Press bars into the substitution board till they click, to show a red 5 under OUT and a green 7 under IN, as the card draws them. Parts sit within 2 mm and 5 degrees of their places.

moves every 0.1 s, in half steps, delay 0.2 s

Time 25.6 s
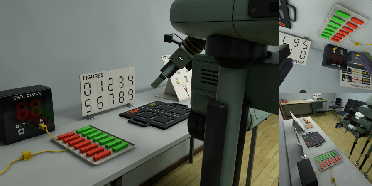C515 R516544455441573534463513408120e610563460

hold
B500498500
B501492500
B502483500
B503474500
B504468500
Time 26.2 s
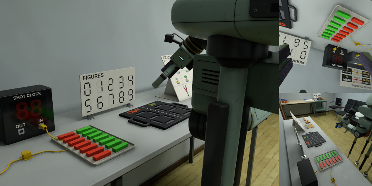C515 R518544457441573534463513408120e613563462

B505464500
B505463500
B505462500
B504464500
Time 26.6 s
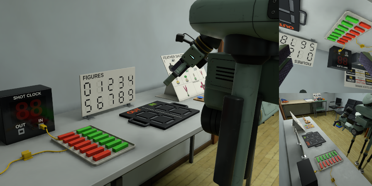C515 R530544467441573534463513408120e624563472

B504467500
B503473500
B502480500
B501489500
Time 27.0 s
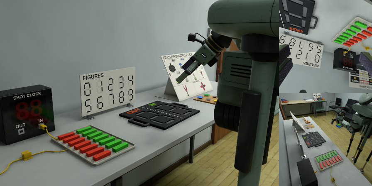C515 R541544476441573534463513408120e635564481

hold
hold
hold
hold
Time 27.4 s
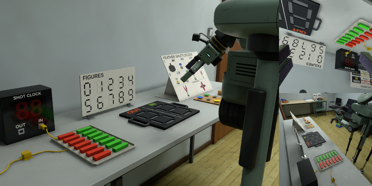C515 R543544478441573534463513408120e637564483

hold
R488500504496504499460
R475502507491508499460
R466504511485512494460
R463504511479516488460e488418504
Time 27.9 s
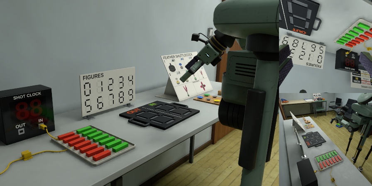C515 R541544478442574533461511408119e636561485

R462504510475518483460e496396492
R464506507475520480460e481400499
R468506504476520479460e463416511
R468508504477520477460
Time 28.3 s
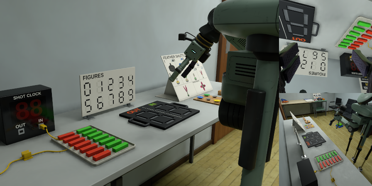C515 R532545480455586526450500413084e632542485

R467508502479522478460
R466510501480524479460
R461510500485526480468
R458512498485528483500e435446513
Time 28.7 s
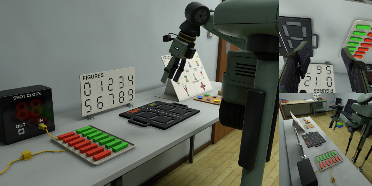C515 R525547481474595517436496423048e621527488

R452514496488532489500e439456511
R450518495494534498500e449466506
R450518495498534506500e459484510
R450518492501534513500e462506520
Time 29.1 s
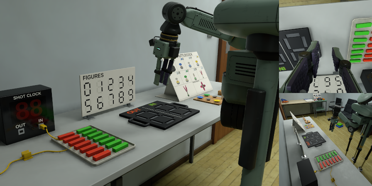C515 R517550481486598513422497437025e608517490

R451520490502534518500e467518523
R452522489502532518500e466524525
R453522487498532518500e462526527
R454524485493534514500e456530528
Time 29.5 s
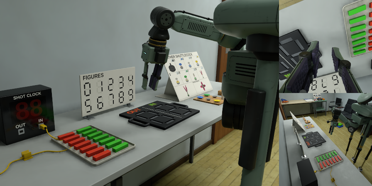C515 R506554479481597517409489459025e600519495

R455526484491534513500e451526525
R455528481490534510500e455512515
R458528480489534509500e459506510
R459532479489536509500e454522517
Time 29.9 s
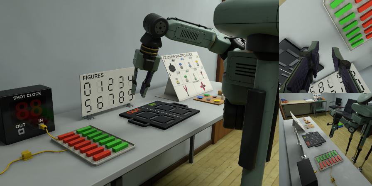C515 R496559475476595518404479483025e590523500

R459534479488536511500e454526517
R460536477487534508500e460510509
R464536478487534505500
R467538477486534500500
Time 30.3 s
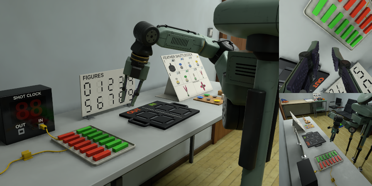C515 R487566471474595516404472510025e581527502

R469540478483534493500
R471542478482532490500e442520506
R476544479483530486500e439538511
R481548482484528484500
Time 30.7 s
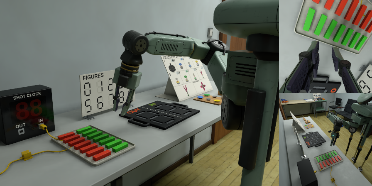C515 R481575466480597511410477537025e570528503

R481550485485530483500
R485552487490530483500
R489552488493526485500
R494550491495522489500
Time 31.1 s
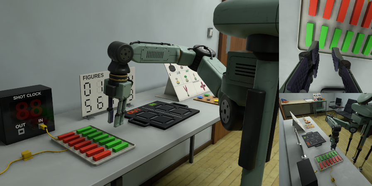C515 R476585462493600503419493558025e559533503

R496538495496516495500
R498528499498510499500e497504501
R500516500e502500501
R500508500
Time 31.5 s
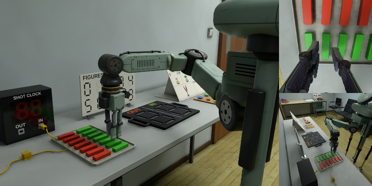C515 R475594461500600500428500569025e555536503

hold
hold
hold
R502504504500502500500
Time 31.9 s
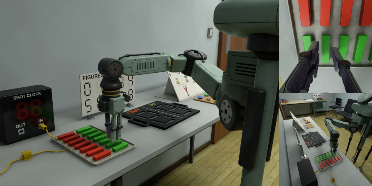C515 R475596461500600500428500570025e555536503

R503510507
R504514505500502500500
R502514501
R500514500
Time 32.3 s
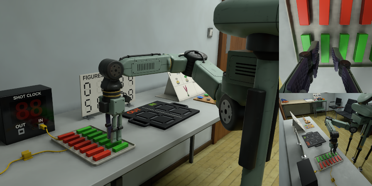C515 R475598462500600500429500571025e555537504

R500514500
R500512500
hold
R498502499
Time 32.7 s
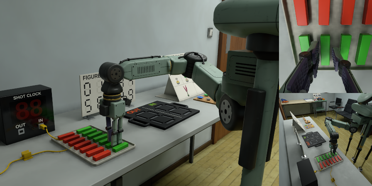C515 R475601462500600500429500571025e555539504

R500500500500500500484
R500500500
hold
hold
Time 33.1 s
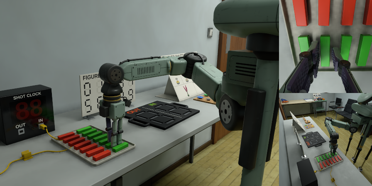C515 R475601462500600500429500571018e555539504

hold
hold
hold
hold
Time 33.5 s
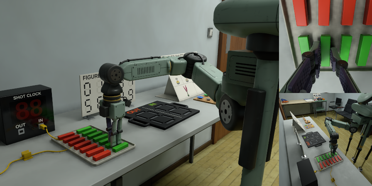C515 R475601462500600500429500571017e555539504

hold
hold
R501482503
R504462508501500503500
R514450532505500511500e543476501
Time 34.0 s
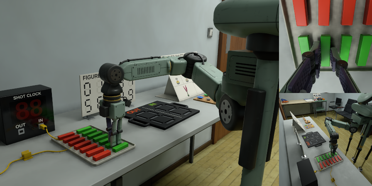C515 R475601462500600500429500571017e555538504

R525448559512498518500e577476505
R532454578516498526500e600482503
R534466582520500528500
R536476588521500522500
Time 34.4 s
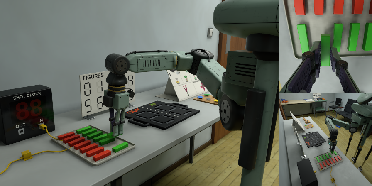C515 R480589473487599507429486570017e570534505

R541478599521500515500e595502493
R545482604515500506500e580502490
R547486601511500498500e561504489
R548490603509500494500e551506489
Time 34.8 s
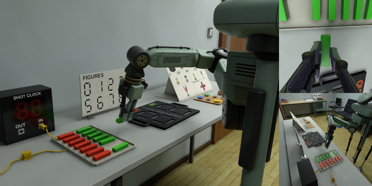C515 R487585490476595519432469567017e590535504

R547492605507500493500e548506490
R547494605507500493500e541504490
R548496606507500493500e536506491
R546498602506500495500e530508492
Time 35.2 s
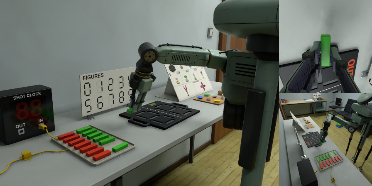C515 R498583515480595525430468564017e600536502

R546500602506500495500e523510494
R546504602508500496500e521508495
R547506605508500496500e514510497
R548508603506500495500e508508498
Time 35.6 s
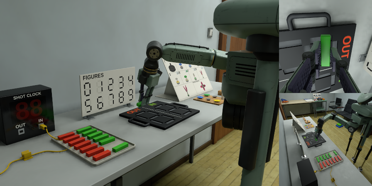C515 R508583537483594529429468563017e606538500

R546510602503500492500e502510501
R545514597492500490500e479508510
R541518589477500487500e450506519
R536520578469500486500
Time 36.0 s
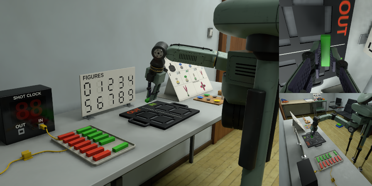C515 R517584556487595530427471562017e605541501

R530522569469498486500
R527528563472498488500
R522534552480500491500
R514534532489500495500
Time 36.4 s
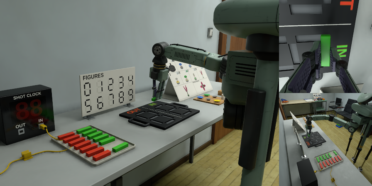C515 R524589573497600508425492565017e588543506

R506528516
R501518506
hold
R498502499
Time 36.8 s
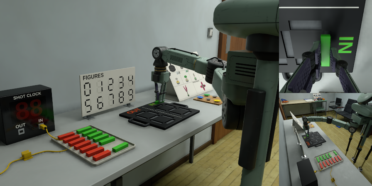C515 R527596579500600500425500566017e582547507

hold
hold
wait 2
R497504498
R492510497
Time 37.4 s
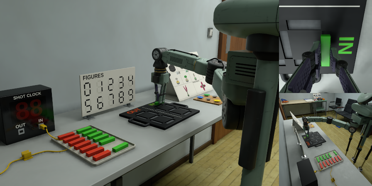C515 R527596579500600500425500566017e582547507

R494510498498498499500
R498508499
R500508500500500500500
R500510500
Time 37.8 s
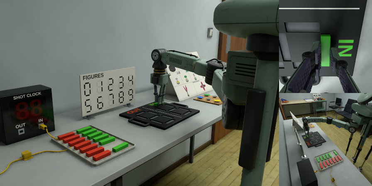C515 R526597578500600500424500565017e581548508

R500510500
R502510501
R500512500
R500510500
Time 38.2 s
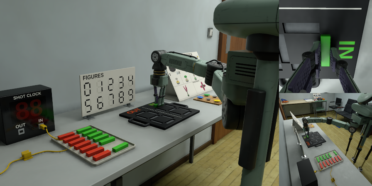C515 R526599578500600500424500565017e582549508

R500510500
hold
R500506500
R500500500e497492501
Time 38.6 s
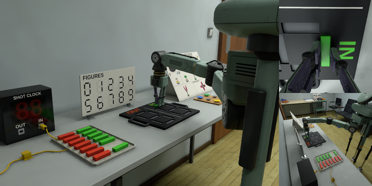C515 R526600578500600500424500565017e582549508

hold
hold
hold
R500500500500500500515
R500500500500500500507
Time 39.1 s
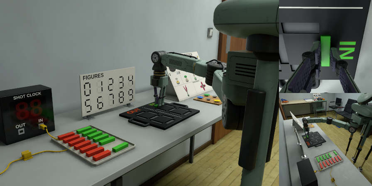C515 R526600578500600500424500565017e582548508

hold
hold
R499490497
R498472496
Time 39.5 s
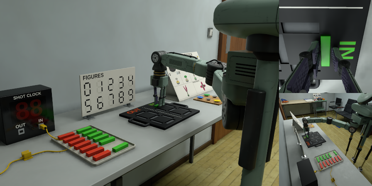C515 R526600578500600500424500565024e582548508

R491456484506500502500
R478448461515502506500
R470452445525502510500e577472483
R464464439531502512500e581474478
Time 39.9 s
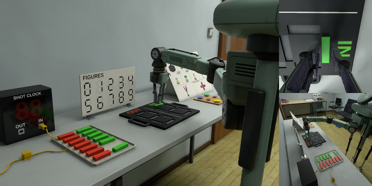C515 R524592574498600506425495566024e587545506

R460474431531502514500e574484478
R454478422529502518500e564488478
R451480413520500516500e540488484
R449482404508500510500e513486492
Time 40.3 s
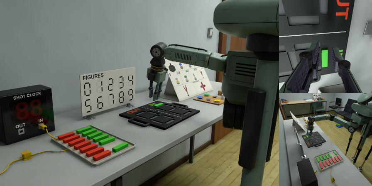C515 R516586560489595528427473563024e602540502

R446488402495502507500e493490500
R444492401493502507500e483488503
R446494402491502506500
R448494403492500504500
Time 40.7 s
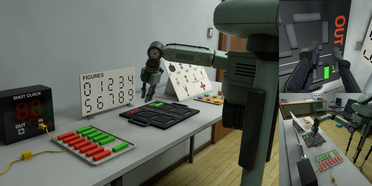C515 R505582539483594530430467563024e603537501

R446498402492500504500
R446500399493502507500e464488507
R449502402493502507500
R448504403491500506500
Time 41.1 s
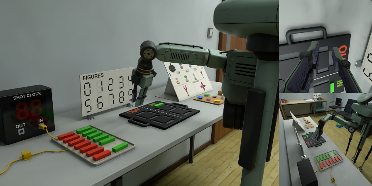C515 R493582516479594526433467566024e596536503

R446508399491500506500
R444510401491502506500e441494508
R448512403488502499500e433486505
R453514407482500490500
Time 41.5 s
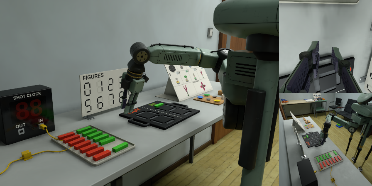C515 R481583495476595520435468569024e585535504

R456518412478500480500
R460522421477502474500
R464528429479502474500e404506492
R470534438484500477500e419508490
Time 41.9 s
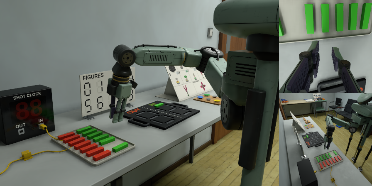C515 R473587478488599508432486572024e565534504

R479536454490500486500
R487534474495500494500
R496524492
R498512499500500500500
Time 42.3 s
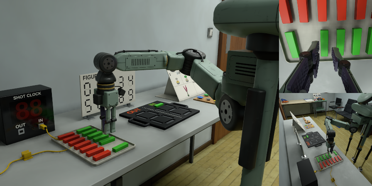C515 R468595468500600499432501573024e552536503

R500504500
hold
hold
R500510500
R501518498
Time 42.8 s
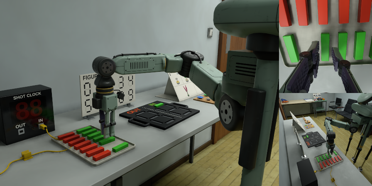C515 R468596468500600500432500573024e552537503

R501522498
R500518500
R502514501
R502510501
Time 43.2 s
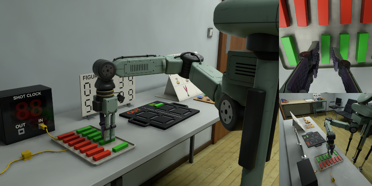C515 R468600468500600500432500573024e552539504

hold
hold
R500500500500500500484
hold
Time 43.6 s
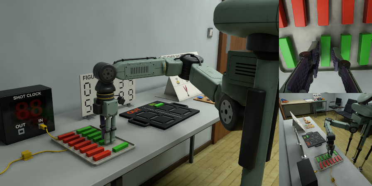C515 R469601468500600500432500573024e552540504

hold
hold
hold
hold
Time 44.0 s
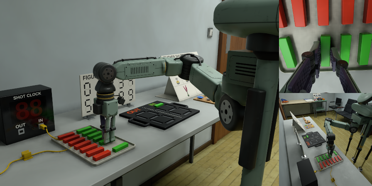C515 R469601468500600500432500573018e552540504

hold
hold
hold
hold
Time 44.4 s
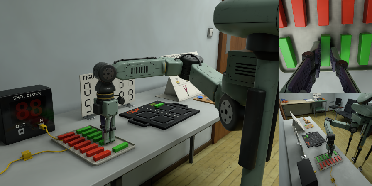C515 R469601468500600500432500573017e552540504

R501482503500502500500e502484497
R504462508501504503500e512474496
R517448529505510511500
R532448549509518518500
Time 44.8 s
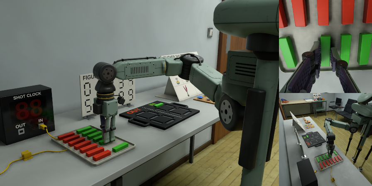C515 R469597469499600500433500574017e553537503

R540458562513522524500
R541468564516522526500e600484503
R543476571516522526500e602486497
R548480575516526523500
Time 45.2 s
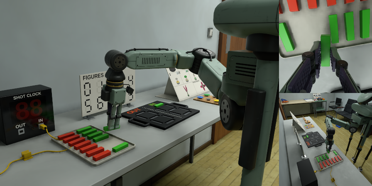C515 R475589479486599508443485581017e571533505

R556482585510530514500
R561484591503534507500e577500487
R564488598499536502500e568500486
R563490595499538502500e562498484
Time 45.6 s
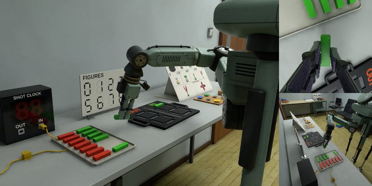C515 R486585496476595521463471589017e591533503

R562492594501538503500e553504486
R563494595501538503500e549504485
R565498596499540504500e547504484
R567498597499540504500e542504485
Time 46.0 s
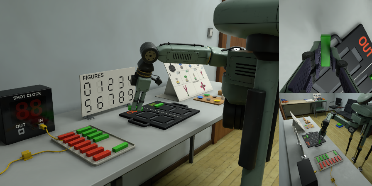C515 R499583516480595526489472595017e603534500

R565500596499538504500e535508488
R563502595499538504500e530506489
R565506596498538506500e526510491
R565508596500538507500e522512493
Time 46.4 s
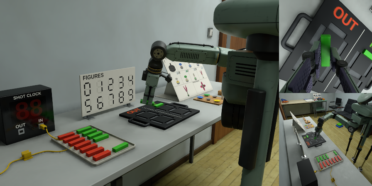C515 R515583539485594530521474594017e611535497

R565510593499536504500e511512498
R562512589494534501500e498510503
R555514579482528498500e475510515
R547516569473524496500e458510522
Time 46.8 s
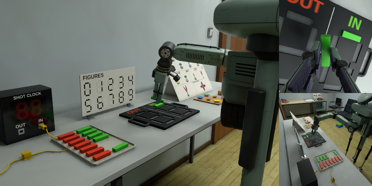C515 R528585559490595530546477586017e613538497

R541518560470522494500e442508528
R539522556468520493500
R534526550473516493500
R530530545480514494500
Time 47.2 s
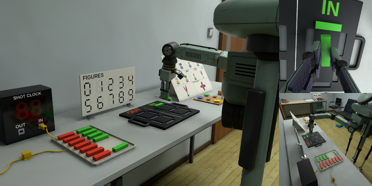C515 R537588571496599513558492581017e602541502

R520532528489510495500
R510528514497506498500
R502518504
R502508501
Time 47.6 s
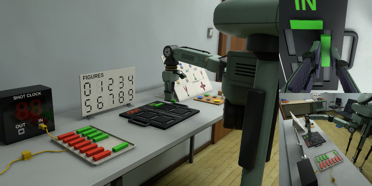C515 R542594579500600499565500576017e593545505

R500502500
hold
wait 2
R498506503
R498510503
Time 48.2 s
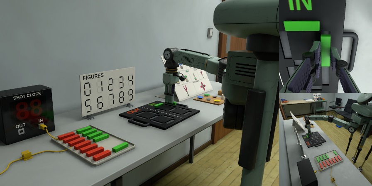C515 R543596579500600500566500575017e593545505

R498510503
R499508502
R500508500
R500508500
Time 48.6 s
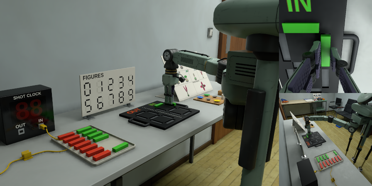C515 R542598580500600500566500575017e593546506

R500508500
R500510500
R500512500
R500512500e499496502
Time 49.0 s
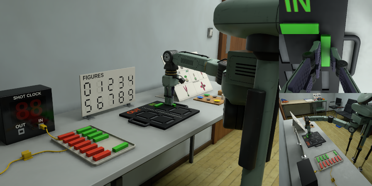C515 R542600580500600500566500575017e593547506

R500510500e499498502
hold
R500506500
R500500500
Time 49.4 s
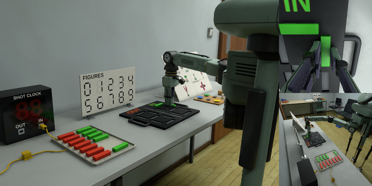C515 R542600580500600500566500575017e593547506

hold
hold
R500500500498500499514
R500500500498500499507
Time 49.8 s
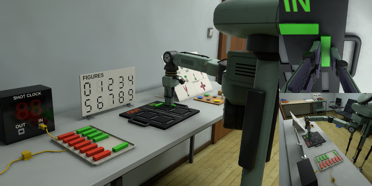C515 R542600580500600500566500575017e593547506

hold
hold
R500490500
R498472499502498501500
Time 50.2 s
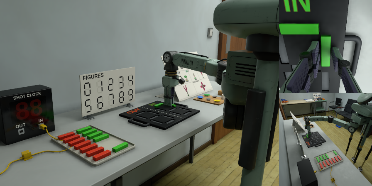C515 R542600580500600499566500575024e593547506

R487458486506494502500
R471452465515488503500
R458458452524484504500e559470478
R458468449530482506500e564472474
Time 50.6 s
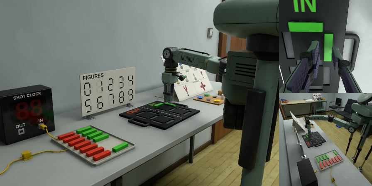C515 R538591575499600507561495579024e597543504

R456478448530482509500e559482475
R453482445530480509500e550488476
R444482433525478505500e538488480
R437484422515474503500e513488492
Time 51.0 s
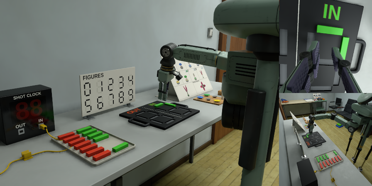C515 R530587565492596527552481583024e609539499

R433486417506470499500e493488500
R430488415501468496500e482488505
R430490415499468497500e473488508
R429492412498466496500e469490510
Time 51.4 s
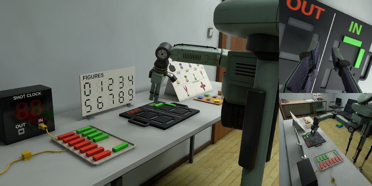C515 R516584548486594532533474591024e609536498

R429494412499466494500e462492513
R430494415501466496500e459492513
R429496412499466497500e455492513
R431498413499464497500e453492511
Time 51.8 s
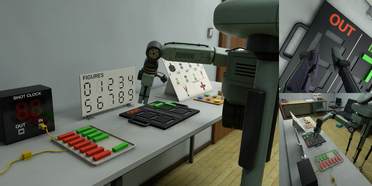C515 R501582529482594529509473596024e601533500

R431500413502464497500
R429502412502464497500
R430502415501466498500e437498510
R430504415501466498500e434496508
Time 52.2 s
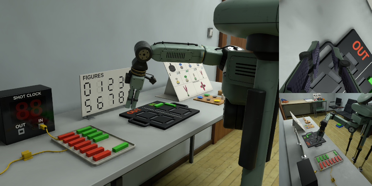C515 R484582508477594524481471594024e590532503

R429506410501466498500e428498506
R429506412501468498500e426500505
R429510412499468497500e421502502
R433512415498468496500e417502496
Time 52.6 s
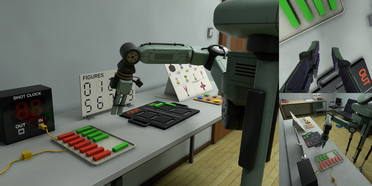C515 R471583492473594520461471587024e574531504

R436514420494472491500
R442514426491476482500
R451518434488478475500
R454520439486480471500e400508472
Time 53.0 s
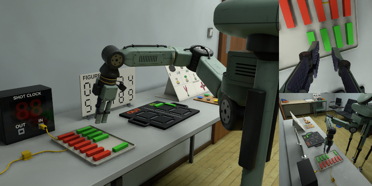C515 R457586473480598510439480577024e555532502

R458524444488482472500
R462528449491484477500
R473532462495488487500
R485530480497492493500
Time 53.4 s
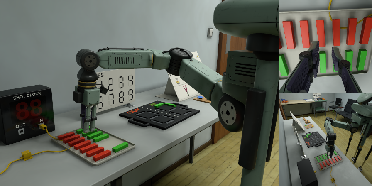C515 R449591463497600501429497570024e534535496

R494524491
R497514498
hold
hold
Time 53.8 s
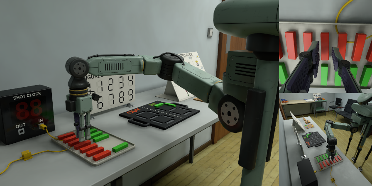C515 R447596460500600500426501568024e530539494

hold
R500508500
R503516499
R503522499
R500520500e502502501
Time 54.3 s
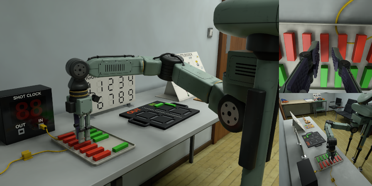C515 R447598460500600500426500568024e530540495

R500514500
R500508500
R500504500
hold
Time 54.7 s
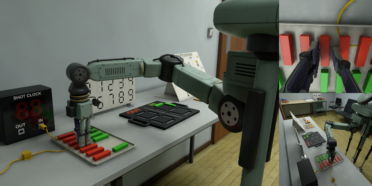C515 R447601460500600500426500568024e530540495

R500500500500498500484
hold
hold
hold
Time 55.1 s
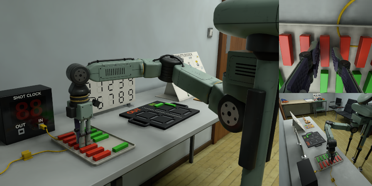C515 R447601460500600500426500567024e530540495

hold
hold
hold
hold
hold
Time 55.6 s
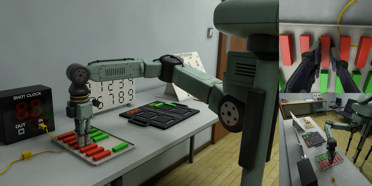C515 R447601460500600500426500567018e530540495

hold
hold
hold
R502480501
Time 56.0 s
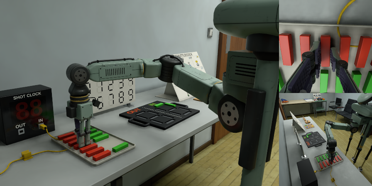C515 R447601460500600500426500567017e530540495

R504460508501500503500
R516446530505500513500
R530444552510500521500e576470528
R537452567514500529500e599470532
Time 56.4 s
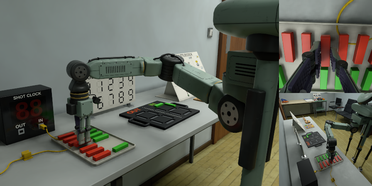C515 R448596461498600500426499567017e534538496

R539466571517500531500e606478529
R546474581518500527500e608490526
R554476591516500519500e607496521
R558482596512502508500e591500512
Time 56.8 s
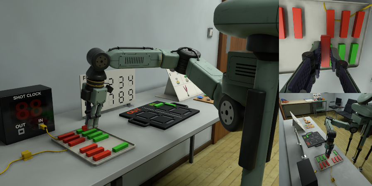C515 R457586478475596513429473565017e556533503

R559486601510502500500e580500507
R559490601508502496500e568502503
R558496599507500493500e560502500
R562500601507502493500e562504499
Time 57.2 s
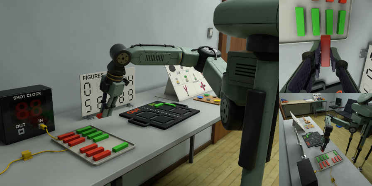C515 R469582498473594520430466563017e574533505

R561502598507502493500e556506497
R562504601506502495500e554508496
R560508597505500493500e544510496
R560512597496500488500e524510500
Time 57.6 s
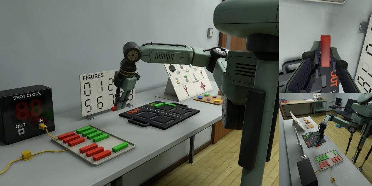C515 R480583517477594524429467562017e586535504

R557516590486500481500e498510503
R551522581477500477500e475512507
R542524566473500476500e460514509
R538530558475500480500e456520511
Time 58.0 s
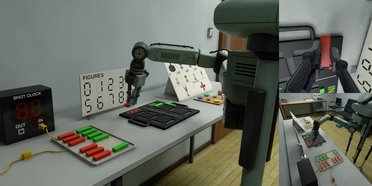C515 R492585537486597518426478564017e587537505

R532536549480500486500e464522509
R522538532488500492500
R510532517496500495500
R502520504
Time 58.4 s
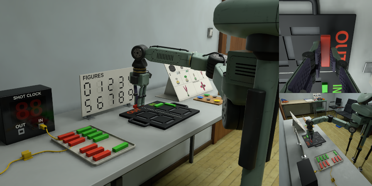C515 R500592549499600500425499566017e580542507

R499508502
R498502499
hold
hold
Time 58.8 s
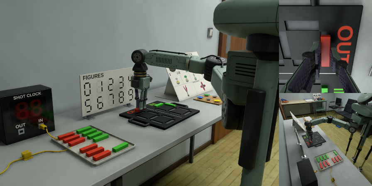C515 R501596550500600500425500566017e580543507

hold
R501504496
R502508494
R501510496
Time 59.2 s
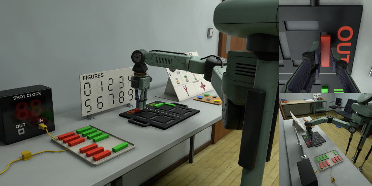C515 R501596549500600500425500566017e580543507

R500508500
R500508500
R500508500
R500510500
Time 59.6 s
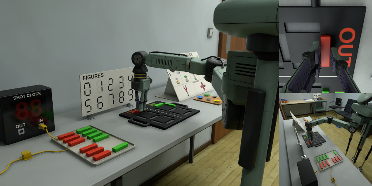C515 R501598549500600500425500566017e580544507

R500512500
R500512500
R500510500
R500510500
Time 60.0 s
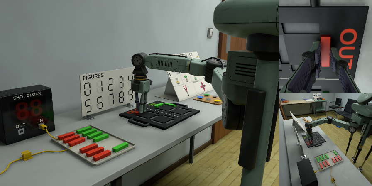C515 R501600549500600500425500566017e581546507

hold
R500504500
R500500500
R500498500
hold
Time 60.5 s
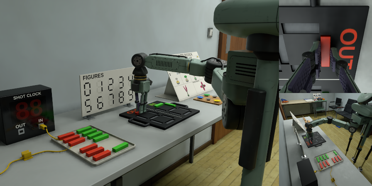C515 R501600549500600500425501566017e580546507

hold
R500498500502500501515
R500498500502500501507
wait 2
R498492499e498490499
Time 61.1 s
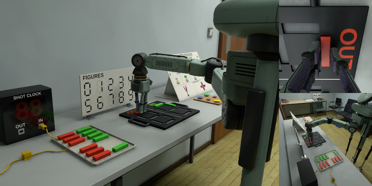C515 R501600549500600500425500566024e581546507

R498474499e497484498
R493458485505500503500e505476496
R482448463512500508500e523468491
R471450446520500514500e534466489
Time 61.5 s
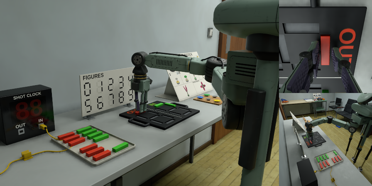C515 R500595548499600501425498566024e581543507

R469460440526502518500
R465472435527502521500
R458476423523502523500
R456480416515500520500e512484494
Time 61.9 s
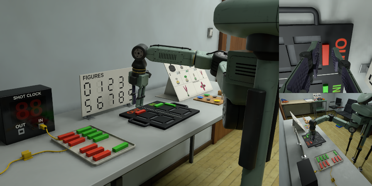C515 R495587537489598517426481565024e589537504

R453484409505500513500e488480496
R450488403497502508500e468482500
R450492403492502504500e456490504
R453494407492500504500e456492504
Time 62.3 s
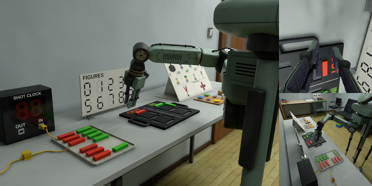C515 R485583518477594526430466563024e588533504

R452496404491500506500e452494503
R452500404491500506500e448492501
R450504403491500506500e444494500
R450506403491500503500e435496499
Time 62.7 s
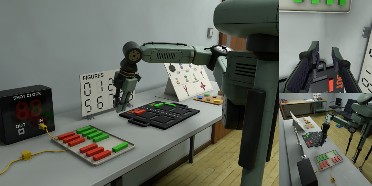C515 R475582498474594521432467565024e578531504

R450508403491502503500e432498497
R454512405488502496500e421498492
R458516410484500484500e407500487
R460520417481500475500e397502480
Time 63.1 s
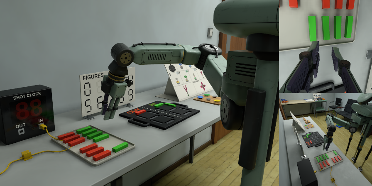C515 R465583478472595516433469568024e563530503

R465524425482500470500
R471530434486502471500
R475536441490502476500
R481536460495500487500
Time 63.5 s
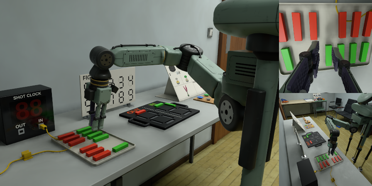C515 R457588460490599503430491571024e541532498

R490532479497500493500
R497524493e492504497
R498514499
hold
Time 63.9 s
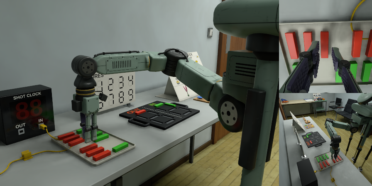C515 R454595453500600500430500572024e534535495

R500500500
hold
hold
R500508500
R503518499
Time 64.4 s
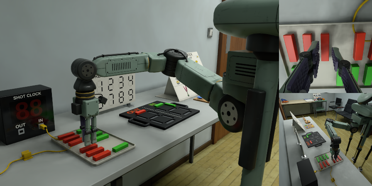C515 R454596453500600500430500572024e534535495

R503522499
R500520500
R500514500
R500508500
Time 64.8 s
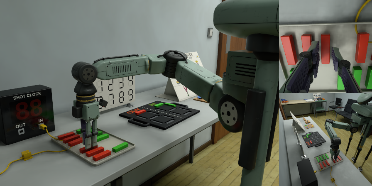C515 R454600453500600500430500572024e534537496

hold
R500502500
R500500500500500500484
hold
hold
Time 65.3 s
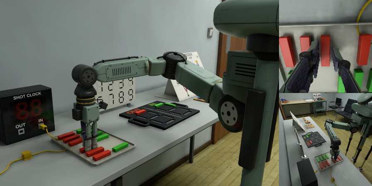C515 R454601453500600500430500572024e534537496

hold
hold
hold
hold
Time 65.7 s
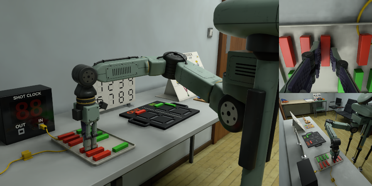C515 R454601453500600500430500572018e534537496

hold
hold
hold
R499482502500502500500
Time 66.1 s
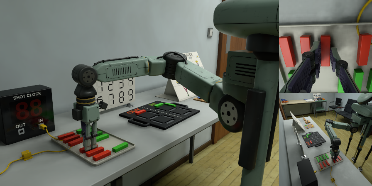C515 R454601453500600500430500572017e534537496

R503462507501504503500
R514448522503514509500e538468509
R523446540505522518500e564464517
R530454552506526523500e583466521
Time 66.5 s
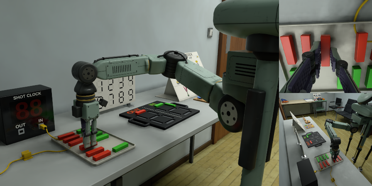C515 R454596454498600500432499573017e537534497

R531468553506526526500
R530476555509528526500
R532478559509530526500e583508521
R536484564505532518500e575528522
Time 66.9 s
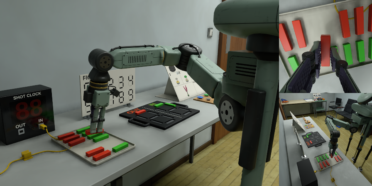C515 R461586466479597509452482586017e555529501

R539486571501536513500
R542488573497538508500
R545490572497538505500
R543496571496538502500
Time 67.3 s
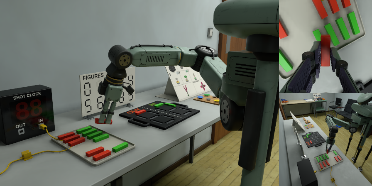C515 R468583479472595516474477594017e571533504

R543496571495540504500e553496497
R543498571495540504500e554496496
R543500571495538504500e549500495
R545504572495538504500e545504495
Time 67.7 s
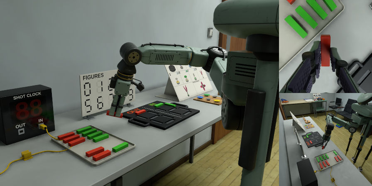C515 R478582494474594520502480598017e582533504

R545504575495540504500e545504495
R545508572493540500500e535504495
R543510568489536495500
R539512563482532490500
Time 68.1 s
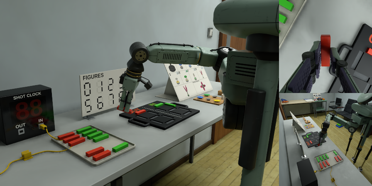C515 R487583510477595523531485594017e591534503

R538514561477530487500
R536520554477526484500
R532522549477524484500e479506505
R531528546480524486500e481508506
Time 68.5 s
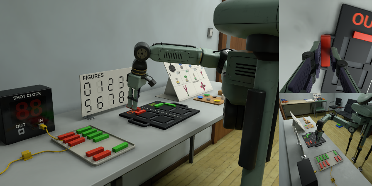C515 R496586524491599511552495585017e591537504

R526534540485520490500e489500502
R516536526492514494500e494500501
R508530513498510496500
R502518504
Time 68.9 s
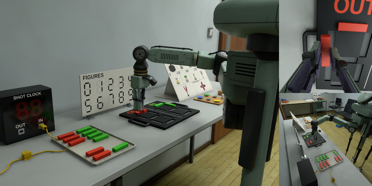C515 R501592532499600500563500577017e588537505

R502508501
hold
R500502500
hold
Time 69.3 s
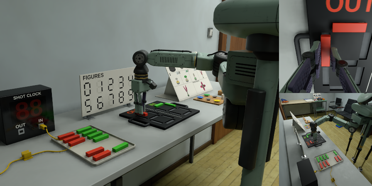C515 R502595533500600500566500575017e588538505

hold
R500506500
R502510501
R502514501
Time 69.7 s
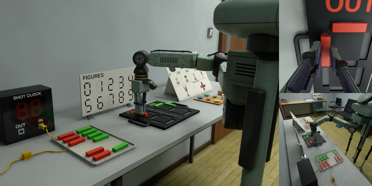C515 R502596533500600500566500575017e588539505

R500512500499500502500
R500512500
R500512500
R500512500
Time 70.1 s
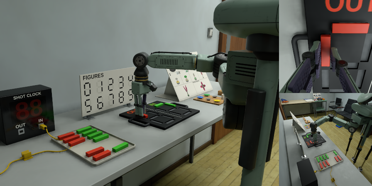C515 R502598533499600500566500575017e588540505

R499510502
R500508500
R500508500500500500500
R500504500
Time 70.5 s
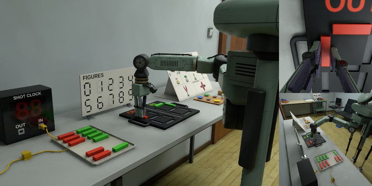C515 R502600533500600500566500575017e588541506

R500498500
hold
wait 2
R500498500500500500514
R500498500500500500507
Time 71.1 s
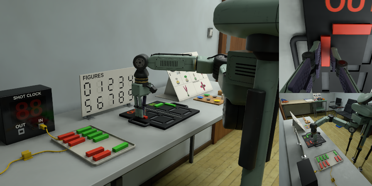C515 R502600533500600500566500575017e588541506

hold
hold
R500496500
R498482499500498500500
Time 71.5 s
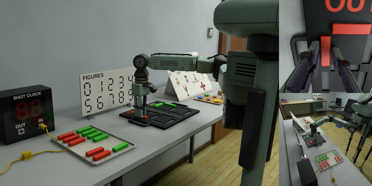C515 R502600533500600500566500575024e588541506

R497466493502496501500
R491454477507488505500e508470491
R484448460513480509500
R480456448519476511500
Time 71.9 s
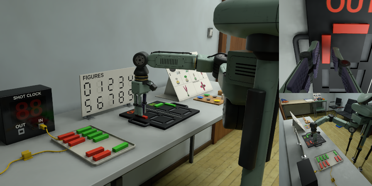C515 R501595532499600501564500577024e589538505

R477470445523476513500
R475478444524476514500
R476480442523476516500e525482488
R475484434518472512500
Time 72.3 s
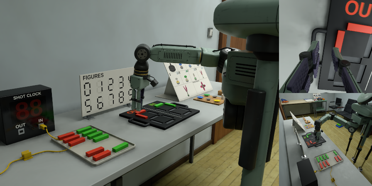C515 R497587521489598515550492586024e594533502

R472486427513468506500
R468488422509464501500
R470490421505462496500
R472492425503462495500e466490503
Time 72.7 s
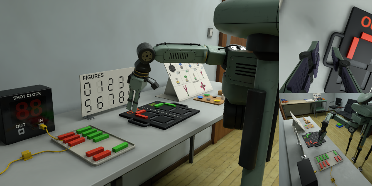C515 R492583507478595523531484594024e594531502

R470494424503462495500e462488503
R471498422503464495500e461492504
R471500422503464495500e458496505
R471502422502462497500e456496504
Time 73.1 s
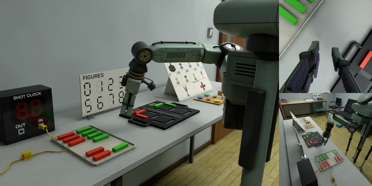C515 R485581488475595520501479598024e587529502

R470502421502462497500
R470504424504464498500
R470508421502462497500
R471510422500464493500
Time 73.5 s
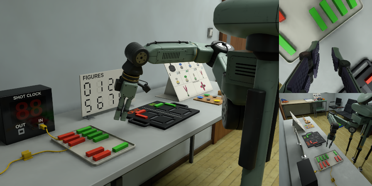C515 R479582474473595516477477595024e576528503

R473512423497466486500e427494493
R476514430495470479500
R478516436493472475500
R480520440491474474500
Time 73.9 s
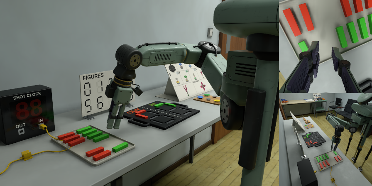C515 R473584457477597509452480585024e560527502

R480524440493476475500
R482530449495478479500
R486536457496480485500
R491536474497488491500e465514491
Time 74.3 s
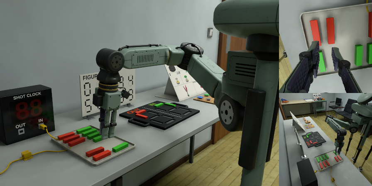C515 R469589445494600501435495576024e543531498

R495530487499492497500
R498516496
R500508500
hold
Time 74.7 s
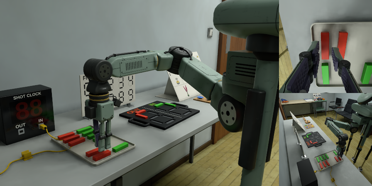C515 R468596440500600500428500569024e538533497

hold
hold
R500508500
R500516500
R500520500
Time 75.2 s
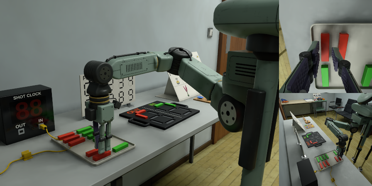C515 R468596440499600500428500570024e538534497

R500518500
R500514500
R500510500
hold
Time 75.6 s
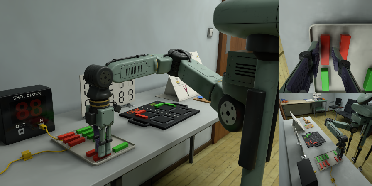C515 R468600440500600500428500569024e538536497

hold
R500500500500500500484
hold
hold
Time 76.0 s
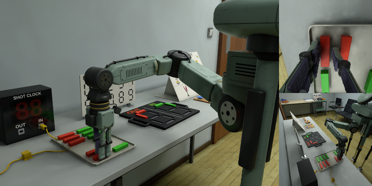C515 R468601440499600500428500569024e538536497

hold
hold
hold
hold
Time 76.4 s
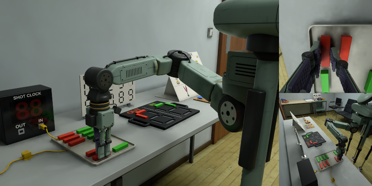C515 R468601440499600500428500569017e537536497

hold
hold
hold
R502482501
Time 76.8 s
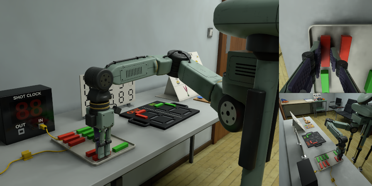C515 R468601440499600500428500569017e537536497

R504462508
R516446530503500509500e548470511
R527442555507500522500e587468521
R538450572510500531500e617478527
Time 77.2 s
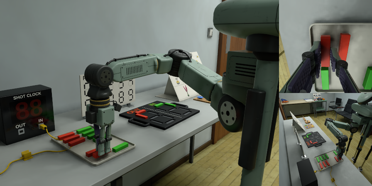C515 R469594442497600501428497569017e542533498

R539464580514498532500
R544474588516498526500
R549478595516500516500
R553482602514500505500e605506502
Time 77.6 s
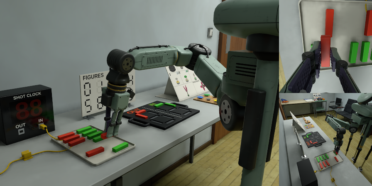C515 R477586459475596510430475567017e567531504

R553488602511500498500e593504496
R554492601509500494500e581506492
R554494601510502492500e573510492
R554498601510502492500e566512489
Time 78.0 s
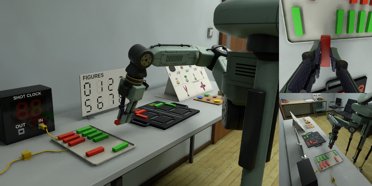C515 R487583478473595517431469565017e588533504

R555502603509500494500e563512485
R555506603507500493500e561514486
R554508601506500492500e551514486
R554512598499500487500e533512491
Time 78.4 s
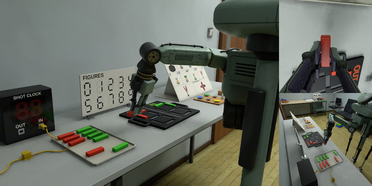C515 R498583499478595522429469563017e602536501

R553516592488500482500e514512497
R547520583478500480500e494512505
R541524574473500479500e480512511
R536530564475500483500e478512511
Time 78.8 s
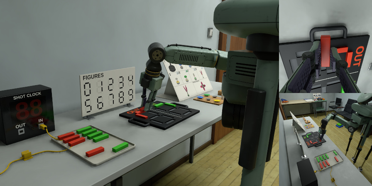C515 R510586520488598518426479564017e606539500

R530538552480500486500
R518538534488500492500
R509530516
R502518504
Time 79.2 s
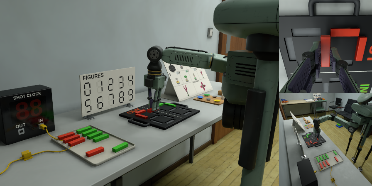C515 R517592533499600500425499566017e602543503

R500508500
hold
hold
hold
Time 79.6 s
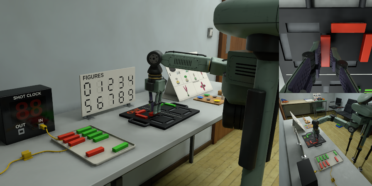C515 R518596534500600500425500566017e602544503

R500506500500498500500
R501510498
R501512498
R501512498
R500512500
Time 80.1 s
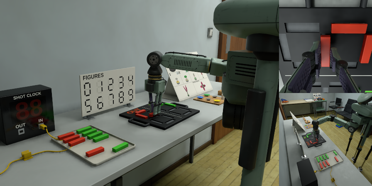C515 R518597534500600500424500565017e602546503

R500512500
R500510500
R500510500
R500508500
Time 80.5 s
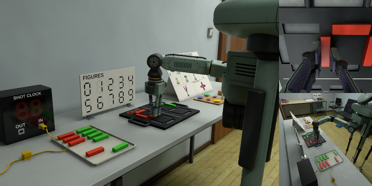C515 R518600534500600500424500566017e603547503

hold
R500502500
R500498500
hold
R500496500
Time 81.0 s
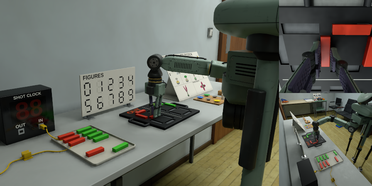C515 R518600534500600500424500565017e603547503

hold
hold
R500500500
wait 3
R500500500500500500515
R500500500500500500507
hold
hold
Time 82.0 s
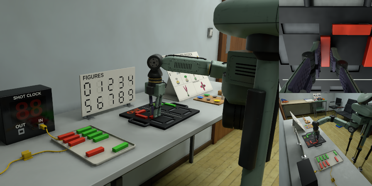C515 R518600534500600500424500565022e603547503

R500492500
R499474497
R492456487503500502500
R475446466513500506500
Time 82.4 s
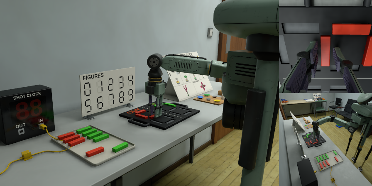C515 R518598534500600500424500565024e603546503

R460446446523502513500e510464490
R455458435528502519500e516468487
R453468431527502521500e514480490
R445476421520502521500e497486498
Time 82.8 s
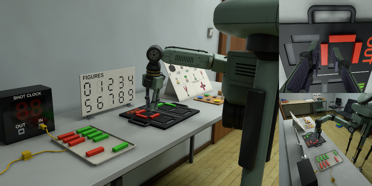C515 R511587524491599514426484565024e605540501

R440480415512502518500e478484504
R435484407503502514500e457482509
R438490406494502508500e442486514
R437494405491502506500e434488515
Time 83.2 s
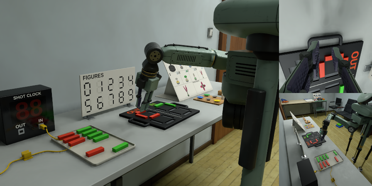C515 R499583506479595525430468564024e600536502

R438496406491500506500e429488512
R435498404490500508500e426490509
R437502405490502508500e422492507
R438508404491502506500e417490504
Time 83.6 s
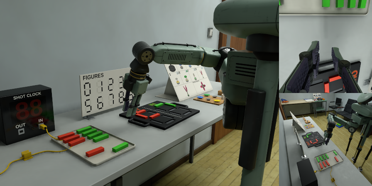C515 R485582486475595519432469567024e585533504

R439510405489502502500e411492499
R440514408484502491500e395494493
R444518413482500480500e385498487
R449524419482500473500e379502478
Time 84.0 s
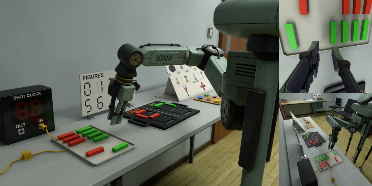C515 R472584466476596512434474570024e565531504

R458528430486502471500e392506474
R463536441488502475500e403514472
R473540455493502483500e430518478
R484536474497500491500e461520490
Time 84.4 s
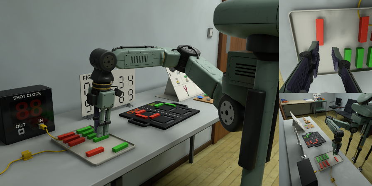C515 R463590450496600501431496573024e541532498

R494526488e482516498
R499516497e497508501
R500506500e502502501
Re502500501
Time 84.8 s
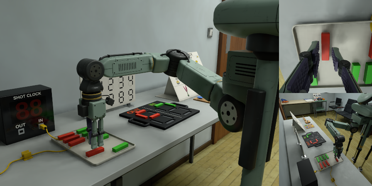C515 R461596446500600500431500573024e536535496

hold
hold
hold
R500508500
R500516500
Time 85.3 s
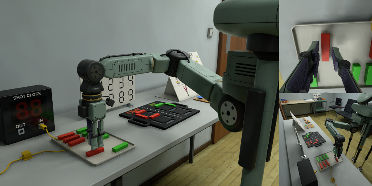C515 R461596446500600500431500573024e536535497

R500522500
R500520500
R500514500
R500508500
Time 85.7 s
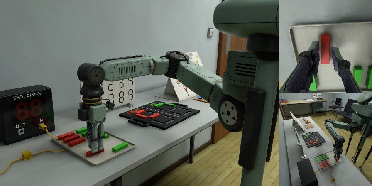C515 R461600446500600500431500573024e536538497

R500504500
hold
hold
R500500500500502500484
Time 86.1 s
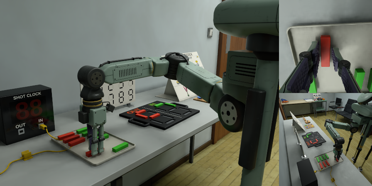C515 R461601446500600500431500573024e536538497

hold
hold
hold
hold
hold
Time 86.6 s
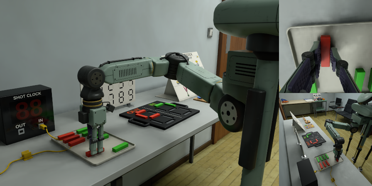C515 R461601446500600500432500573018e536538497

hold
hold
hold
hold
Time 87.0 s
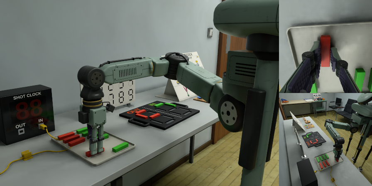C515 R461601446500600500432500573017e536538497

R502482501
R504464505499502502500e513478499
R517452521502510508500
R530450538504518515500
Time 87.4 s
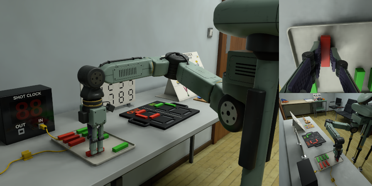C515 R461597447499600500432499574017e537536497

R538456551506522523500
R541468553508522527500e599480522
R541476553509524526500e600484518
R544480557509524523500e601486512
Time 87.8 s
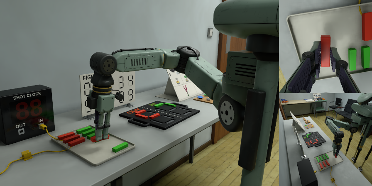C515 R469588456484599505445486582017e555531502

R553482568506530516500
R559484572503534509500
R563486575499536504500
R563490578498538503500e588500492
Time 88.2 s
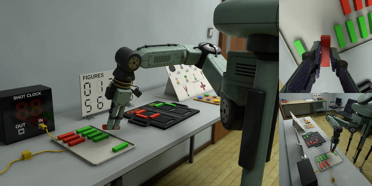C515 R477585468473595513463477590017e575529504

R564494576497538501500e581498488
R563496575497536501500e575502486
R561496574497536501500e573504485
R559498572499538502500e567504483
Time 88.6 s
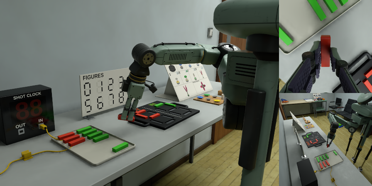C515 R491583484476595519489478597017e594530502

R561500574499538502500e564504481
R563502575499538502500e561504479
R563504575499536502500e556506478
R563508578499538502500e554510479
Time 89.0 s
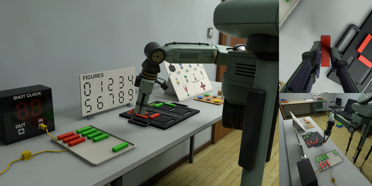C515 R504582500479595523516480597017e607531498

R565510579494538501500e545510480
R562512572489534498500e535510485
R558514564483530493500e516508494
R551516557478526490500e501508503
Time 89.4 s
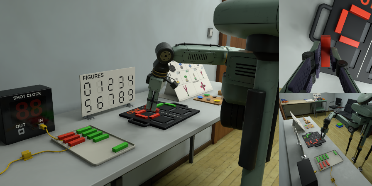C515 R519584518486596524544485588017e617534494

R544518552475522487500e489508509
R544522549474520489500e485512511
R540528544478520490500e488514511
R533532537483518493500e494518508
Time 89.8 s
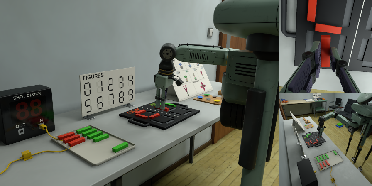C515 R528588528495599510557494582017e616536495

R520532524491512496500e498518506
R511528512497506498500e501512503
R502518504
hold
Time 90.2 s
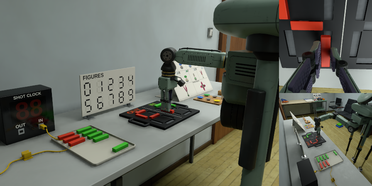C515 R534594535500600499565501576017e615540496

R500502500
hold
hold
hold
R499506502
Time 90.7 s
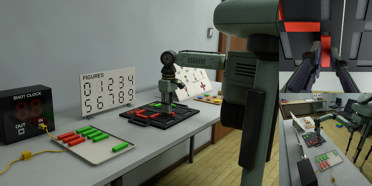C515 R534596535500600499565500576017e615540497

R498512503
R499514502
R500512500502500501500
R500512500
R500512500
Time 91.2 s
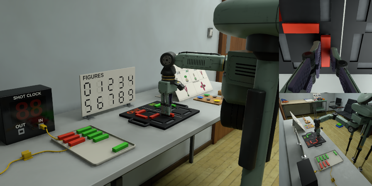C515 R534598536500600499565500576017e615541497

R500512500
R500510500
hold
hold
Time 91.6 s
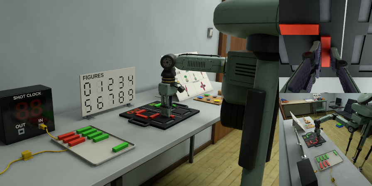C515 R534600536500600500565500576017e615543497

R500504500
R500500500
R500498500
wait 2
R500498500500500500515
R500498500500500500507
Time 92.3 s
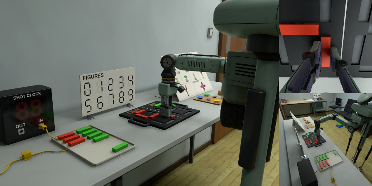C515 R534600536500600500565500576017e615543497

hold
hold
R498490499
R497472498500498500500
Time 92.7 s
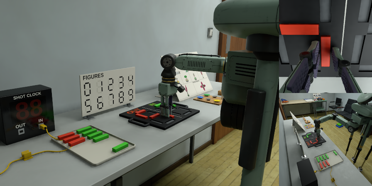C515 R534600536500600500565500576024e615542497

R485458490504492501500e495474497
R465450476514484505500e493468495
R449452465522478508500e497470493
R444464461526476511500e499480494
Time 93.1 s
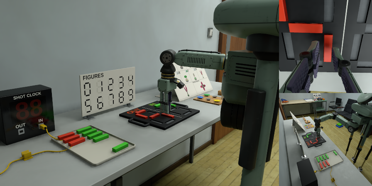C515 R530592533498600504561498579024e614538496

R442476460528476512500e501486496
R441480459526474511500e496490499
R436482456520470509500e484494506
R424484448514466505500e465492515
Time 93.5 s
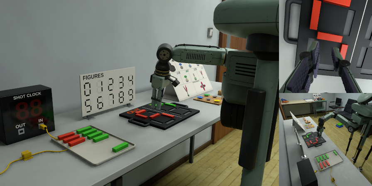C515 R518586525488597523546485587024e614534496

R420486443509464501500e448490520
R417490440504462498500e438490523
R419492442502460497500e434494522
R422494444502460497500e433496519
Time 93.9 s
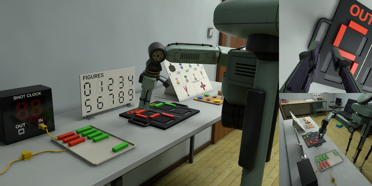C515 R501583513481595526523479595024e604532499

R425496443504462498500e433498517
R423498442504462498500e427498515
R420500443504460498500e423500513
R422502444504460498500e424500508
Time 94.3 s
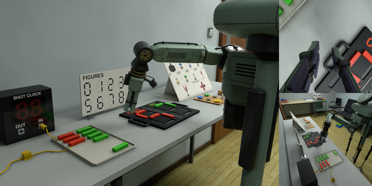C515 R485582501476595522494476597024e588531503

R422504441507460497500e421502506
R420506440507462497500e418502502
R420508443504462498500e416504498
R420510443500462493500e411508495
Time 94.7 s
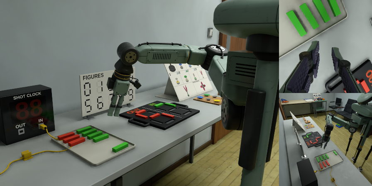C515 R466583487473594518463473589024e571531504

R428514446497466486500e404506487
R436516449492472480500
R442518453491474474500
R448520459489476473500
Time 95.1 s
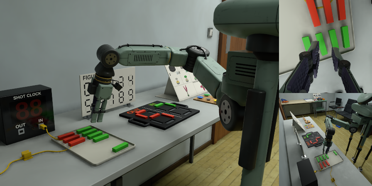C515 R453585477479597510443479579024e551533501

R451526462489478473500
R456532465490482479500
R466536472495484487500e439518472
R481534485499490494500
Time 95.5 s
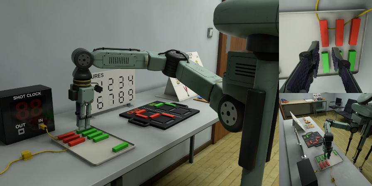C515 R443591468497600501428497570024e531538494

R492524494501494498500
R498514499500498500500
hold
hold
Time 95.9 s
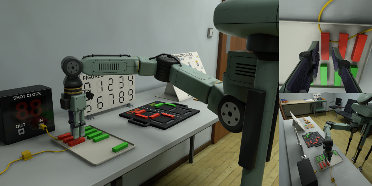C515 R440596466500600500425500566024e526540492

hold
R498508499
R498518499
R500522500
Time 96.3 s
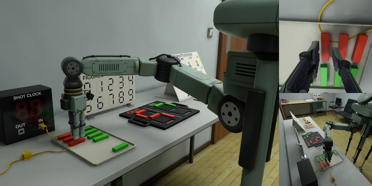C515 R440597466500600500425500566024e527540493

R500518500
R500512500
R500508500
hold
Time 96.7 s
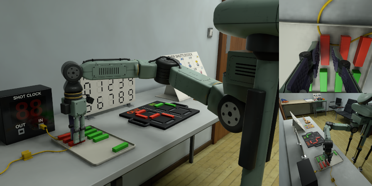C515 R440600466500600500425500566024e526542493

R500502500
R500500500500500500484
hold
hold
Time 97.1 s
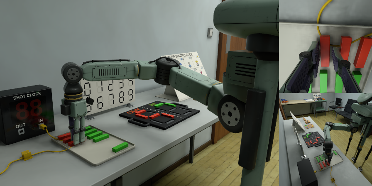C515 R440601466500600500425500566024e526543493

hold
hold
hold
hold
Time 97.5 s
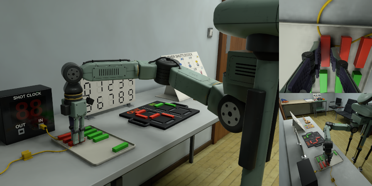C515 R440601466500600500425500566017e526543493

hold
hold
hold
R503484499
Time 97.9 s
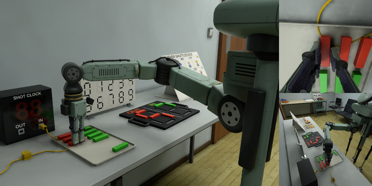C515 R440601466500600500425500566017e526543493

R506466502501500503500e512474501
R524448514503500509500e540466516
R544444528507500517500e573466531
R557452537512500525500e599472539
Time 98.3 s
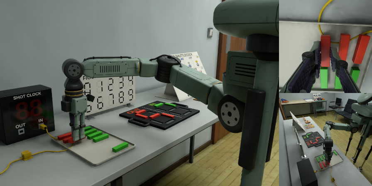C515 R442595467497600501425497566017e530539494

R563464539516500530500e615476538
R573474543517500529500e623486534
R582476550516500523500e628488525
R587480550512500511500e613492515
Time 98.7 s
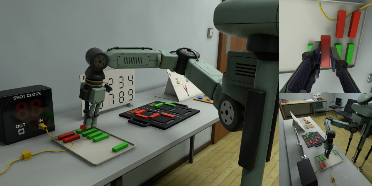C515 R458586477474596513428472564017e554533502

R590486550507502500500e600494506
R593490552505502493500e597496501
R596492554505502493500e595500495
R595496553506502492500e593502491
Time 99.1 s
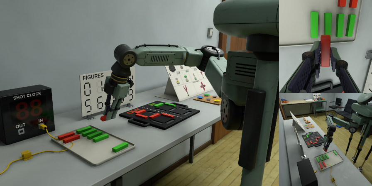C515 R475583486472594518430467563017e577532504

R595498556506502492500e592504486
R595502556504500491500e590508482
R595502553504502491500e588508478
R593506552504502491500e583510475
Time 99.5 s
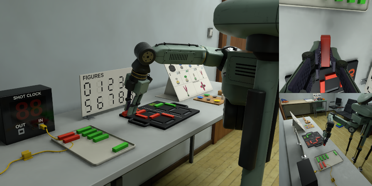C515 R495582498477595522428468562017e597533502

R595510553502502489500e581512471
R594514550493500485500e567516473
R587516546484500481500e545514480
R581520544476500479500e530516489
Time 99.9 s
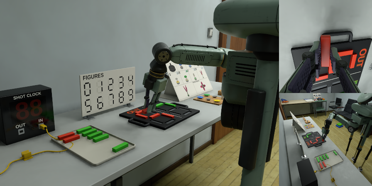C515 R515584509484596523427473563017e614536496

R573526538472500481500e516514494
R564532534475502483500
R551536528482502488500
R530534516490500493500
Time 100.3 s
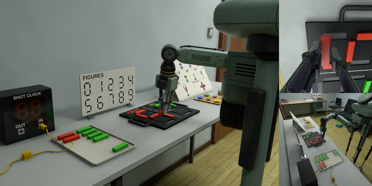C515 R531589517497600504425495566017e620540494

R513530506
R503518502500500500500
hold
R500502500
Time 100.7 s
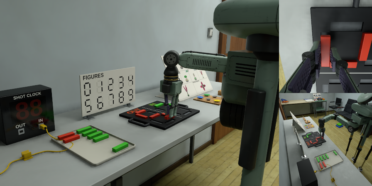C515 R535595520500600500425500566017e621544494

hold
R500500500
hold
R500500500
R501506498
R499512497
R499514497
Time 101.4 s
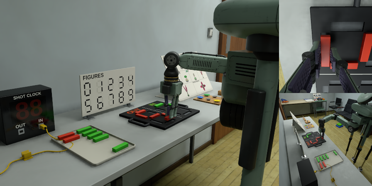C515 R535596519500600500425500566017e621544494

R500514500500498500500
R500512500
R500512500
R500512500e504498498
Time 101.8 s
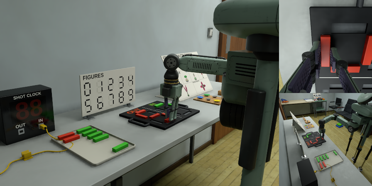C515 R535599519500600500424500565017e621546494

R500510500
R500508500
hold
R500504500
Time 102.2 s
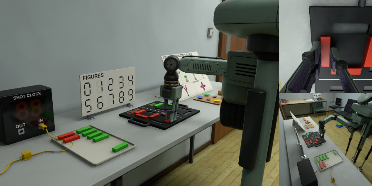C515 R535600519500600500424500565017e621546494

R498500499
R498498499
hold
hold
R500498500500500500514
R500498500500500500507
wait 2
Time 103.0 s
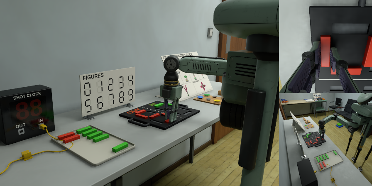C515 R535600519500600500424500565022e621546494

R500490500
R498472499
R487452486507500505500
R471442465517500507500
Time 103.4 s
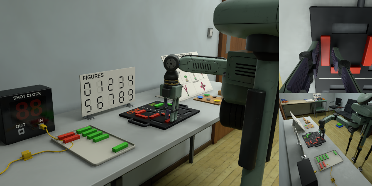C515 R535597519500600500424500565024e621544494

R454442447525500513500e498462492
R444456437529500518500e498464492
R438468428525500520500e488472499
R432478419516500519500e470480511
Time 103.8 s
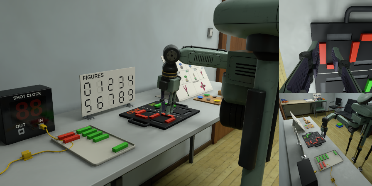C515 R526586509491598516425483564024e621537493

R425484415506500516500e452478520
R424490413499500512500e437478527
R424494409493498510500e420478528
R426500410490498508500e416482527
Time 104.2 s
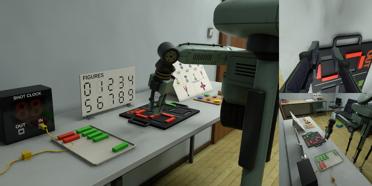C515 R511582492481595524428470563024e611532496

R426506410488498504500e404482526
R428514411483498496500e390482522
R431520413480498486500e371506525
R438524424477500477500e362532524
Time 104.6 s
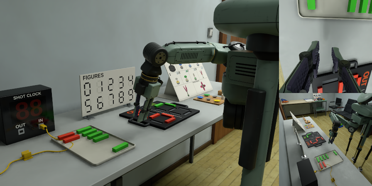C515 R496583472479597515428474564024e590527501

R446532434479500474500e370528512
R456542443485500475500e393514499
R470544460491500484500
R485538480
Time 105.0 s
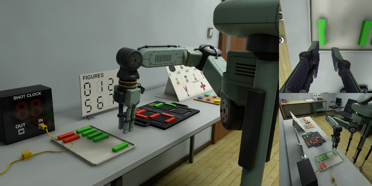C515 R484590458497600502425496566024e563532504

R495526494498500499500
R498514499
hold
hold
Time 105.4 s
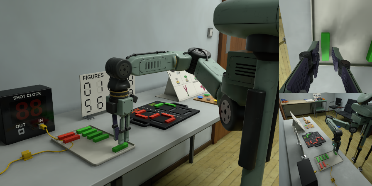C515 R482596455500600500425500566024e558535504

hold
R502508501
R502516501
R500520500
R501520498
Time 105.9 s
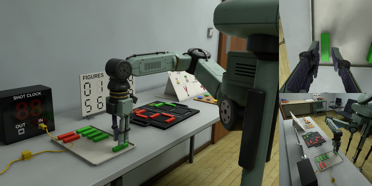C515 R482598455500600500425500566024e558536504

R501514498
R500508500
hold
R500502500
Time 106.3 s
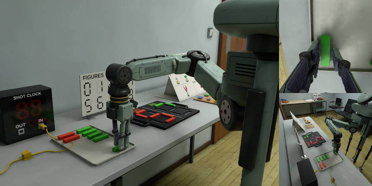C515 R482601455500600500425500566024e558537504

R500500500500500500484
hold
hold
hold
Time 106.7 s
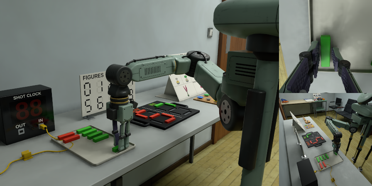C515 R482601455500600500425500566020e558537504

hold
hold
hold
hold
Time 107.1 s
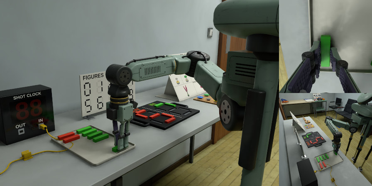C515 R482601455500600500425500566017e558537504

hold
hold
R501482503
R506462509501504503500e517478497
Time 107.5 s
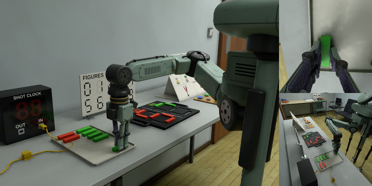C515 R482601455500600500425500566017e558537504

R520448528503512509500e552470499
R534448550507520517500e587474501
R543458561511522522500e608482499
R545470565515522525500
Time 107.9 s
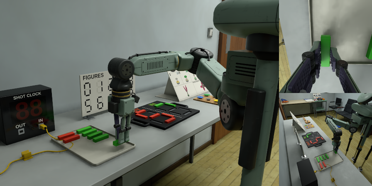C515 R485593459495600502429495571017e568532504

R546478571515526525500
R552480577514530522500
R560482585508534513500e604502477
R564484590504536505500e591500473
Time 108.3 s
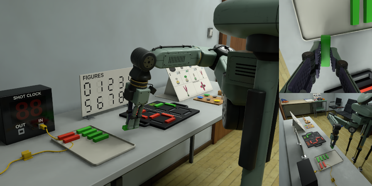C515 R494586473479597514446476581017e593533503

R566488594502540501500e580504472
R566490594500540500500e571504471
R566492591499540502500e564506471
R565494589499540502500e555506473
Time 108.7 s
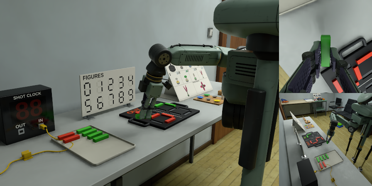C515 R508583493479595523471472591017e611534497

R565498589501540503500e551506472
R564500590501540503500e544506475
R562500589501538503500e539510478
R564502590499538504500e534508479
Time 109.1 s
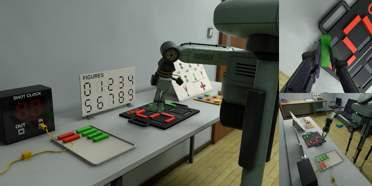C515 R524582515485595527503473596017e622535491

R567504593501540506500e531508480
R569506594501540506500e524506483
R568510595499540504500
R564512590495536504500
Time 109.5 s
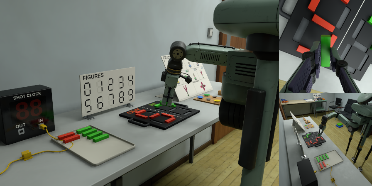C515 R536583532489595530527474593017e629537487

R559514580486532500500
R552516570477528499500e478504519
R544518559471522497500e465500527
R542520558469520496500
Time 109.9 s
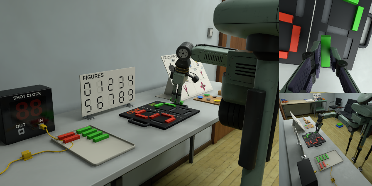C515 R549585550495597524550482585017e628540489

R537526552473518496500
R531532543479516495500
R521532529488512496500
R510530514496508499500
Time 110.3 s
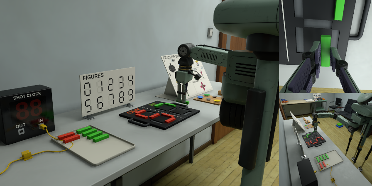C515 R558591563499600502563499578017e619543495

R504520505
hold
R500502500
hold
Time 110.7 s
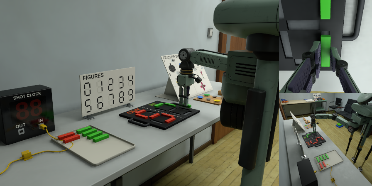C515 R560596565500600499566501575017e618545496

hold
hold
R497504501
R493508503500498500500
R496510502
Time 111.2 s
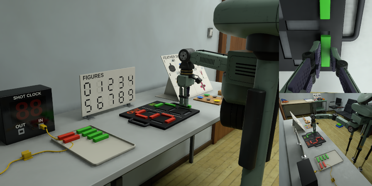C515 R560596565500600500566500575017e618546496

R499508502
R500508500e500496500
R500508500
R500510500
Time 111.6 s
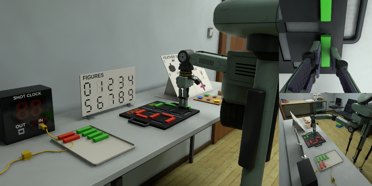C515 R559598565500600500565500576017e617546497

R500510500
R500512500
R500510500
R500510500
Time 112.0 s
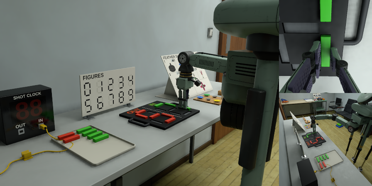C515 R559600565500600500565500576017e618547497

hold
R500504500
R500500500
R500498500
hold
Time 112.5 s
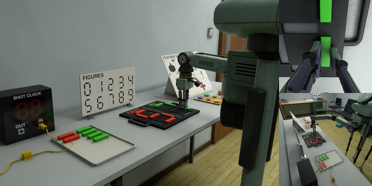C515 R559600565500600500565500576017e618547497

hold
R500498500500500500515
R500498500500500500507
hold
hold
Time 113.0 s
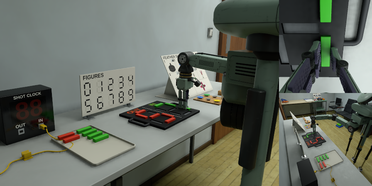C515 R559600565500600500565500576024e618547497

R500490500
R501472498
R499458497509500501540
R499452497522500503540e531472476
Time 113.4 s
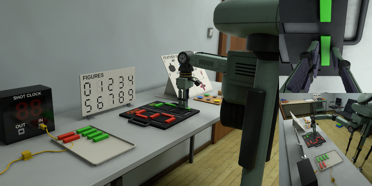C515 R559597565500600500565500576024e617546496

R502452494532500503540e547470464
R501454491537500503540e554476457
R501450484534500504540e548478458
R504436473527500504540e541472458
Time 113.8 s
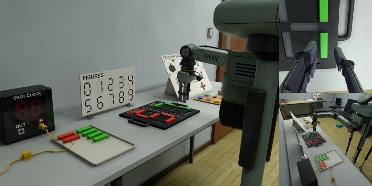C515 R559587564498598521565485574043e626540490

R505422457518500502540e533464459
R506416441507500500540e523456463
R505422436498500499540
R506434439496500499540
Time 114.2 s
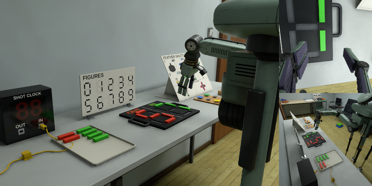C515 R560572555496594535566476571078e633533481

R505452450496500499533
R502466465
R502482480497500501500
R501494491
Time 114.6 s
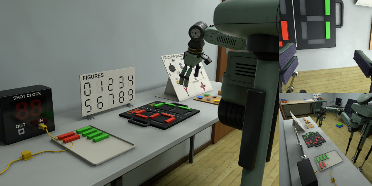C515 R561560545497594534566477572113e636528476

hold
hold
hold
hold
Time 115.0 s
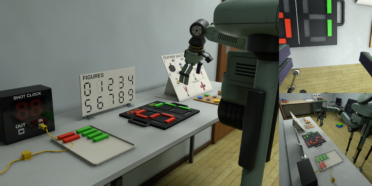C515 R561560543497594533566477572120e636527476

hold
hold
hold
hold
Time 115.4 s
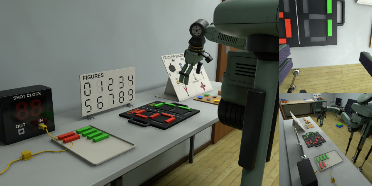C515 R561560543497594533566477572120e636527476

hold
hold
hold
hold
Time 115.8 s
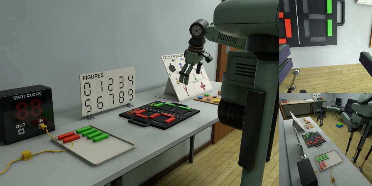C515 R561560543497594533566477572120e636527476

done
